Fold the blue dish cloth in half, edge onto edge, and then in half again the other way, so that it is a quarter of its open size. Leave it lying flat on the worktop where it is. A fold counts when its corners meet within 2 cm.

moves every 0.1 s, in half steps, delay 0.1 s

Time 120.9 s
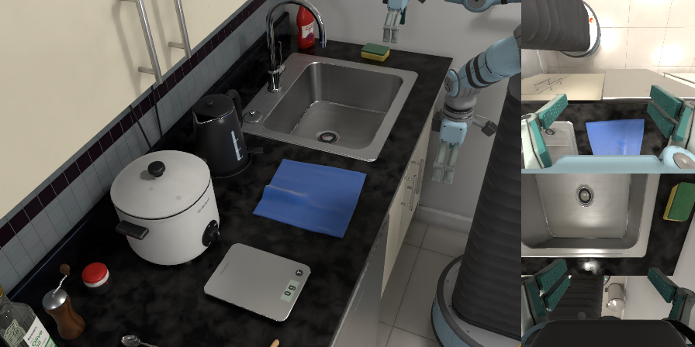C542 R592702638500600500545500589120e643664613 L594711485500600500455500411120e608611445

hold
R500504500 L500504500
R500518500e500518500 L500518500e500518500
R500534500e500536500 L500534500e502536498
R500548500e500548500 L502546500e500548500
R500550500e500548500 L500550502e496544504
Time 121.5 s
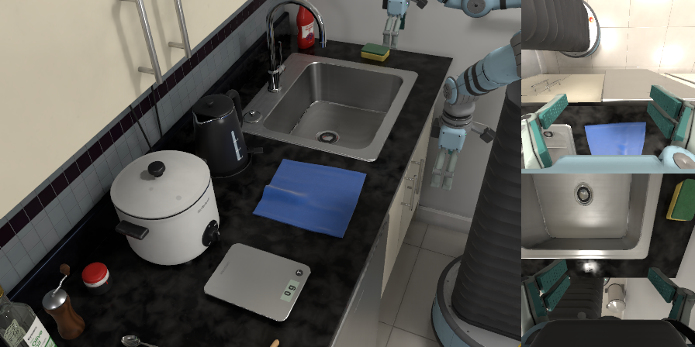C542 R592708638500600500545500589120e643668612 L594717485500600500455500411120e608615445

R500546500e500546500 L500548500e496542506
R500542500e500544500 L500542500e500542500
R500534500e500538500 L500534502e504540496
R502526500e498534502 L502526500e510538492
R502512500 L502514500
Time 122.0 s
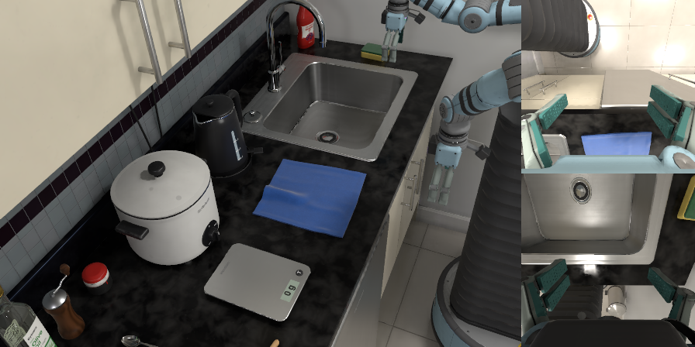C542 R592720638500600500545500589120e643680612 L594729485500600500455500411120e607627446

hold
R500498500 L500498500
hold
hold
hold
L494500500502500502500
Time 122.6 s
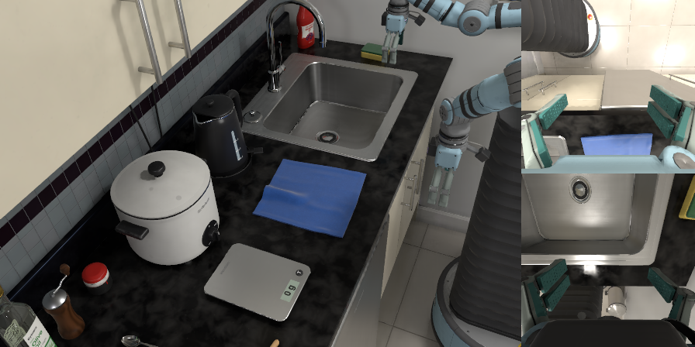C542 R592721638500600500545500589120e643682613 L594730485500600500455500411120e608630445

L478498500504500506500
L458494502508500512500
L434490502514500520500
L414488498516500526500
L396484490518498532500
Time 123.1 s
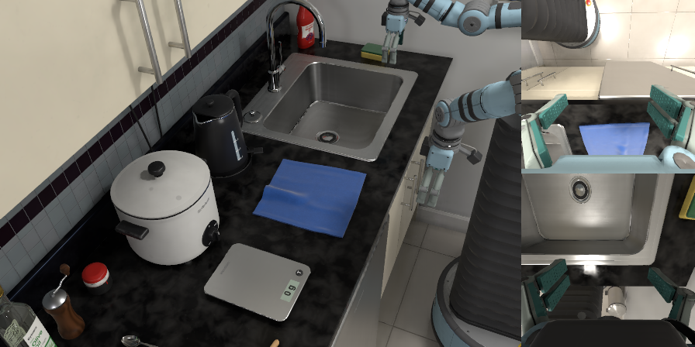C542 R592721638500600500545500589120e643682613 L585728485492599506455502411120e610633440

L384478478520496538500
L380478466518492542500
L376484454516488542500
L378496442514486540500e528622468
L390512436508482536500e526644484
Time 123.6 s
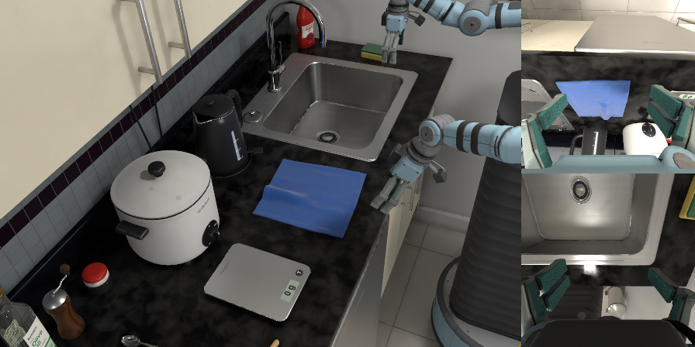C542 R592721638500600500545500589120e643682613 L554723478460589522458504409120e618654425

L398530432504478532500e516650508
L404546428498476526500
L414556428488474514500
L432560442482474498500
L452548466480478486500
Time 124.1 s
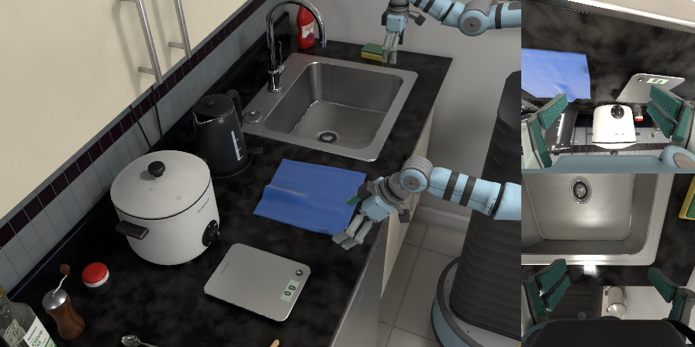C542 R592721638500600500545500589120e643683613 L528732459439578515473498404120e619692431

L472538494480484476500
L490526522484492468500
L502516548490502464500
L510504566492508464500
L514492574494512466500
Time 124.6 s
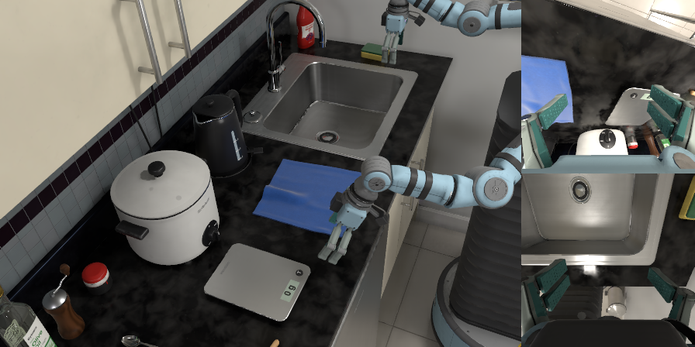C542 R592721638500600500545500589120e643683613 L521742459460592501479492403120e603700456

L518482574496516470500
L520478566498516474500
L518478554498514478500
L514480538498510484500
L510486522498506490500
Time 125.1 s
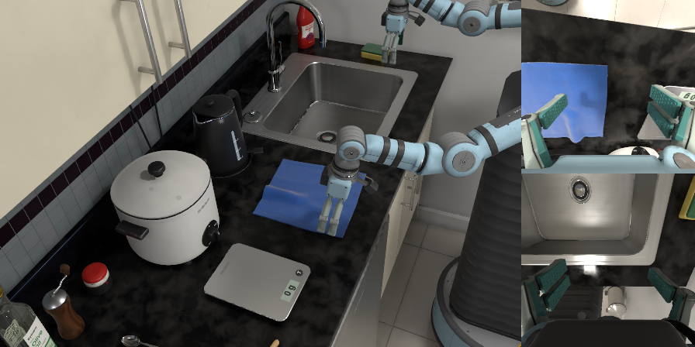C542 R592721638500600500545500589120e643683612 L525738477485599502464496407120e593693474

L504494508500504496500
hold
hold
L500500500
L500504500500500500460
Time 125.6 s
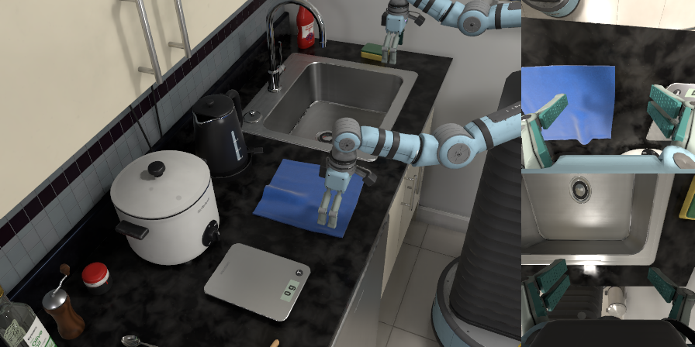C542 R592721638500600500545500589120e643682613 L526736480489599502461497408120e591690477

L496526500500500502460
L492550498500502504460
L494558498500502504460
L496554498502502504460
L498546500500500506471
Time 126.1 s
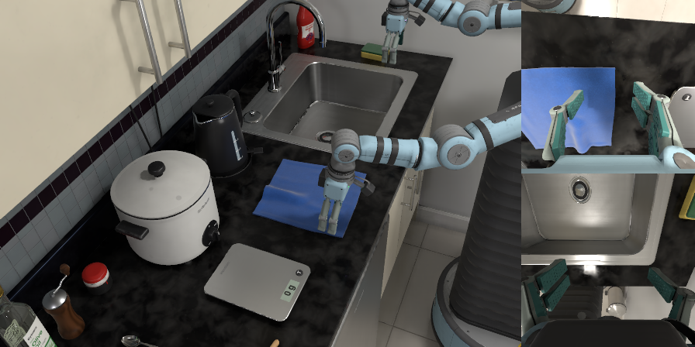C542 R592721638500600500545500589120e643683613 L525745480488599502460497408069e592692478

L500536500500500504500
L500526502
L500518502
L500512500
L500512498
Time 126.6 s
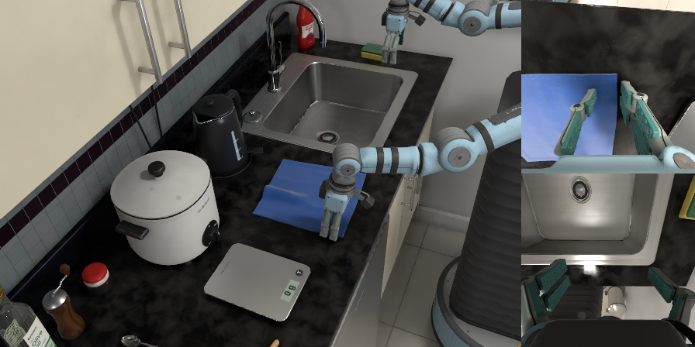C542 R592721638500600500545500589120e643682613 L525754480486599503460497408040e592694478

hold
hold
L500508500498500500488
L502506506496500500490
L504506508494500502490
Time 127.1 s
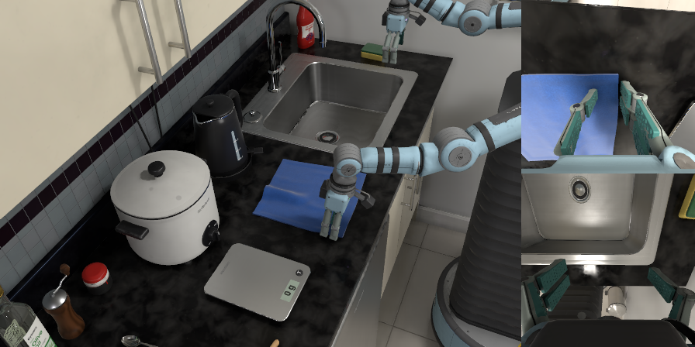C542 R593721638500600500545500589120e643683613 L525754480486599503460497408039e593694478

L504506508494500502490
L506506510496500500490
L504504508498500500490
L502504506498500500490
L502504502500500500493
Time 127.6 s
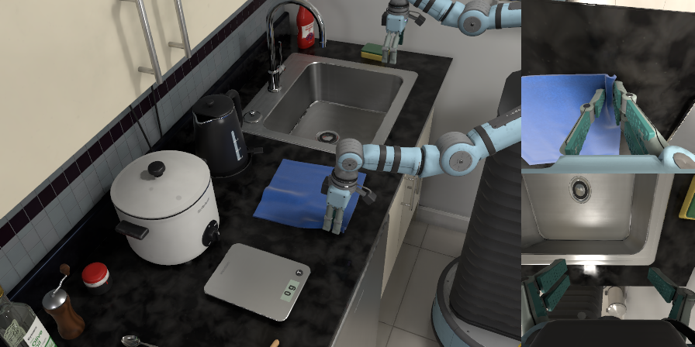C542 R592721638500600500545500589120e643683613 L526754483485599500460494409013e595698479

hold
hold
hold
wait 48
L502500500
L502478502
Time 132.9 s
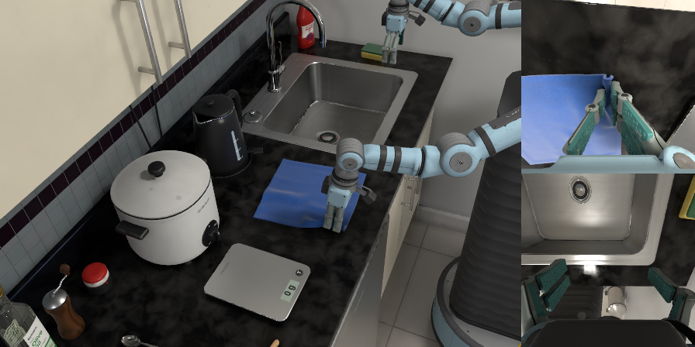C542 R592721638500600500545500589120e643683613 L526754483484599500460494409008e595699479

L502452506498500498500
L508430516494498496500
L514418526492498492500
L518422536490500488500
L520432546488500482500
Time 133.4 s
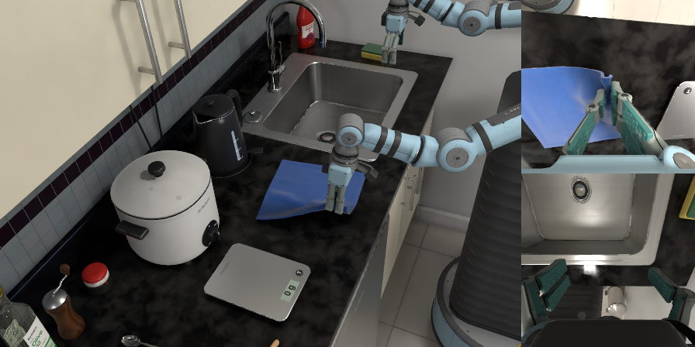C542 R592721638500600500545500589120e643682613 L528738487487599495460491409008e593696481

L520446552484498474500
L522458554482498472500
L530468562484498478500
L534476564488500488500
L522484542494500494500
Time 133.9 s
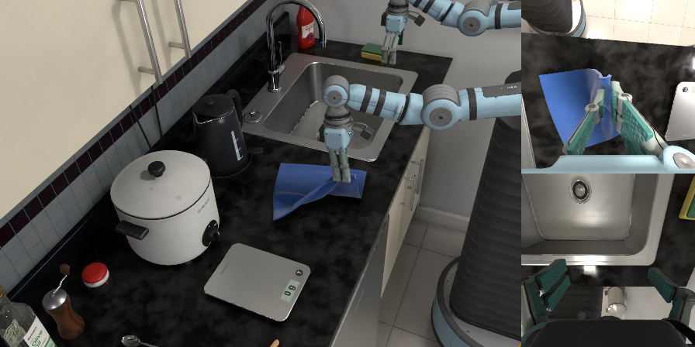C542 R592721638500600500545500589120e643683612 L534726502507598482459486410008e588678498

hold
hold
hold
hold
hold
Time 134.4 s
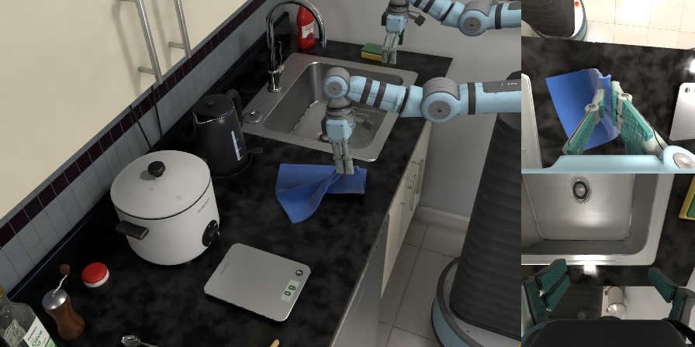C542 R592721638500600500545500589120e643683613 L536725506509598480459486410008e589676502

hold
hold
L502500502498500500500
L506502512486500504500
L510504524476498508500
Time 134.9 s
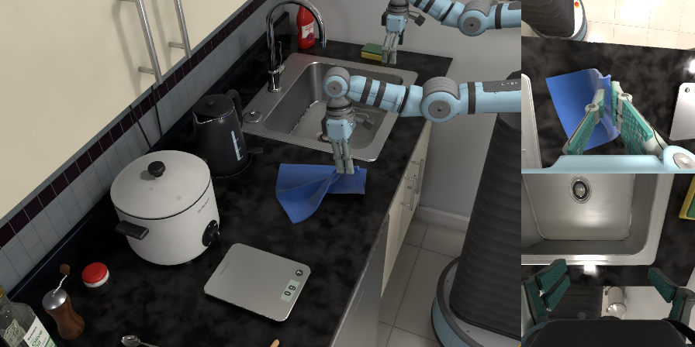C542 R592721638500600500545500589120e643683613 L536725506509597479459484410008e589676503

L516506540492494502500
L520510550514492494500
L518516546528490490500
L516524538532488490500
L518536538524488496500
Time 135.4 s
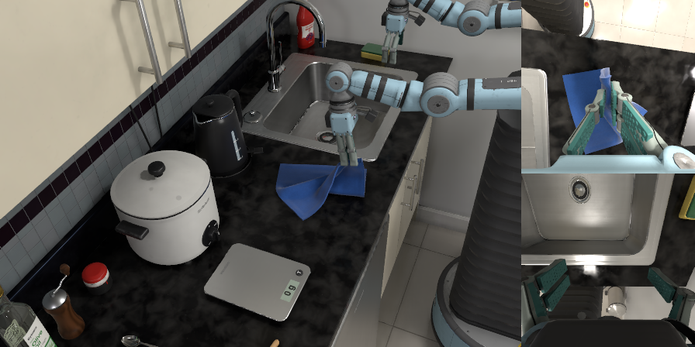C542 R592721638500600500545500589120e643683613 L540728517512598484465489407008e590677508

L518544542512490504500
L516544540494492510500
L514542532480494516500
L512542524480496522500
L510544516488496524500
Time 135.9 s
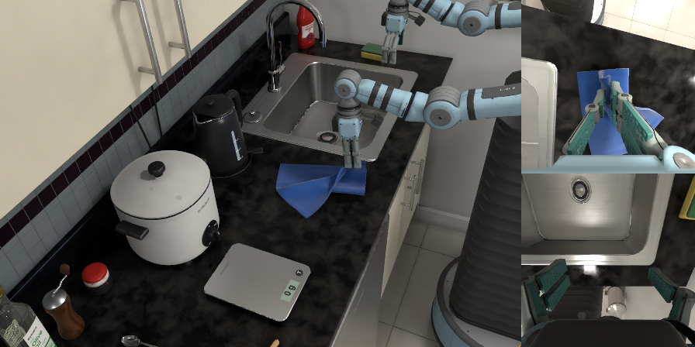C542 R592721638500600500545500589120e643682613 L544740527505598483473485405008e595689512

L506544508494498516500
L502536502500500506500
L500522500
hold
L500500502500500500500
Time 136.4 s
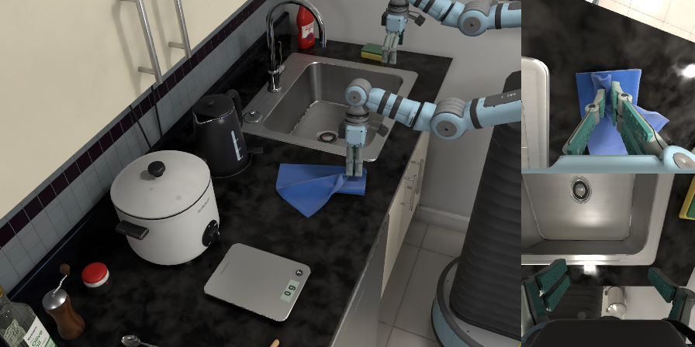C542 R592721638500600500545500589120e643683613 L545749529496598479476479405008e601699514

L502498502
L502498500500500500516
hold
hold
hold
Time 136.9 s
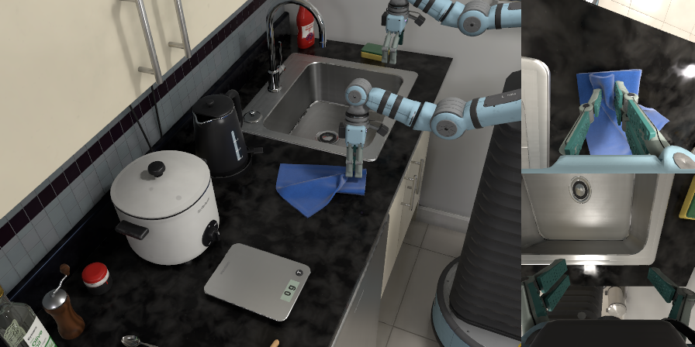C542 R592721638500600500545500589120e643683613 L546748529496598479476479405024e601699514

L500498502500500500532
L502488510
L504476518500500500526
L500466510500508500500
L494460498500516500500
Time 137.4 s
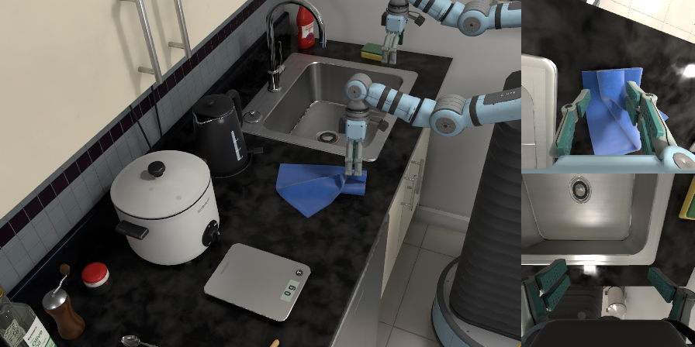C542 R592721638500600500545500589120e643683613 L546745531496598479475479405058e601698516

L488466492500524498500
L486480490500532496500
L486486488500538498500
L486486488500538498500
L486490488500536498500
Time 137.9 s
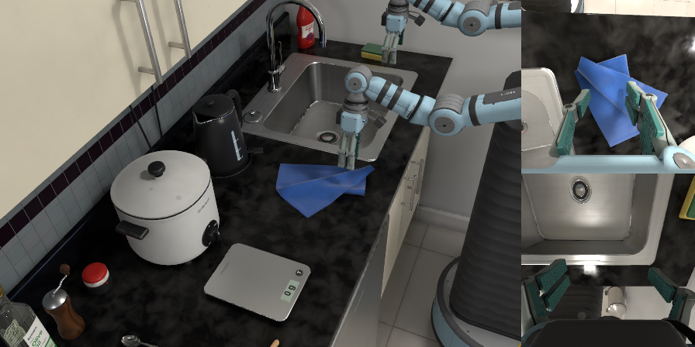C542 R592721638500600500545500589120e643682613 L542738529492598482449480416058e600696514

L484492488498536500503
L484492488498538500500
L484492488498538500500
L482494486498538500500
L482496486498536500500
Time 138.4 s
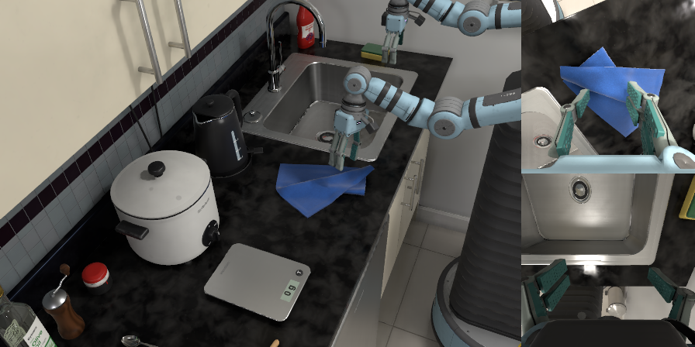C542 R592721638500600500545500589120e643683613 L538736526486598485423480440061e598697511

L482496486498536500500
L482496486496538500500
L482498488496538502500
L484498488496536502503
L482498486496536502500
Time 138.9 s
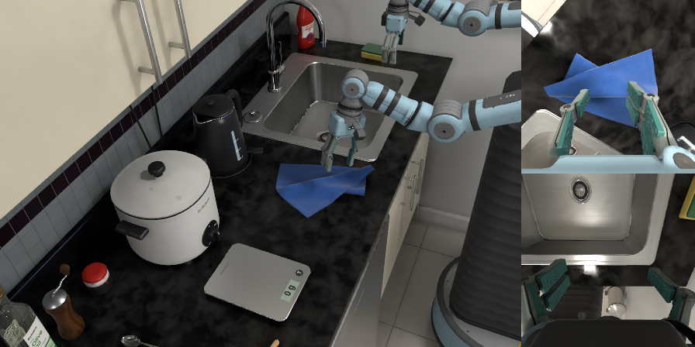C542 R592721638500600500545500589120e643683613 L533735522482597488407479471061e597696508

L482498486496536502500
L482500488494536502500
L482500488494536502500
L482500488494536502500
L482500488494536504500
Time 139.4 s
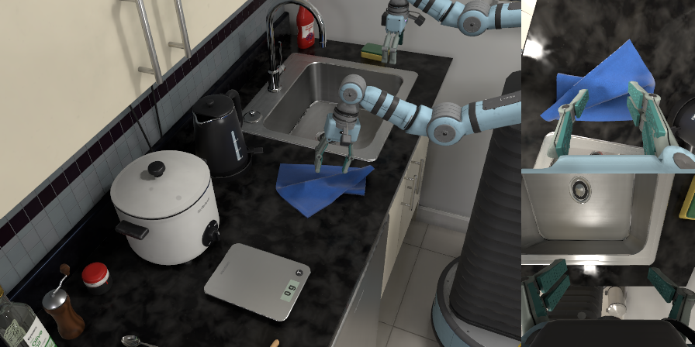C542 R592721638500600500545500589120e643683613 L528735518477597490403477506064e596696505

L482500486494536504500
L482500486494536504503
L482502488492536504500
L482502486492536504500
L482502486492536504500
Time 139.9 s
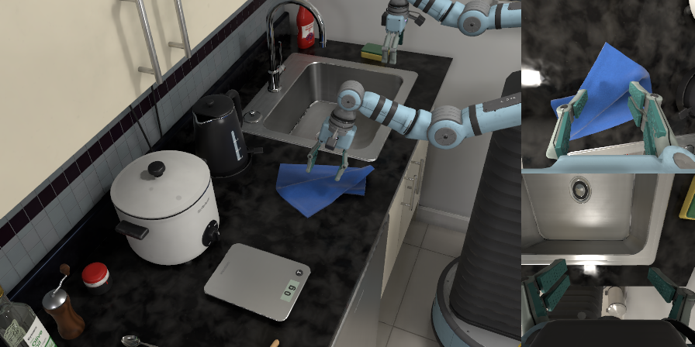C542 R592721638500600500545500589120e643683613 L523735515471595493412476541067e595696501

L484502486492536504500
L484502488492536504500
L482502488490536504500
L482502488490534506500
L482502488490536506500
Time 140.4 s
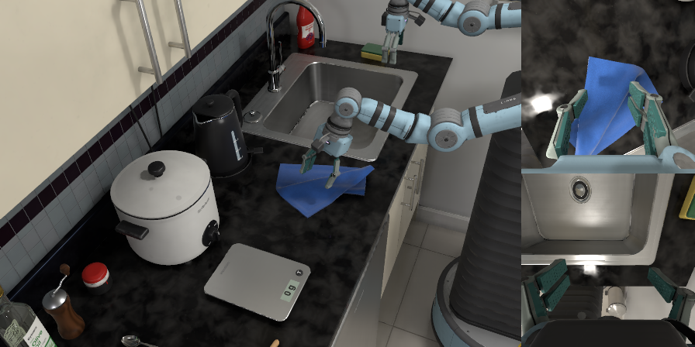C542 R592721638500600500545500589120e643683613 L518736511466594496432479571067e594695498

L482504488490536506500
L482502486490534506503
L482504486490534506500
L482504488490534506500
L484504488488534506500
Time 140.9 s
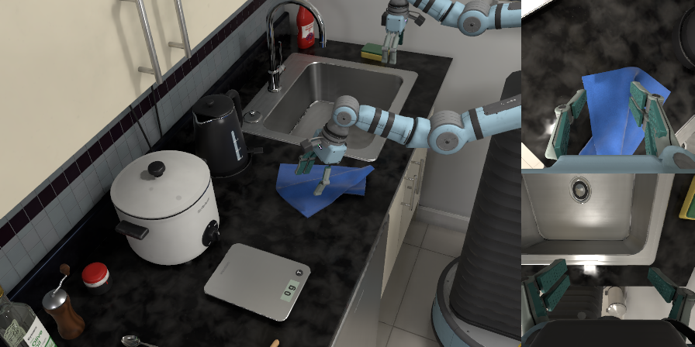C542 R592721638500600500545500589120e643683613 L513738508461592499461485591070e593695495

L484502488488532506500
L490502492492520504500
hold
hold
hold
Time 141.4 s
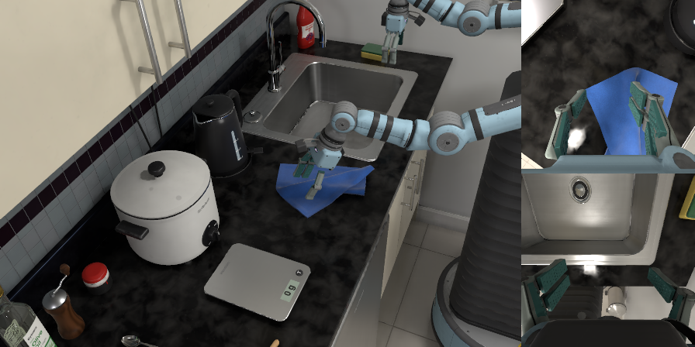C542 R592721638500600500545500589120e643683613 L510738506458591500480490597070e592694493

L500516476500492500476
L500532452500486500500
L500544452502484500500
L500546468500486500500
L502542482500490500500
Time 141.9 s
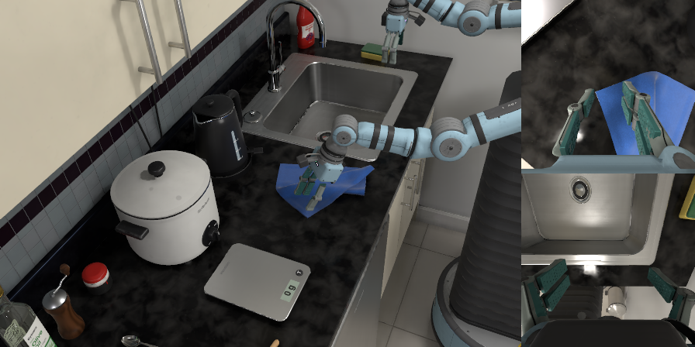C542 R592721638500600500545500589120e643683613 L510746498459591497470490595046e593696490

L502534494
L502526500
L500518500
L500510500
L500504500500500502487
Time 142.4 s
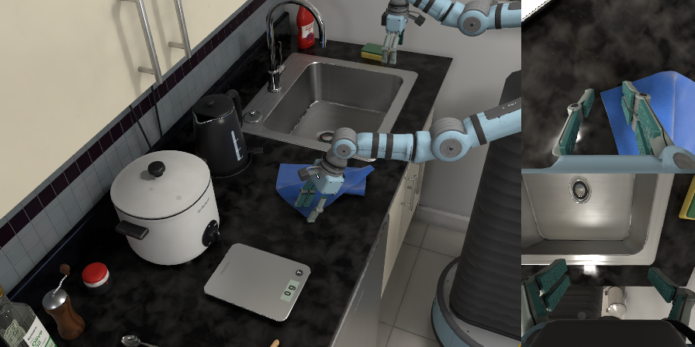C542 R592721638500600500545500589120e643683613 L510753496459591496468490594046e593696490

L498504504502500502500
L498504508504500502477
L496506508508502502500
L496506508510504502490
L498504508510504504490
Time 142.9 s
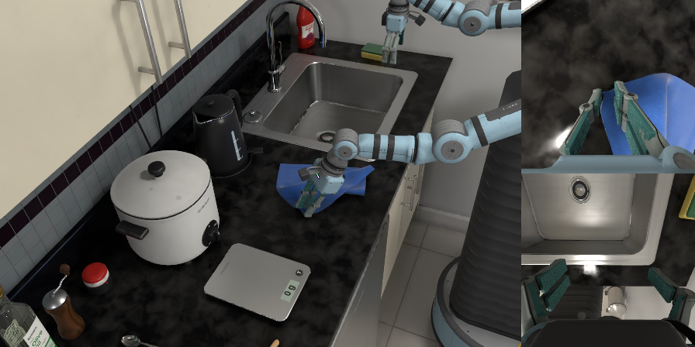C542 R592721638500600500545500589120e643683613 L510753498456590501469484594019e594697489

L498504508510502504493
L498504506
hold
hold
L500504502500500500495
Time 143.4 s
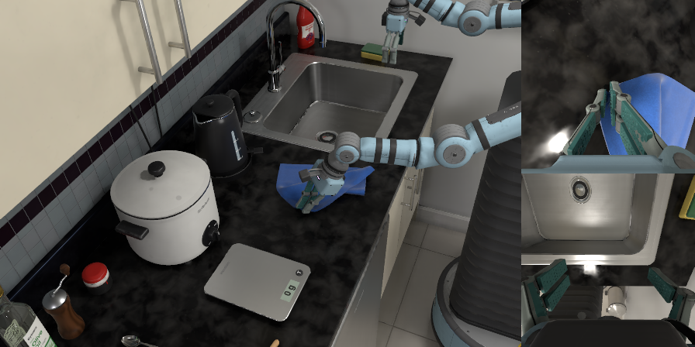C542 R592721638500600500545500589120e643682613 L509753499454589506470479593006e595699487

hold
hold
hold
L500500500
L500484504500502500500
L498466510500502502500
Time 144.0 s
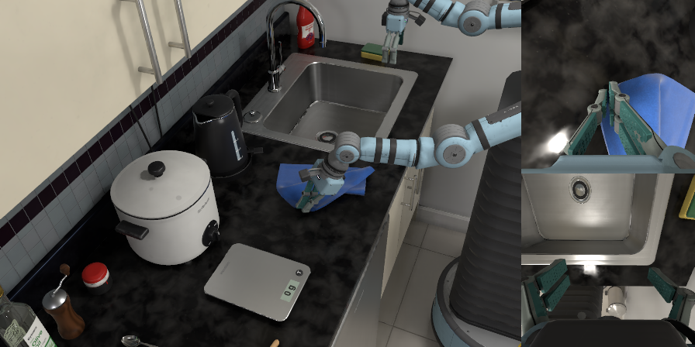C542 R592721638500600500545500589120e643683613 L509753499454589506470478593002e595699487

L496452524500506508500
L496444540500510512500
L494450556500510516500
L490462566498512516500
L488476568498512516500
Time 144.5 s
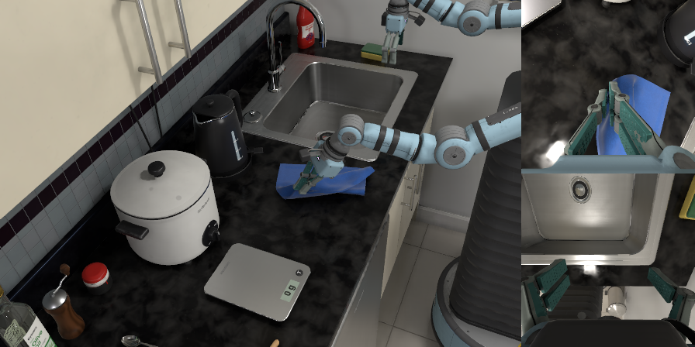C542 R592721638500600500545500589120e643682613 L508741508447585508478477595002e596701490

L488486566500510516500
L494494540
L500498512500502504500
hold
hold
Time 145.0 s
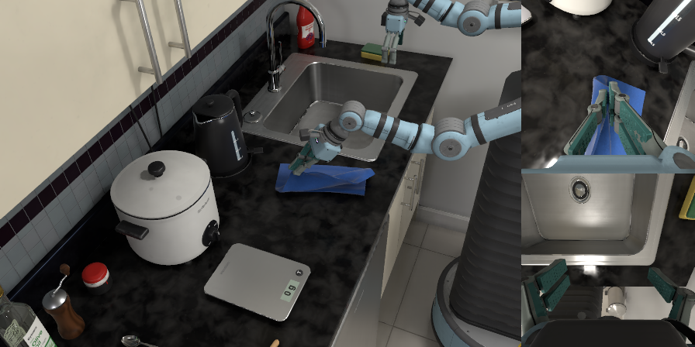C542 R592721638500600500545500589120e643683613 L506737520440579511486476596002e597702497

L500498500
hold
hold
hold
hold
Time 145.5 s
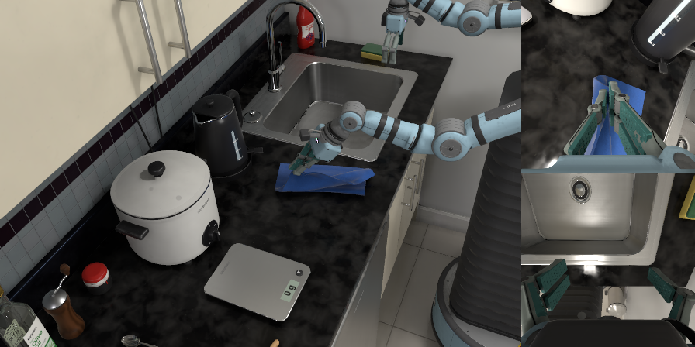C542 R592721638500600500545500589120e643683613 L506737520440579511486476596002e597702497

hold
R500504500
R500514500e500512500 L500498500e498508500
R500522500e500524500 Le496516500
R500528500e500532500 L500500500e494522500
R500528500e500530500 Le494520502
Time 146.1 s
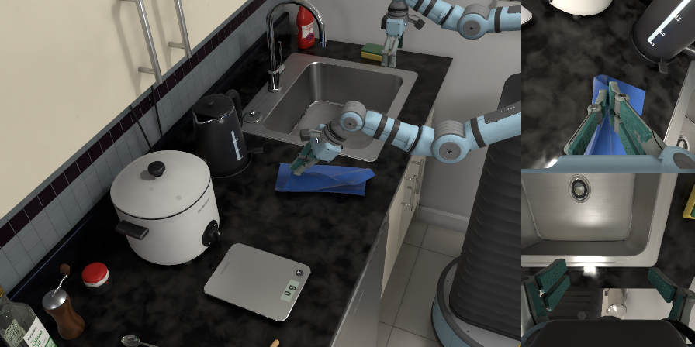C542 R592725638500600500545500589120e643685613 L506737520440579511486476596002e597704497

R500526500e500528500 L500500500e494518502
R500518500e500520500 L500500500e496512502
Le498506500
hold
hold
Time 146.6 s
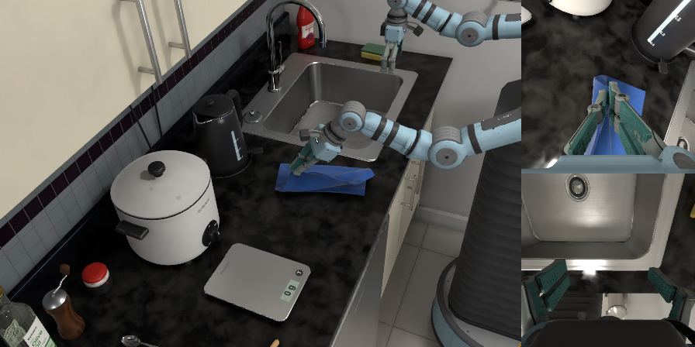C542 R592730638500600500545500589120e643691613 L505737520440579511486476596002e596708497

hold
L500500500
L500500502
L492502522500504508500
L480506548498508518500
L474512564498510524500
L472516570498510526500
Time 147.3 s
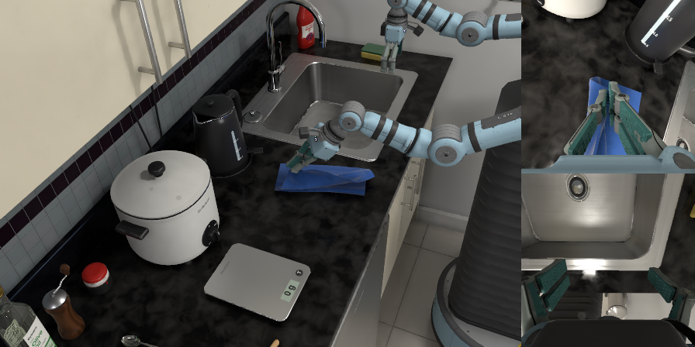C542 R592730638500600500545500589120e643691613 L503738525436576512490476597002e596707500

L476522564498510526500
L482528550498508522500
L488530534500506516500
L494528520
L500518508
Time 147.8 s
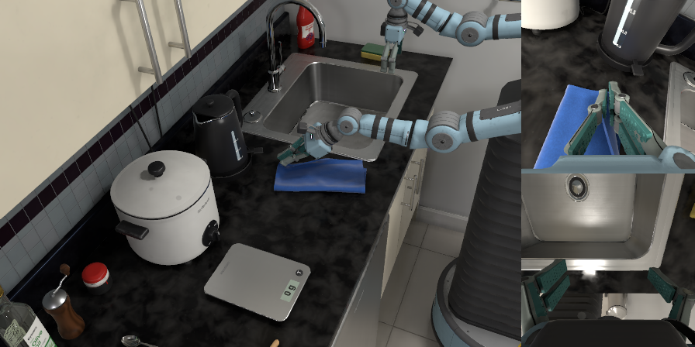C542 R592730638500600500545500589120e643691613 L497745540423562515502478597002e597705509

hold
hold
R502500500
hold
hold
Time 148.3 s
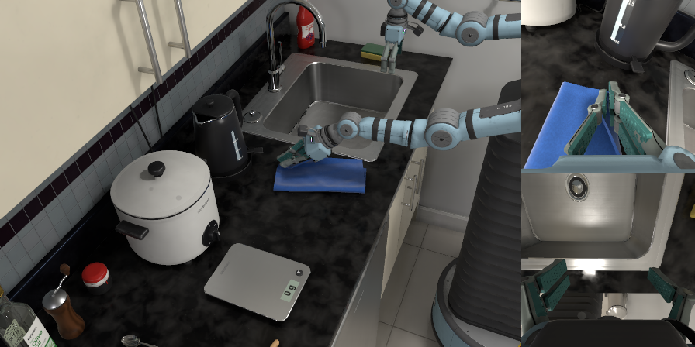C542 R592730638500600500545500589120e643691613 L497747541423562516502477597002e597703509

L500500500500500502522
hold
L500500500
hold
L500498500500500500531
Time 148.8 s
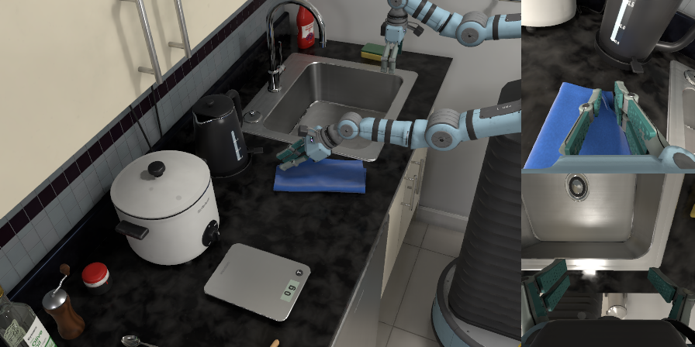C542 R592730638500600500545500589120e643691613 L497747541422561516503477597024e597704509

L500490508
L500478518500500500525
L510468512504498496500
L524460498508496492500
L534468488514492486500
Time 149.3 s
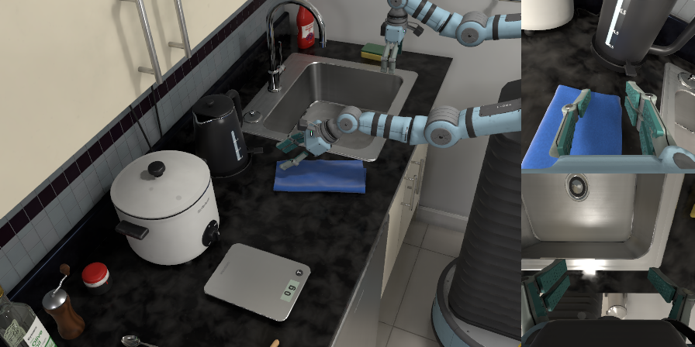C542 R592730638500600500545500589120e643691613 L498743543423562516502476597057e597704510

L538478486520488480500
L536486486524486478500
L534490486524486476503
L536494486524484474500
L536494488522484474504
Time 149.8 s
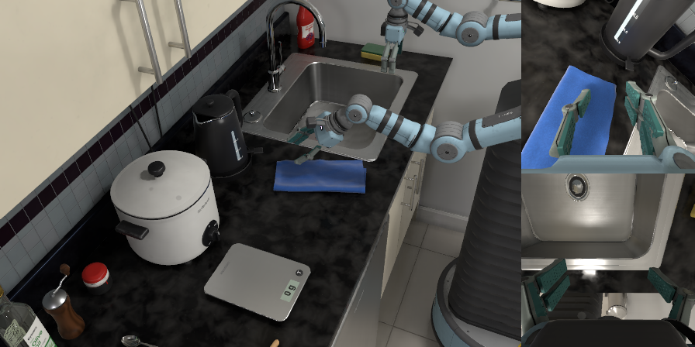C542 R592730638500600500545500589120e643691613 L508736540432570521486459590057e600712505

L538496488522484474500
L538498486520482472500
L538498486520482472500
L536496486520482472500
L536498486518482472500
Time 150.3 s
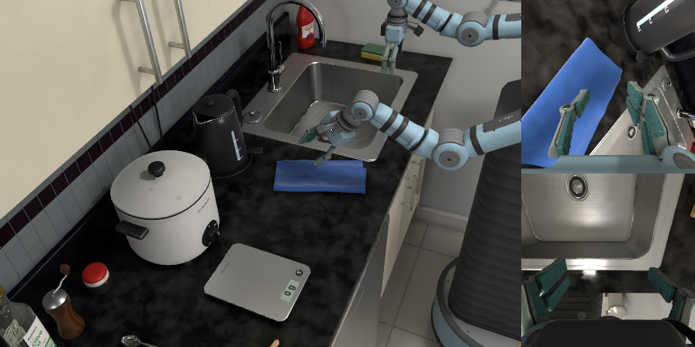C542 R592730638500600500545500589120e643691613 L518735537446580527462448576061e600714501

L538500486518482472503
L538502486518482470500
L538502486516482470500
L538500486514480470500
L536502488514480470500
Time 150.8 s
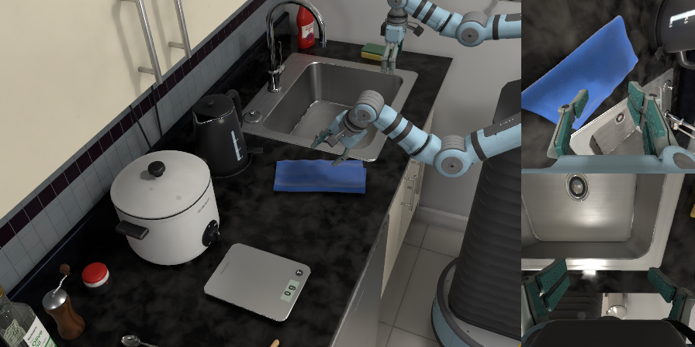C542 R592730638500600500545500589120e643691613 L528735533461586533436449558064e600714495

L536502486514482470500
L538502486514482470503
L540504486512480468500
L538504486510480468500
L538504486510480470500
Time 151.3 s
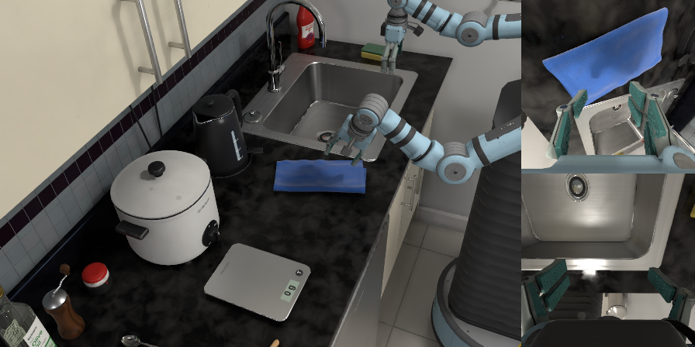C542 R592730638500600500545500589120e643691613 L538735530478589539415462538067e599715489

L538504486510480468500
L538504486510480468500
L538506488508482468503
L526504490504486478500
L510502496502494490500
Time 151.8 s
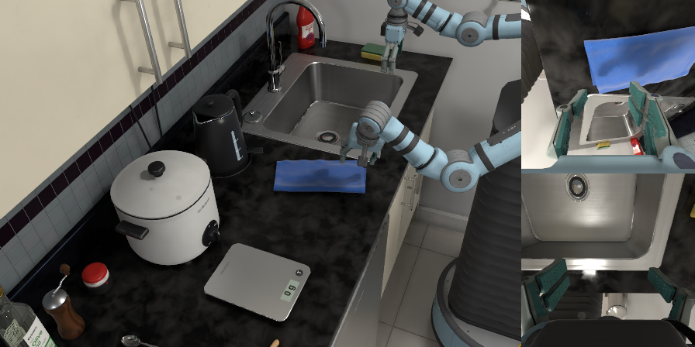C542 R592730638500600500545500589120e643691613 L548736526494589544403485518070e600716483

R500500500
hold
hold
hold
L506516522500496500463
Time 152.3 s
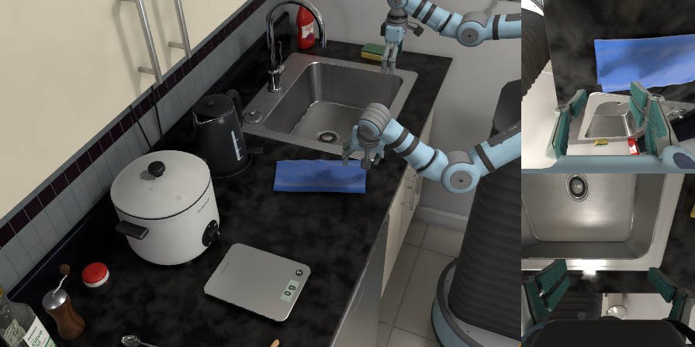C542 R592730638500600500545500589120e643691613 L550736526497589545402489515070e600716482

L508534544500492502500
L508544542500490502500
L506546530500490502500
L504540516
L502534506500496502500
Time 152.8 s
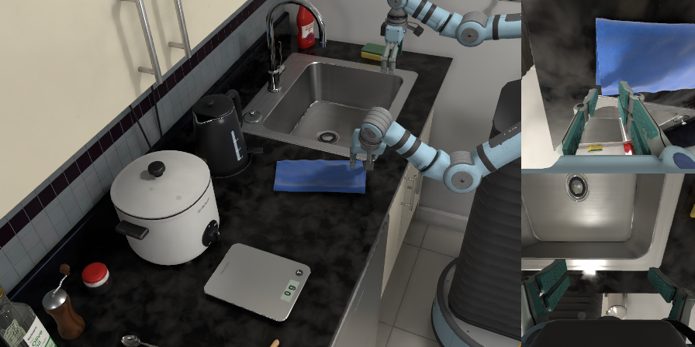C542 R592730638500600500545500589120e643691612 L551746534493589545401489508033e604721488

L500526500
L500520500
hold
L500502500500500500491
L498500500502500502500
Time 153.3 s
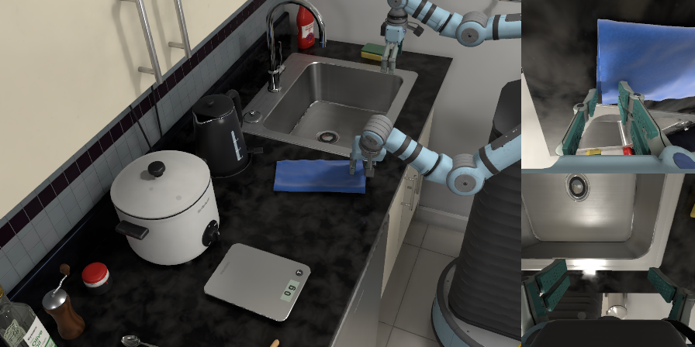C542 R592730638500600500545500589120e643691613 L551752535492589545401488507033e607724488

L494500500502498506483
L492500500500496510500
L494500500502498512491
L494500502502498510500
L492500502
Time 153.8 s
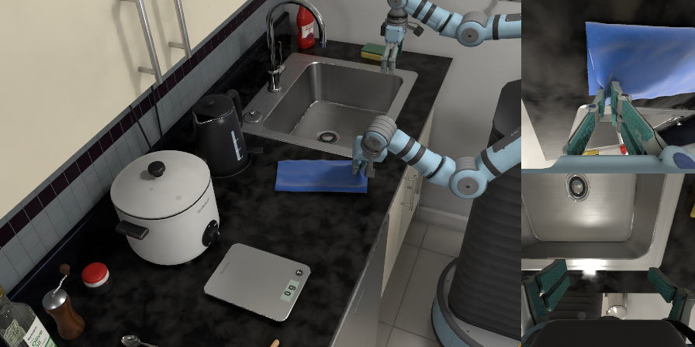C542 R592730638500600500545500589120e643691613 L549751535485588546402480505006e608725487

hold
hold
hold
L500500500500500500495
hold
hold
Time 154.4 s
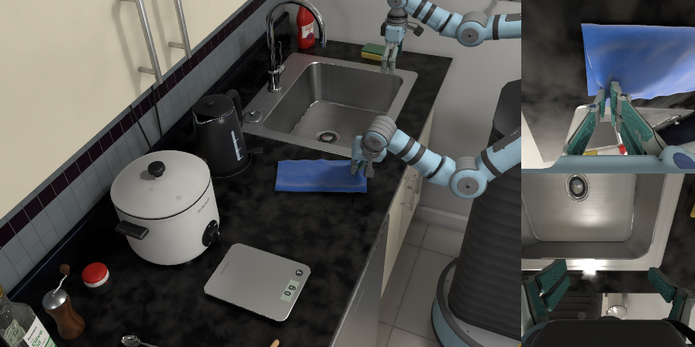C542 R592730638500600500545500589120e643691613 L548752535484588545402480505006e608725487

hold
L500494500
L502486498
L500478498
L500478500
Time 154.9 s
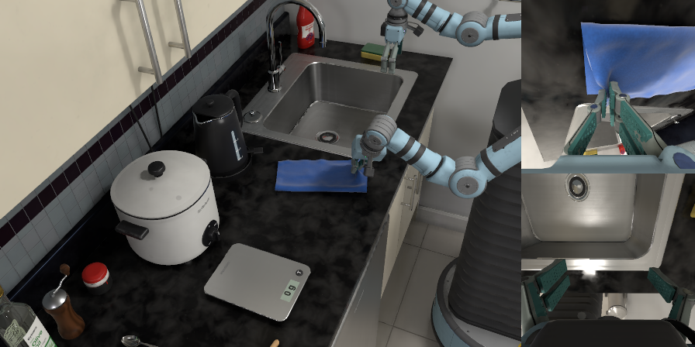C542 R592730638500600500545500589120e643691613 L549750535484588545402479505003e608725487

L500482500
hold
hold
hold
L500500488500502502500
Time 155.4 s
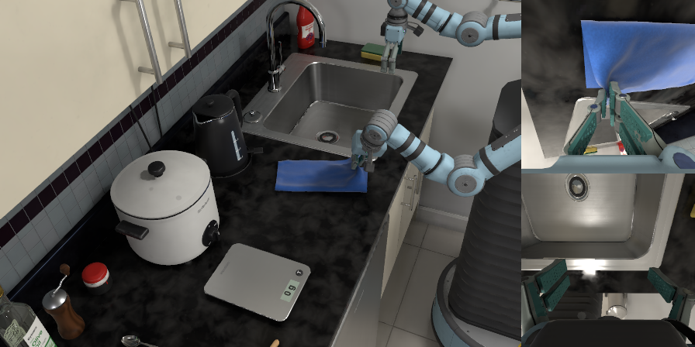C542 R592730638500600500545500589120e643691613 L548747535484588546402480505003e607724488

L502500476498506504500
L502502470498508504500
L500504468498508502500
L500508472500508502500
L500512478498506504500
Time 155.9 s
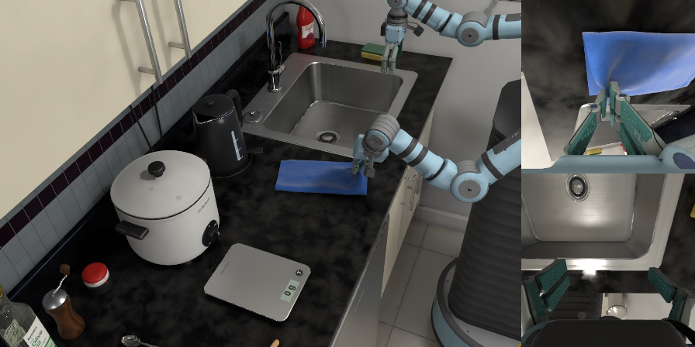C542 R592730638500600500545500589120e643691613 L549747529484588545403477510003e607724482

hold
L502502498
hold
hold
hold
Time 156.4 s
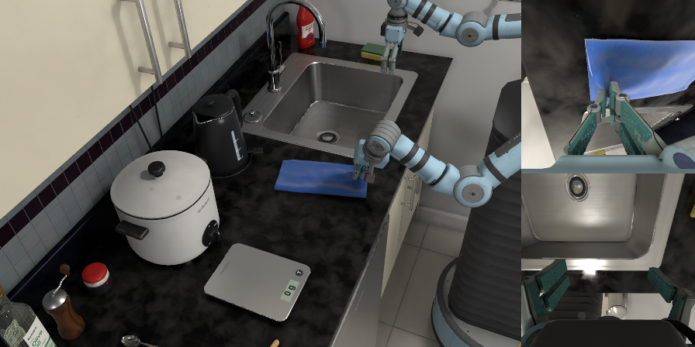C542 R592730638500600500545500589120e643691613 L549749526483588545404475512003e608725479

L500500500500500500520
hold
hold
hold
L502498498500500500532
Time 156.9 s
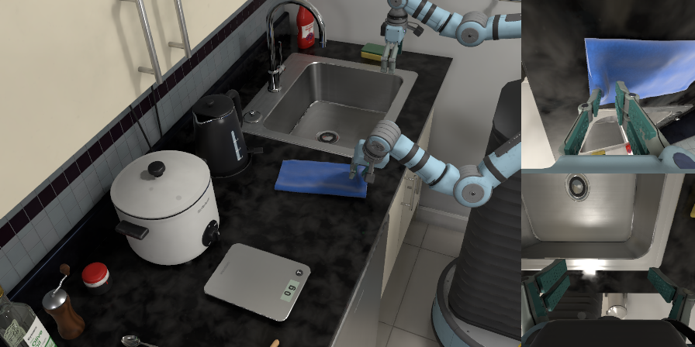C542 R592730638500600500545500589120e643691613 L549749526483588545404475512024e608725479

L510488496
L518478496502502498532
L512474496502506492500
L502474498502508486506
L492476498502510482500
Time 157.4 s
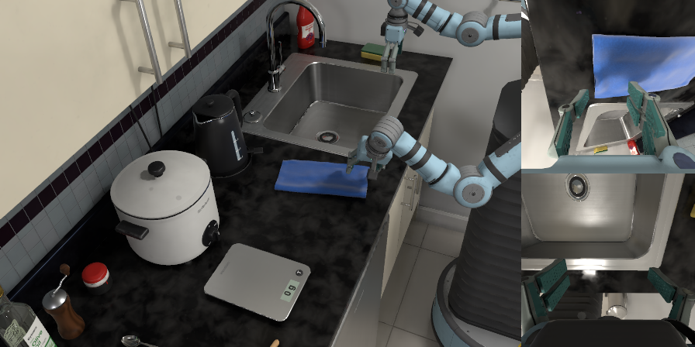C542 R592730638500600500545500589120e643691613 L551744525488588546403479514066e607723478

L488480496504510482500
L492488498502506488500
hold
L502498500
hold
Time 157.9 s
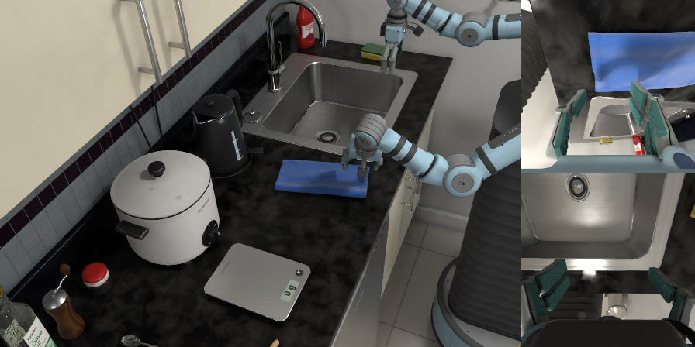C542 R592730638500600500545500589120e643691612 L549741525500588548403489520070e601716480

hold
hold
L470498500492498512484
L440494498482494522468
L428492498478492526500
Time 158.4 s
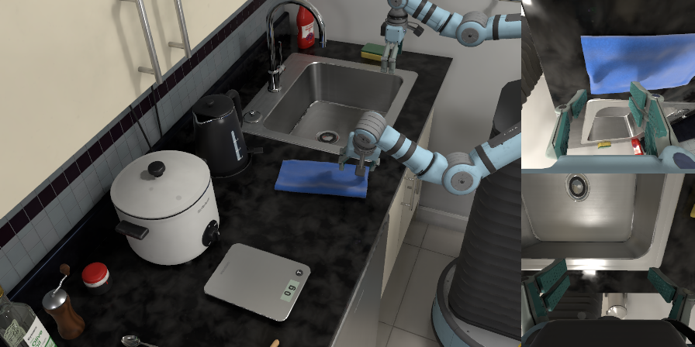C542 R592730638500600500545500589120e643691613 L545740525495589544403484519067e600716481

L426494500478492528461
L426494500478492530500
L426496500476492530490
L426498498476492530500
L426500498478492530500
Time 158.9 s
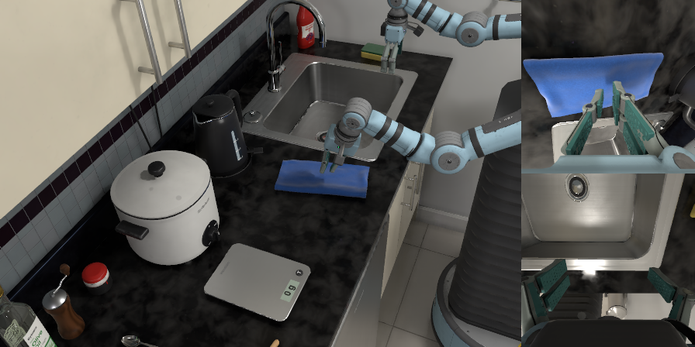C542 R592730638500600500545500589120e643691612 L525740524471593525408467519013e596709493

L430508500482494528500
L434516500484494524500
L454524498490496516500
L472528498
L486528500
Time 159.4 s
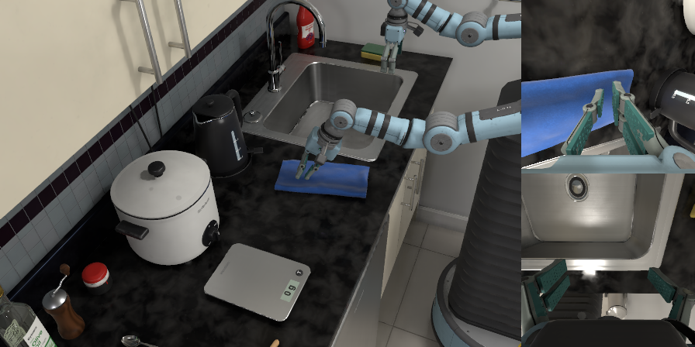C542 R592730638500600500545500589120e643691612 L509745524456589511413454520013e593700501

L494522498
L498512494
L498502492
L498500490
L496500488
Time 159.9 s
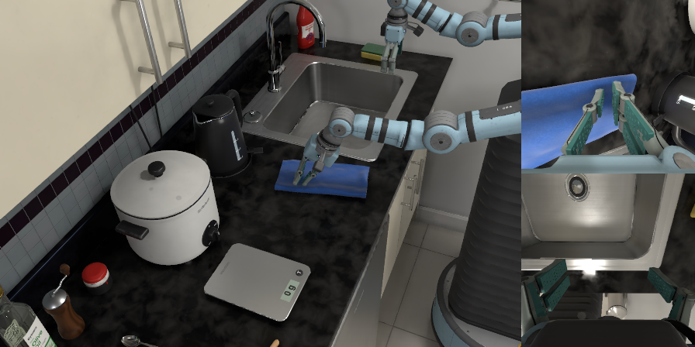C542 R592730638500600500545500589120e643691613 L508749523454588511414453520013e592699501

L496500488
L498498490
L500498494
L500500498
hold
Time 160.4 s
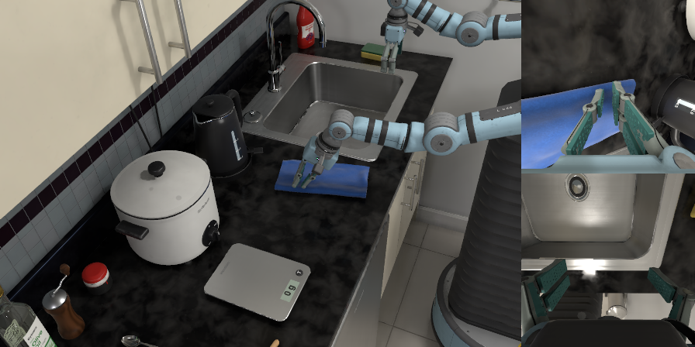C542 R592730638500600500545500589120e643691613 L507749520454588511414453520013e592699499

hold
L504498512
L506498522
L504502516
L502506506
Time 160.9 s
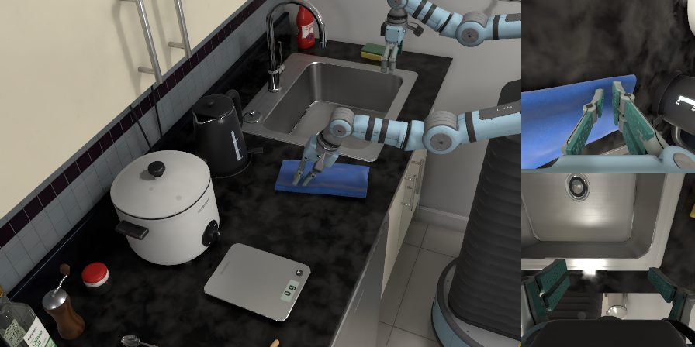C542 R592730638500600500545500589120e643691613 L508749523454588511414453520013e592699501

L500506498
L498502492
L498500488
L498498488
L498498490
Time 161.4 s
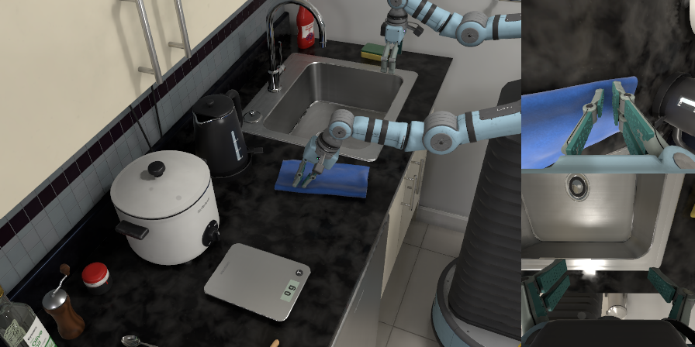C542 R592730638500600500545500589120e643691613 L508750522454588511414453520013e592699500

L498500490
hold
L500500498
hold
hold
L504482514502500502500
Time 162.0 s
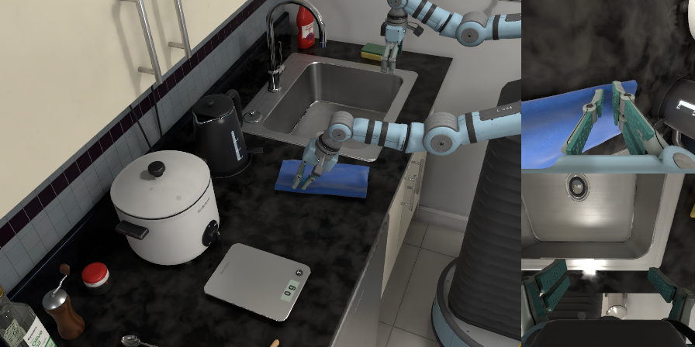C542 R592730638500600500545500589120e643691613 L507750520454588511414453520013e592699499

L506466532502500506503
L510466554502500510500
L514474576502500512504
L516488588502500512500
L516498592504500514500
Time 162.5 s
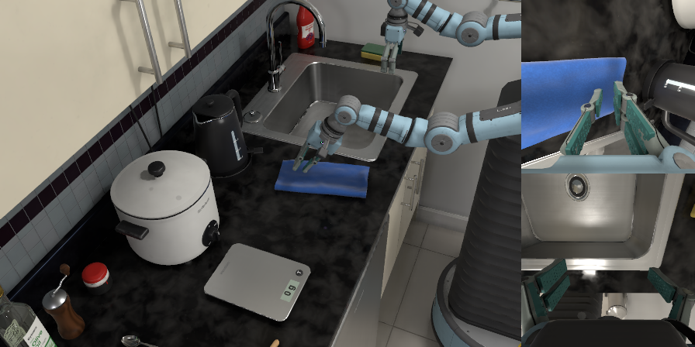C542 R592730638500600500545500589120e643691613 L509743533447584512418446519018e595703505

L514508588504500514500
L512518576504500510500
L510526556502500506500
L506528534
L502526514
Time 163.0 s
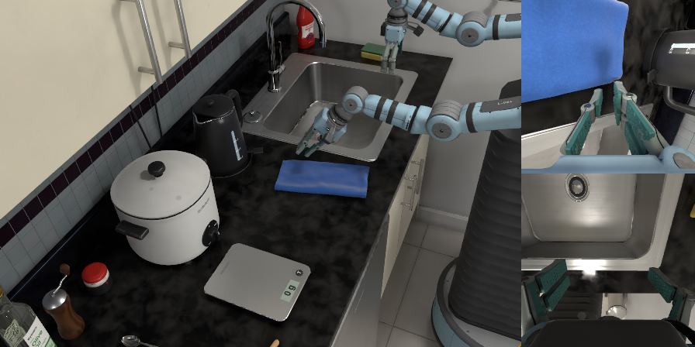C542 R592730638500600500545500589120e643691612 L512747553440579513423439518018e600703517

L498522498
L496512488
L496504484
L498500482
L496500482
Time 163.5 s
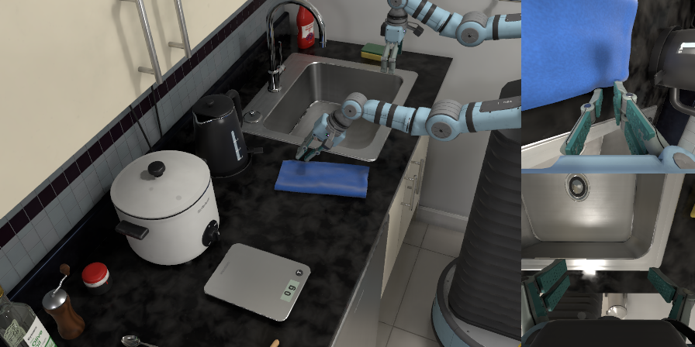C542 R592730638500600500545500589120e643691613 L512751552440579514423439518018e600702517

L496500484
L496500484
hold
L502496496
L508480500
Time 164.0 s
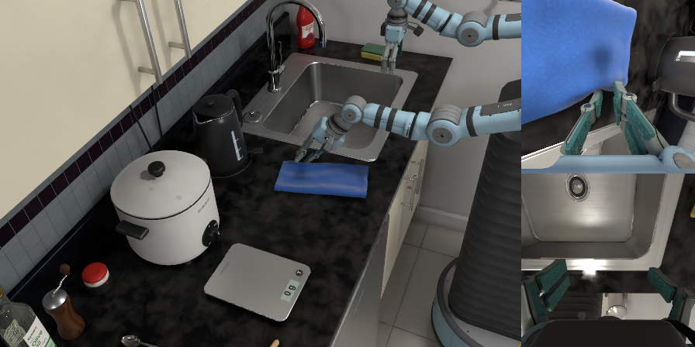C542 R592730638500600500545500589120e643691613 L511751549440579514423439518018e600705514

L516464500
L532456490504502492500
L546460478510504482510
L554470470512506474500
L556480466514508470518
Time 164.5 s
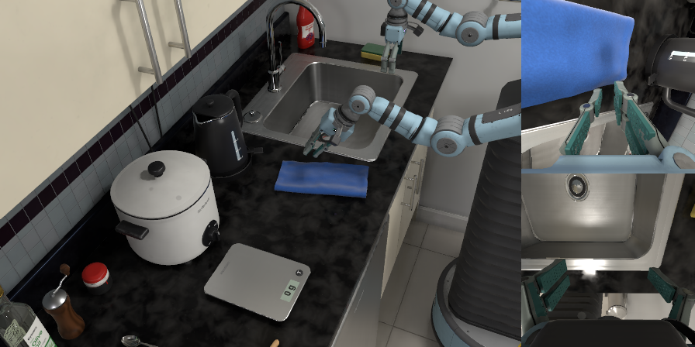C542 R592730638500600500545500589120e643691613 L519741546447582519419444516026e602711511

L556486464514508468500
L556492462514508468513
L558494464516508466500
L558498464516510466514
L558500462516510468500
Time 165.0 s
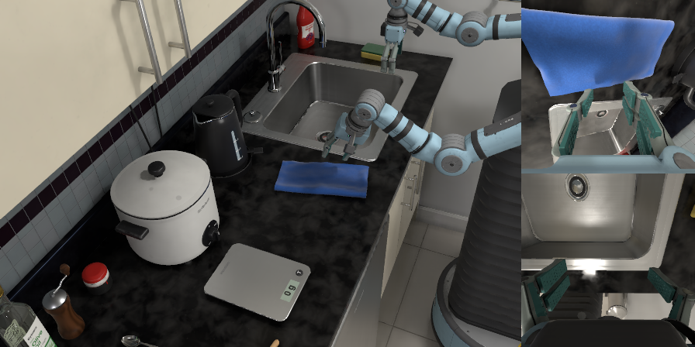C542 R592730638500600500545500589120e643691613 L535738536472590535408465516051e601715498

L560504462516508468513
L558506464516508468500
L554506468514508470500
L534504480508506480500
hold
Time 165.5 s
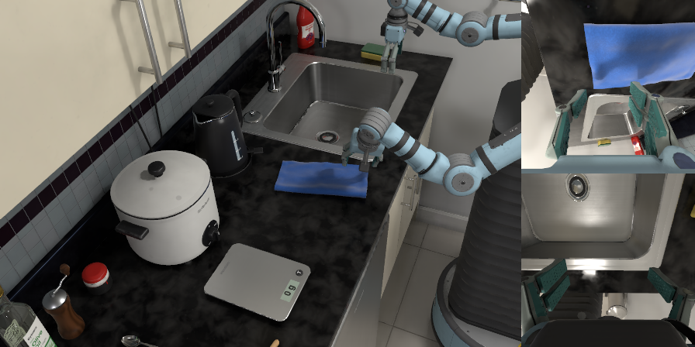C542 R592730638500600500545500589120e643691613 L550739527497588548403486519069e601717482

hold
hold
L500528500500498498478
L502554498
L502554498500496500500
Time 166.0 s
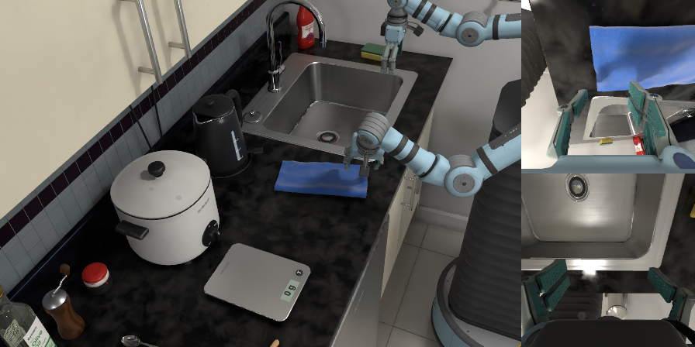C542 R592730638500600500545500589120e643691613 L551744527500588548403489519060e602718481

L500542498
L500532500
L502524500
hold
L500508500500500500487
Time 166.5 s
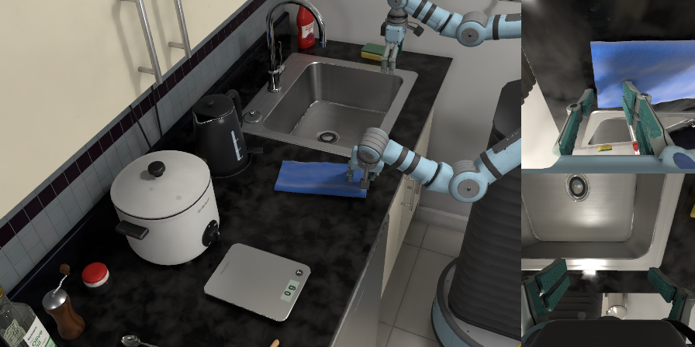C542 R592730638500600500545500589120e643691613 L551752526498588548402488518048e605722480

L496508502500498502500
L492506502502498506475
L490508502502498508500
L492508502502496508490
L490508502502496508490
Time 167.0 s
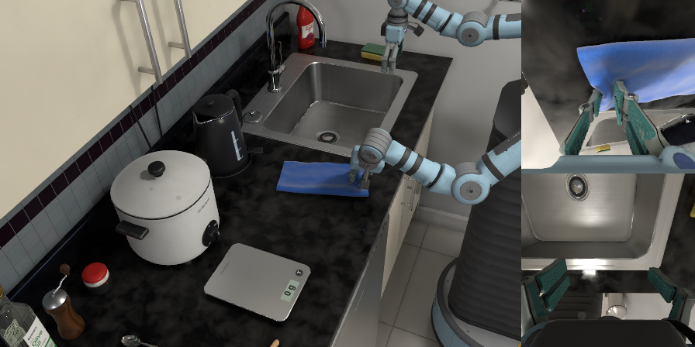C542 R592730638500600500545500589120e643691613 L549752527492587549403481516019e606723479

L488508502502498504492
L492508502502500500494
hold
L498508500
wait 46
L498504500
L492482502496498502500
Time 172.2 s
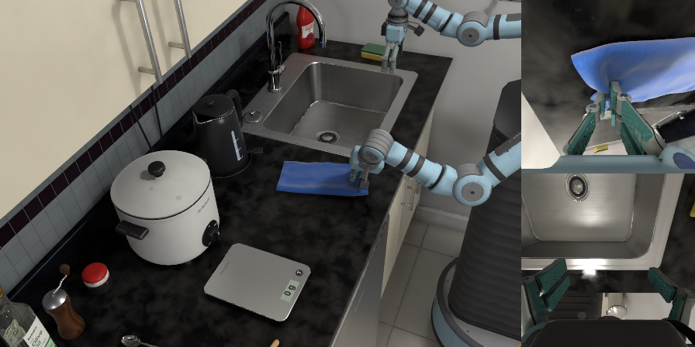C542 R593730638500600500545500589120e643691613 L547752527488586550404478515006e607723479

L484454504492498506500
L466434506486496510500
L448430510482494516500
L430442514480494518500
L424464514480494518500
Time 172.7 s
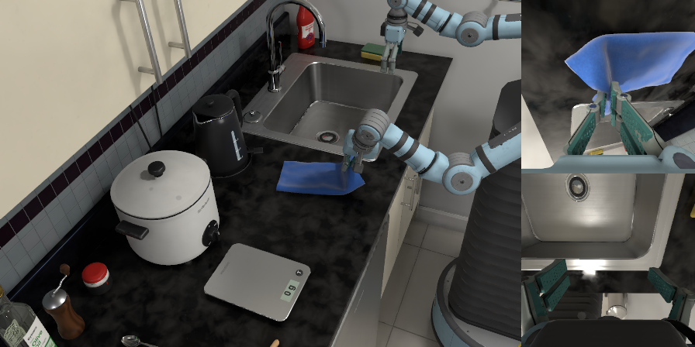C542 R592730638500600500545500589120e643691612 L540740528481589542405472515006e601717486

L450482508488496512490
L482492502
hold
L502498498500500502500
hold
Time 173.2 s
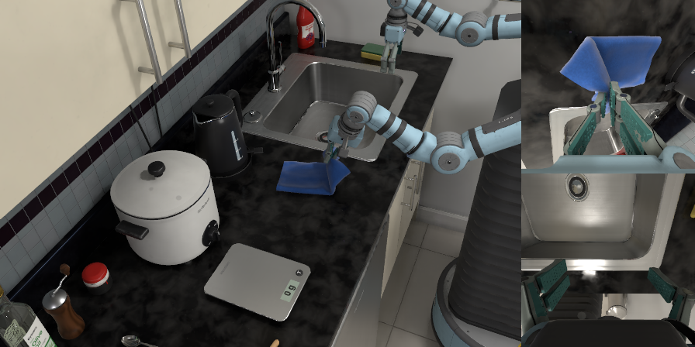C542 R592730638500600500545500589120e643691612 L529735530472590533407466515005e597710494

hold
hold
L472502510494496510500
L446504518488494518500
L436508522486494522500
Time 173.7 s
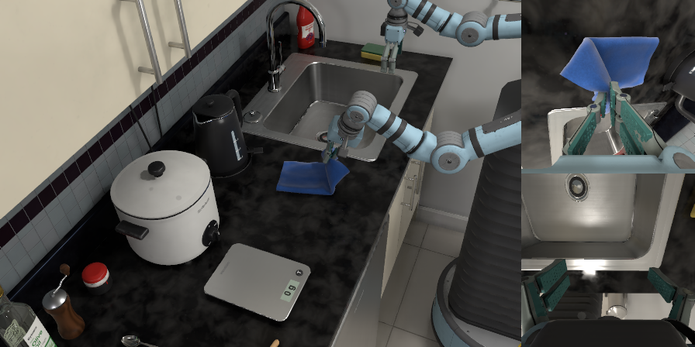C542 R592730638500600500545500589120e643691613 L527736531470590531408464515005e596709495

L434512522486494526500
L442518518486494526500
L454520514488494522500
L470520510494496516500
L482520506
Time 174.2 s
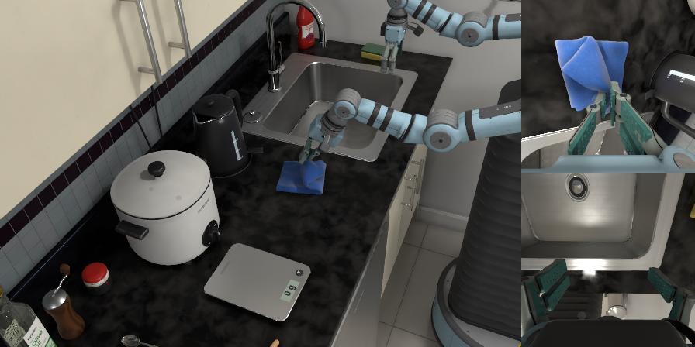C542 R592730638500600500545500589120e643691612 L511740536453587518415451516004e594700505

L492514502
hold
hold
hold
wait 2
L492500502500500500519
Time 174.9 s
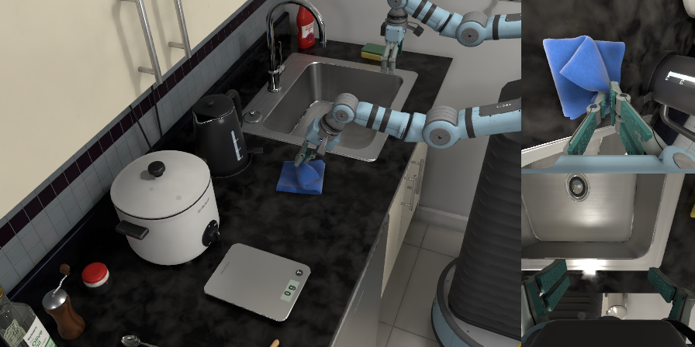C542 R592730638500600500545500589120e643691613 L509743537450585517416448516004e594700506

L484500502500500502523
L478498500504500510500
L472498498506500516515
L472500494504498520500
L472498492500498522504
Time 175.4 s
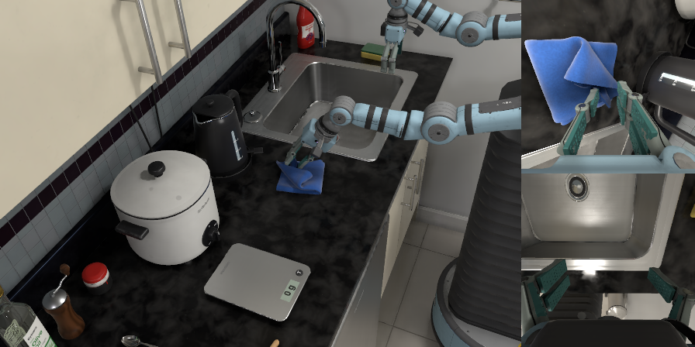C542 R592730638500600500545500589120e643691613 L504743537445582519419443515032e593696506

L472496488502498520500
L474496482504500516504
L476494478504500510500
L480494476
L490494484
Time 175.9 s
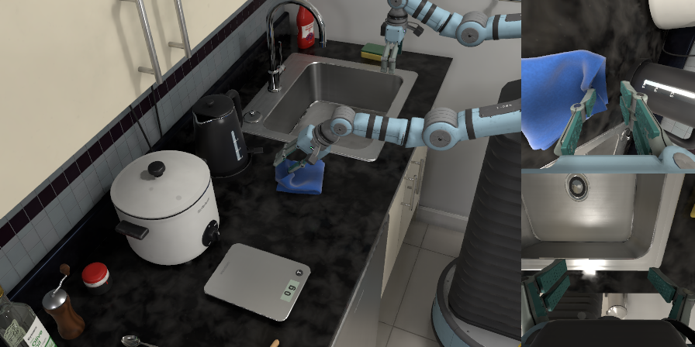C542 R592730638500600500545500589120e643691613 L497742533434572520429431512040e593698504

L496496494
hold
hold
hold
hold
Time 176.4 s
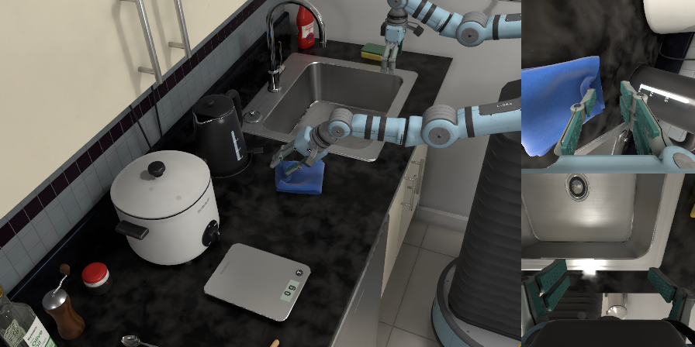C542 R592730638500600500545500589120e643691613 L495741531433572520429431512040e592696503

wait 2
L500500508502500506500
L502500516504502510500
L502498520504502508500
L500498522
L500500522504500506500
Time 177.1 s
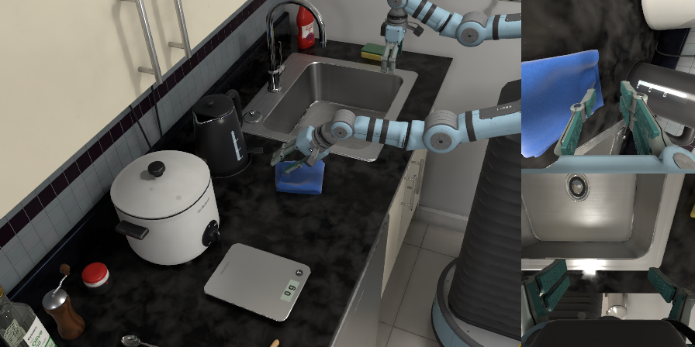C542 R592730638500600500545500589120e643691613 L495741533430568522433427511040e593700503

L500498518504500510500
L500498510
L500498504502500502500
hold
hold
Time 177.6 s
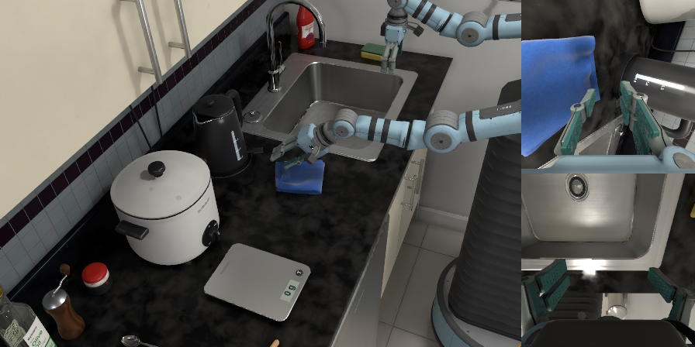C542 R592730638500600500545500589120e643691613 L495741537427564524436424510040e594702505

L502482486498500500500
L502466468496498500500
L496466442494498500500
L488472418492498498500
L482494408492496498500
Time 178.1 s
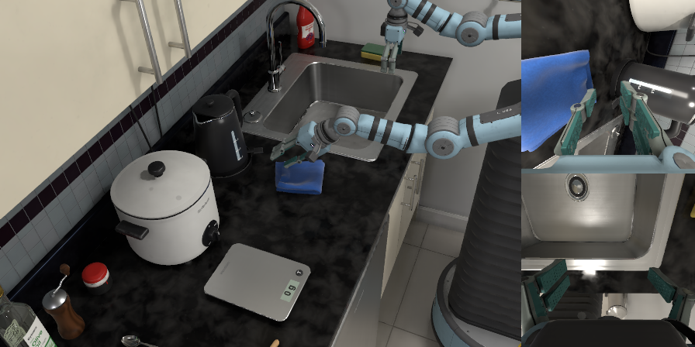C542 R592730638500600500545500589120e643691613 L495736530427565521436424511040e595704501

L478516416492496498500
L480534440
L486542472496498500500
L494536496
L500526508
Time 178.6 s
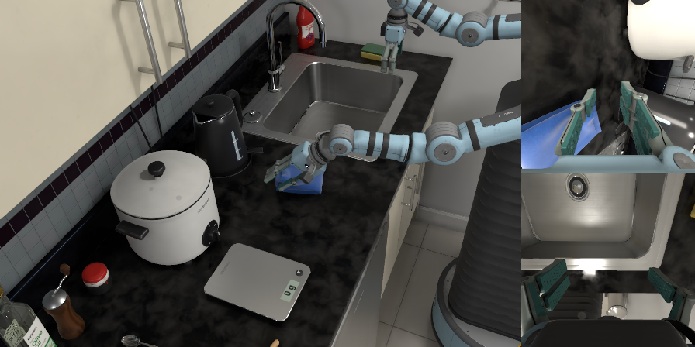C542 R592730638500600500545500589120e643691613 L490741513428567517434426514040e592700493

L502512514
L504504516
L504500516
L504500516
L504500516
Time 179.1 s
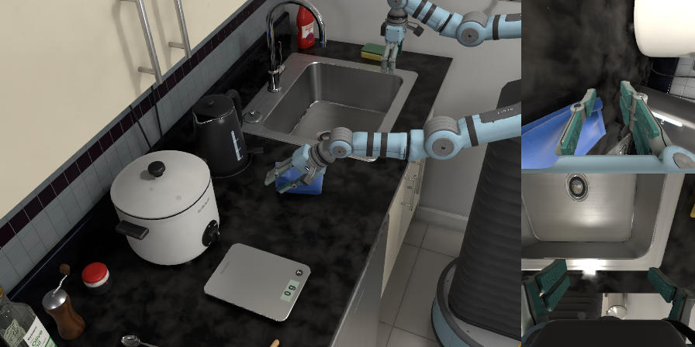C542 R592730638500600500545500589120e643691612 L491744516427567516435426514040e591699496

L504500514
L504498508
hold
L500500500
hold
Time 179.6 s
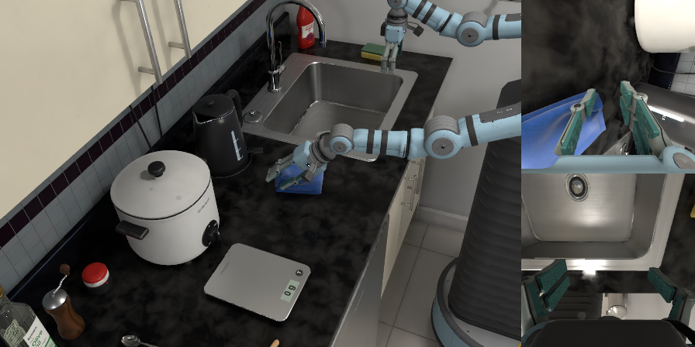C542 R592730638500600500545500589120e643691613 L492744519427567516434426514040e592700497

hold
L506478498
L512458498498502500500
L516456504490510502500
L516470512480520502500
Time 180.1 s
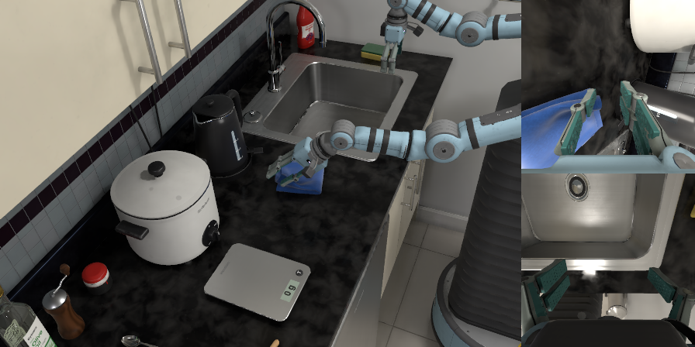C542 R592730638500600500545500589120e643691613 L493740519427567516435426515040e593703496

L516480518474524502500
L514484522474524502500
L512488524474526502500
L512492524474526502500
L514494524474526502500
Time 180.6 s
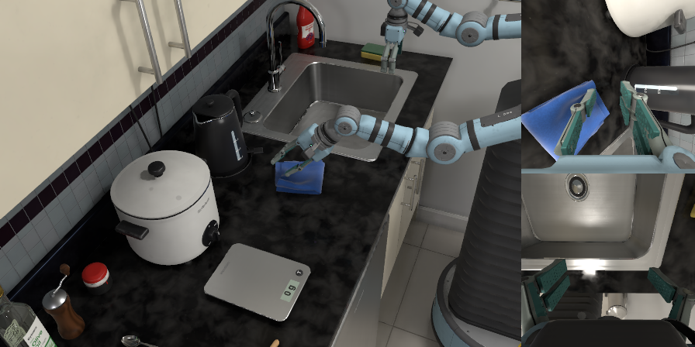C542 R592730638500600500545500589120e643691613 L497734523429569516442431544040e594705498

L514496524474526504503
L512498524474526504503
L510500526474526502500
L510504526476526502500
L512506526476526502500
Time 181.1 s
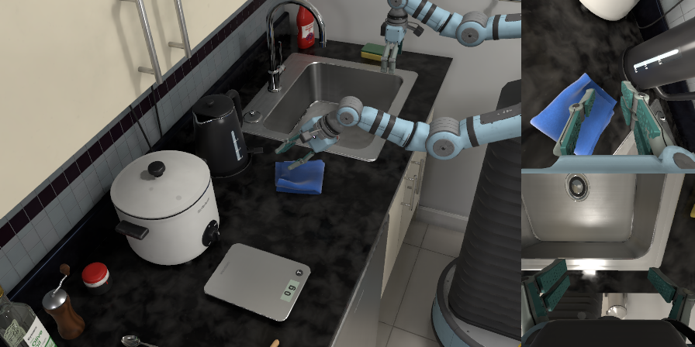C542 R592730638500600500545500589120e643691613 L500733530431571515458445572043e595704502

L510508524476526502500
L510508524476526502500
L510510524476528502500
L508512522476528502500
L506514522476526502500
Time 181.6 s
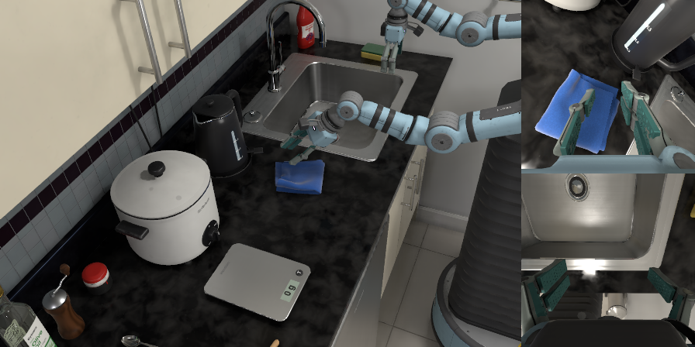C542 R592730638500600500545500589120e643691613 L503736537434574515480463591043e596703507

L506518520476526502500
L506522518478526504500
L506526518482524504500
L504536514490514500500
L502542510
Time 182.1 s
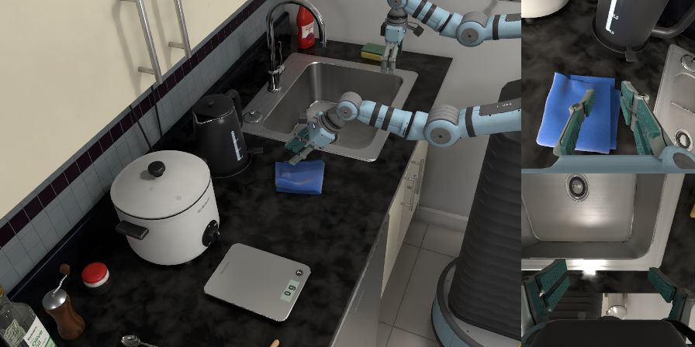C542 R592730638500600500545500589120e643691612 L504742542436575515505484599043e596702511

L502536506500500500500
L502526502
L502514500
L500504498502500500489
L500500494506500500500
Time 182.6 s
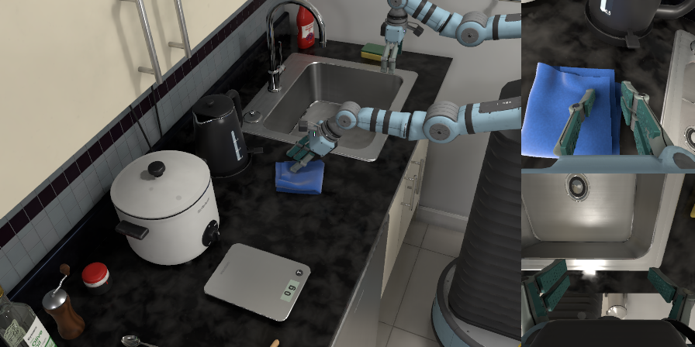C542 R592730638500600500545500589120e643691613 L504750544436576515507486599043e596700512

L500500490508502500477
L500502486508504500500
L500500486506502500490
L498498488504502500490
L500498488502500500495
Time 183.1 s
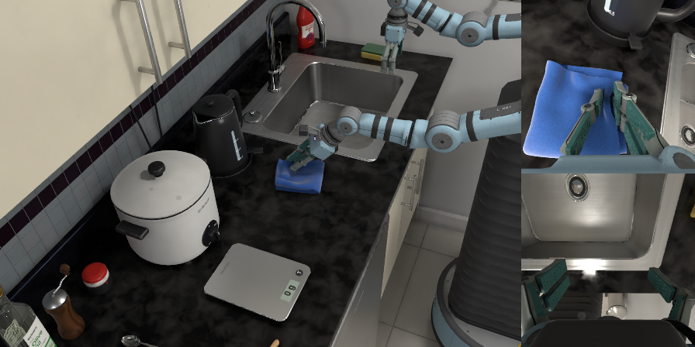C542 R592730638500600500545500589120e643691613 L504750541436574520508480598012e597705508

hold
L500500498500500500500
hold
L500500500500500500495
L500500500500500500495
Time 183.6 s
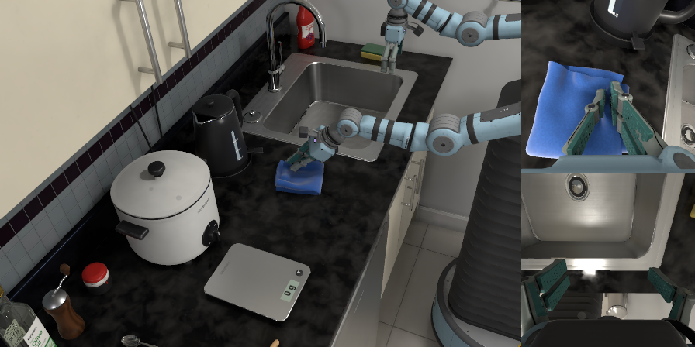C542 R592730638500600500545500589120e643691613 L504750540437574521508479597009e597706507

L500498500
L500492500
L500486500
L500486500
L502486500
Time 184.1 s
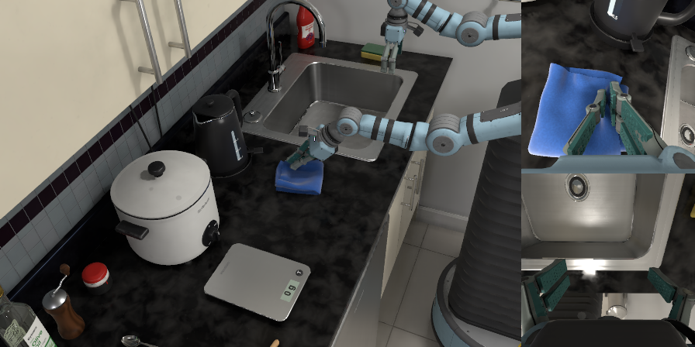C542 R592730638500600500545500589120e643691613 L504748540437574521508479597006e597706506

hold
hold
hold
hold
L506500506494506502500
L514500512490514504500
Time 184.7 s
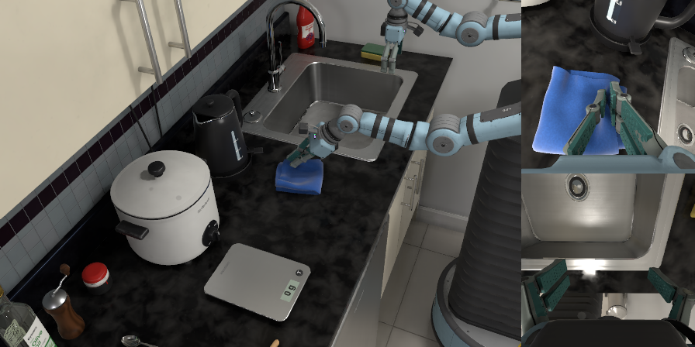C542 R592730638500600500545500589120e643691613 L504747540437574521508479598006e597706506

L516502514488516504500
L514504512488514504500
L508502506492508502500
hold
hold
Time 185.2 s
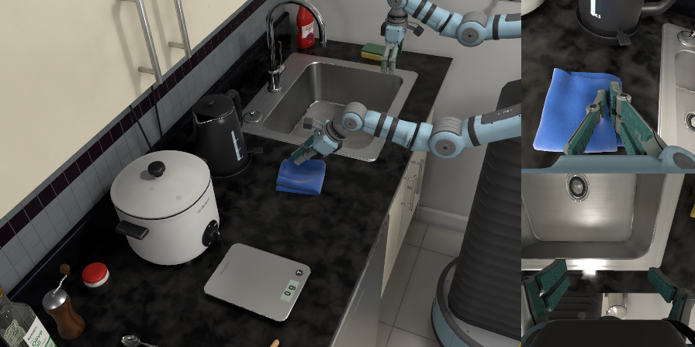C542 R592730638500600500545500589120e643691613 L507747543437574521520489597006e599709508

L500500500500500500518
hold
hold
hold
L500498502500500500528
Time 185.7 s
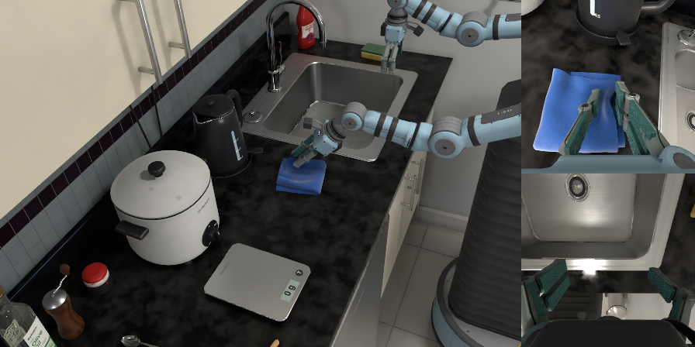C542 R592730638500600500545500589120e643691613 L507747543437575521520489597024e599709508

L502488510
L504476518
L506468512504496500500
L508466500510490498500
L512468490512486496500
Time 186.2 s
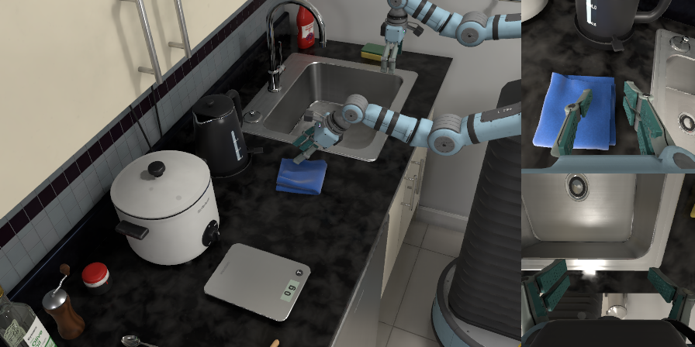C542 R592730638500600500545500589120e643691613 L508742545436574521518487598052e599708509

L514474486510486496500
L510486490506492496500
L502496496
hold
hold
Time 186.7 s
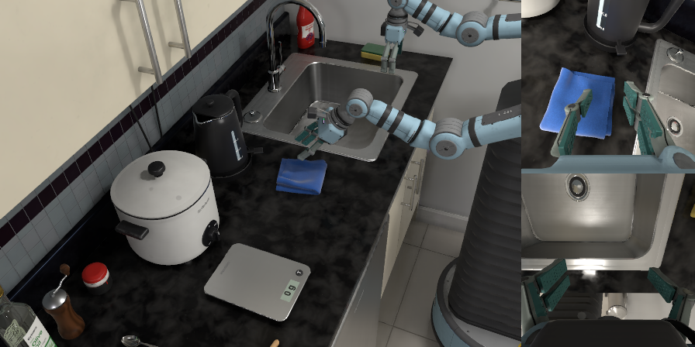C542 R592730638500600500545500589120e643691613 L511737543437575521510481598052e600710508

L482514506500500500483
L464528514498502500481
L468538512
L482538506
L494532502
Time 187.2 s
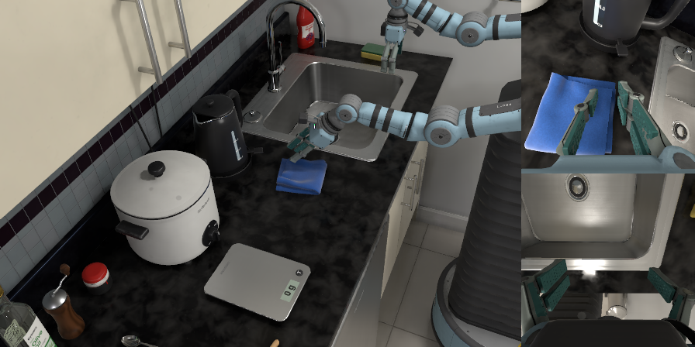C542 R592730638500600500545500589120e643691612 L505744546438575521511482598033e596702510

L500524500
L502514500
L500504500500500500491
L498500496502502500500
L498498492504502500485
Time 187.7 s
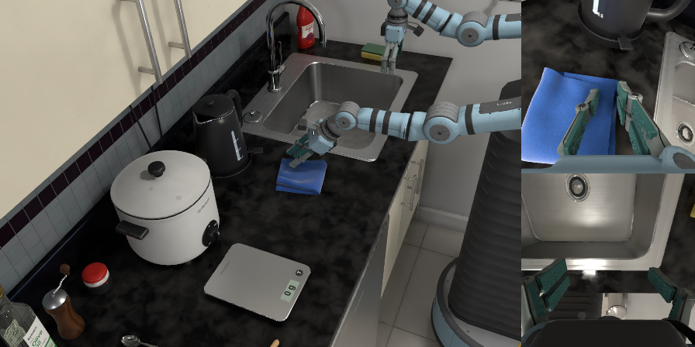C542 R592730638500600500545500589120e643691612 L504748546437575521511481598024e596700511

L500498490504502500500
L502500490502500500492
L500498490
L500498492500500500497
L500500496
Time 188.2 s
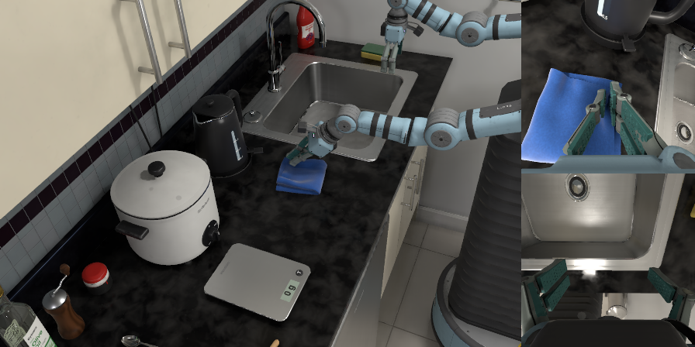C542 R592730638500600500545500589120e643691613 L504748543437574523512479597004e596703508

L500500498500500500505
hold
L500500500500500500495
hold
hold
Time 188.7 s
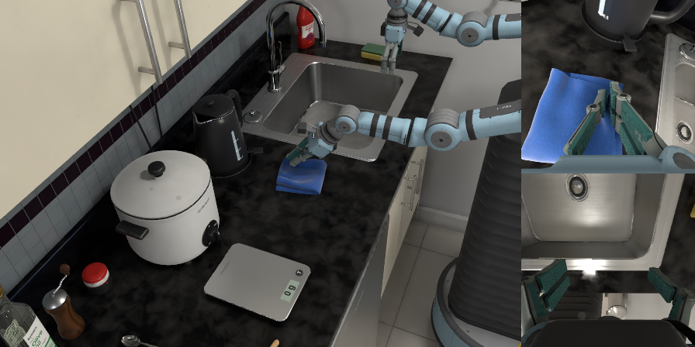C542 R592730638500600500545500589120e643691613 L504748543438574524512479597003e596703508

hold
hold
L498494500502500502500
L496490502502500506500
L492494504502500508500
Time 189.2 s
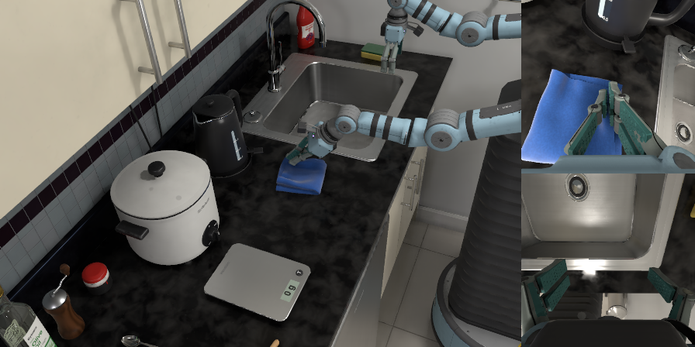C542 R592730638500600500545500589120e643691613 L503747543437574524512479597002e596703508

L490498506504500508500
L494498504
L498498502
hold
hold
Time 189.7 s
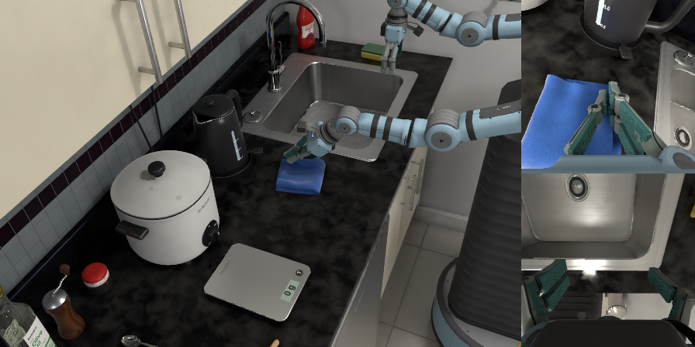C542 R592730638500600500545500589120e643691613 L502747544434570525513477597002e596703508

L500502500500500500518
L502502502500500500540
L504490508500500500540
L506476514500500500532
L510458510500500498500
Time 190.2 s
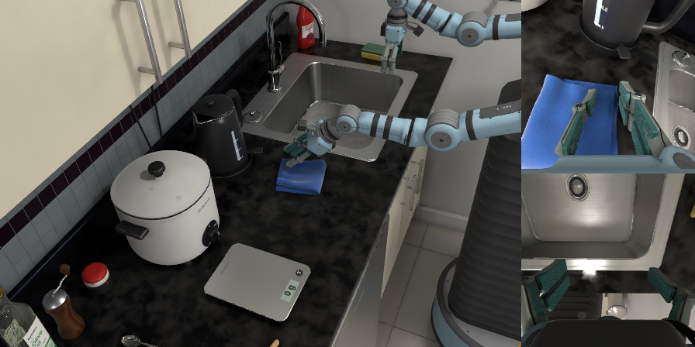C542 R592730638500600500545500589120e643691613 L502745545434570525513477597047e596703508

L518444500500498494513
L530434490498494486500
L544430482498492480536
L556436478498492476500
L564448476496490476540
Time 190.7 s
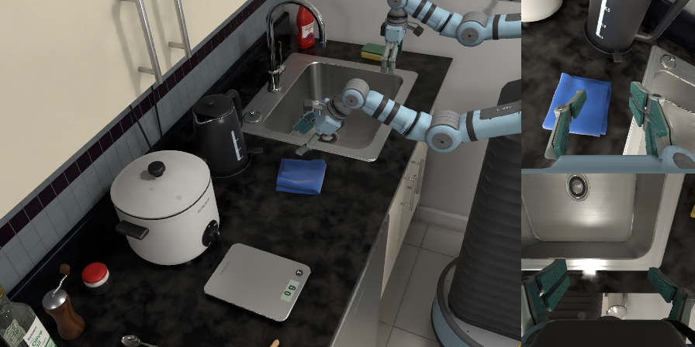C542 R592730638500600500545500589120e643691613 L511729543440577522506477597079e597705509

L570460474496490476532
L564474476496492478500
L540486486496494484500
L512498496
hold
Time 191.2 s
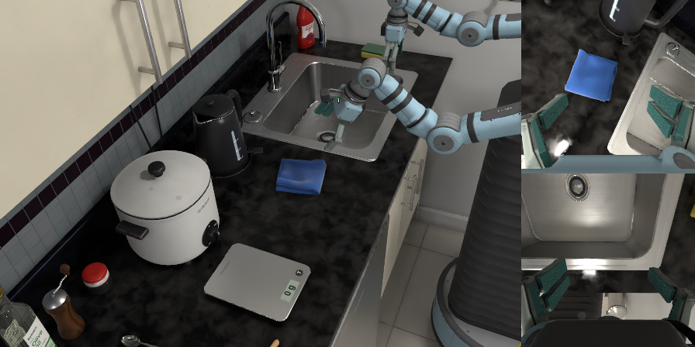C542 R592730638500600500545500589120e643691613 L525720538451586517496479598119e598706508

L500500500
hold
hold
hold
hold
hold
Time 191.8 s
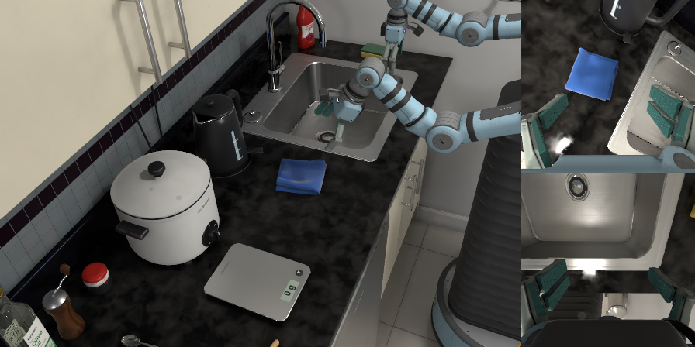C542 R592730638500600500545500589120e643691613 L525721538452586516496480598119e598705509

hold
hold
hold
hold
hold
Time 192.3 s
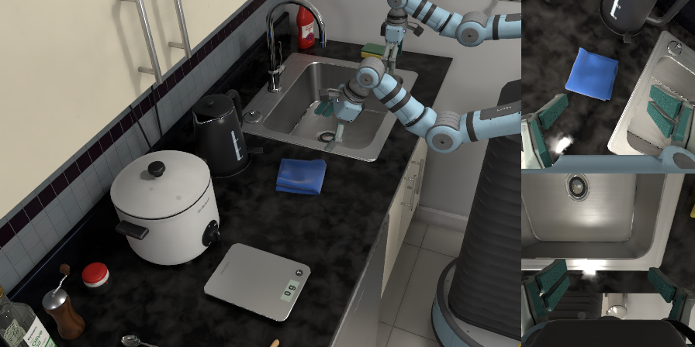C542 R592730638500600500545500589120e643691613 L525721538452586516496480598119e598705509

hold
hold
hold
hold
hold
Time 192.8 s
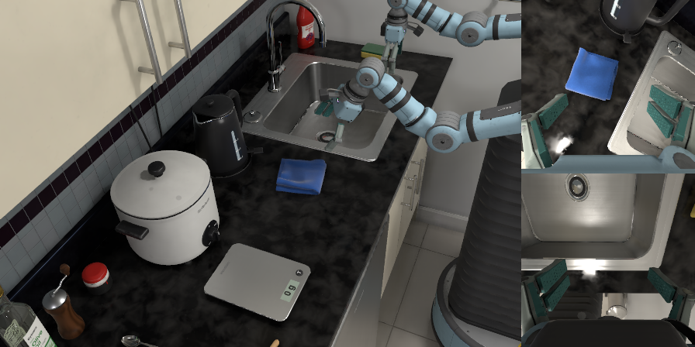C542 R592730638500600500545500589120e643691613 L525721538452586516496480598119e598705509

done
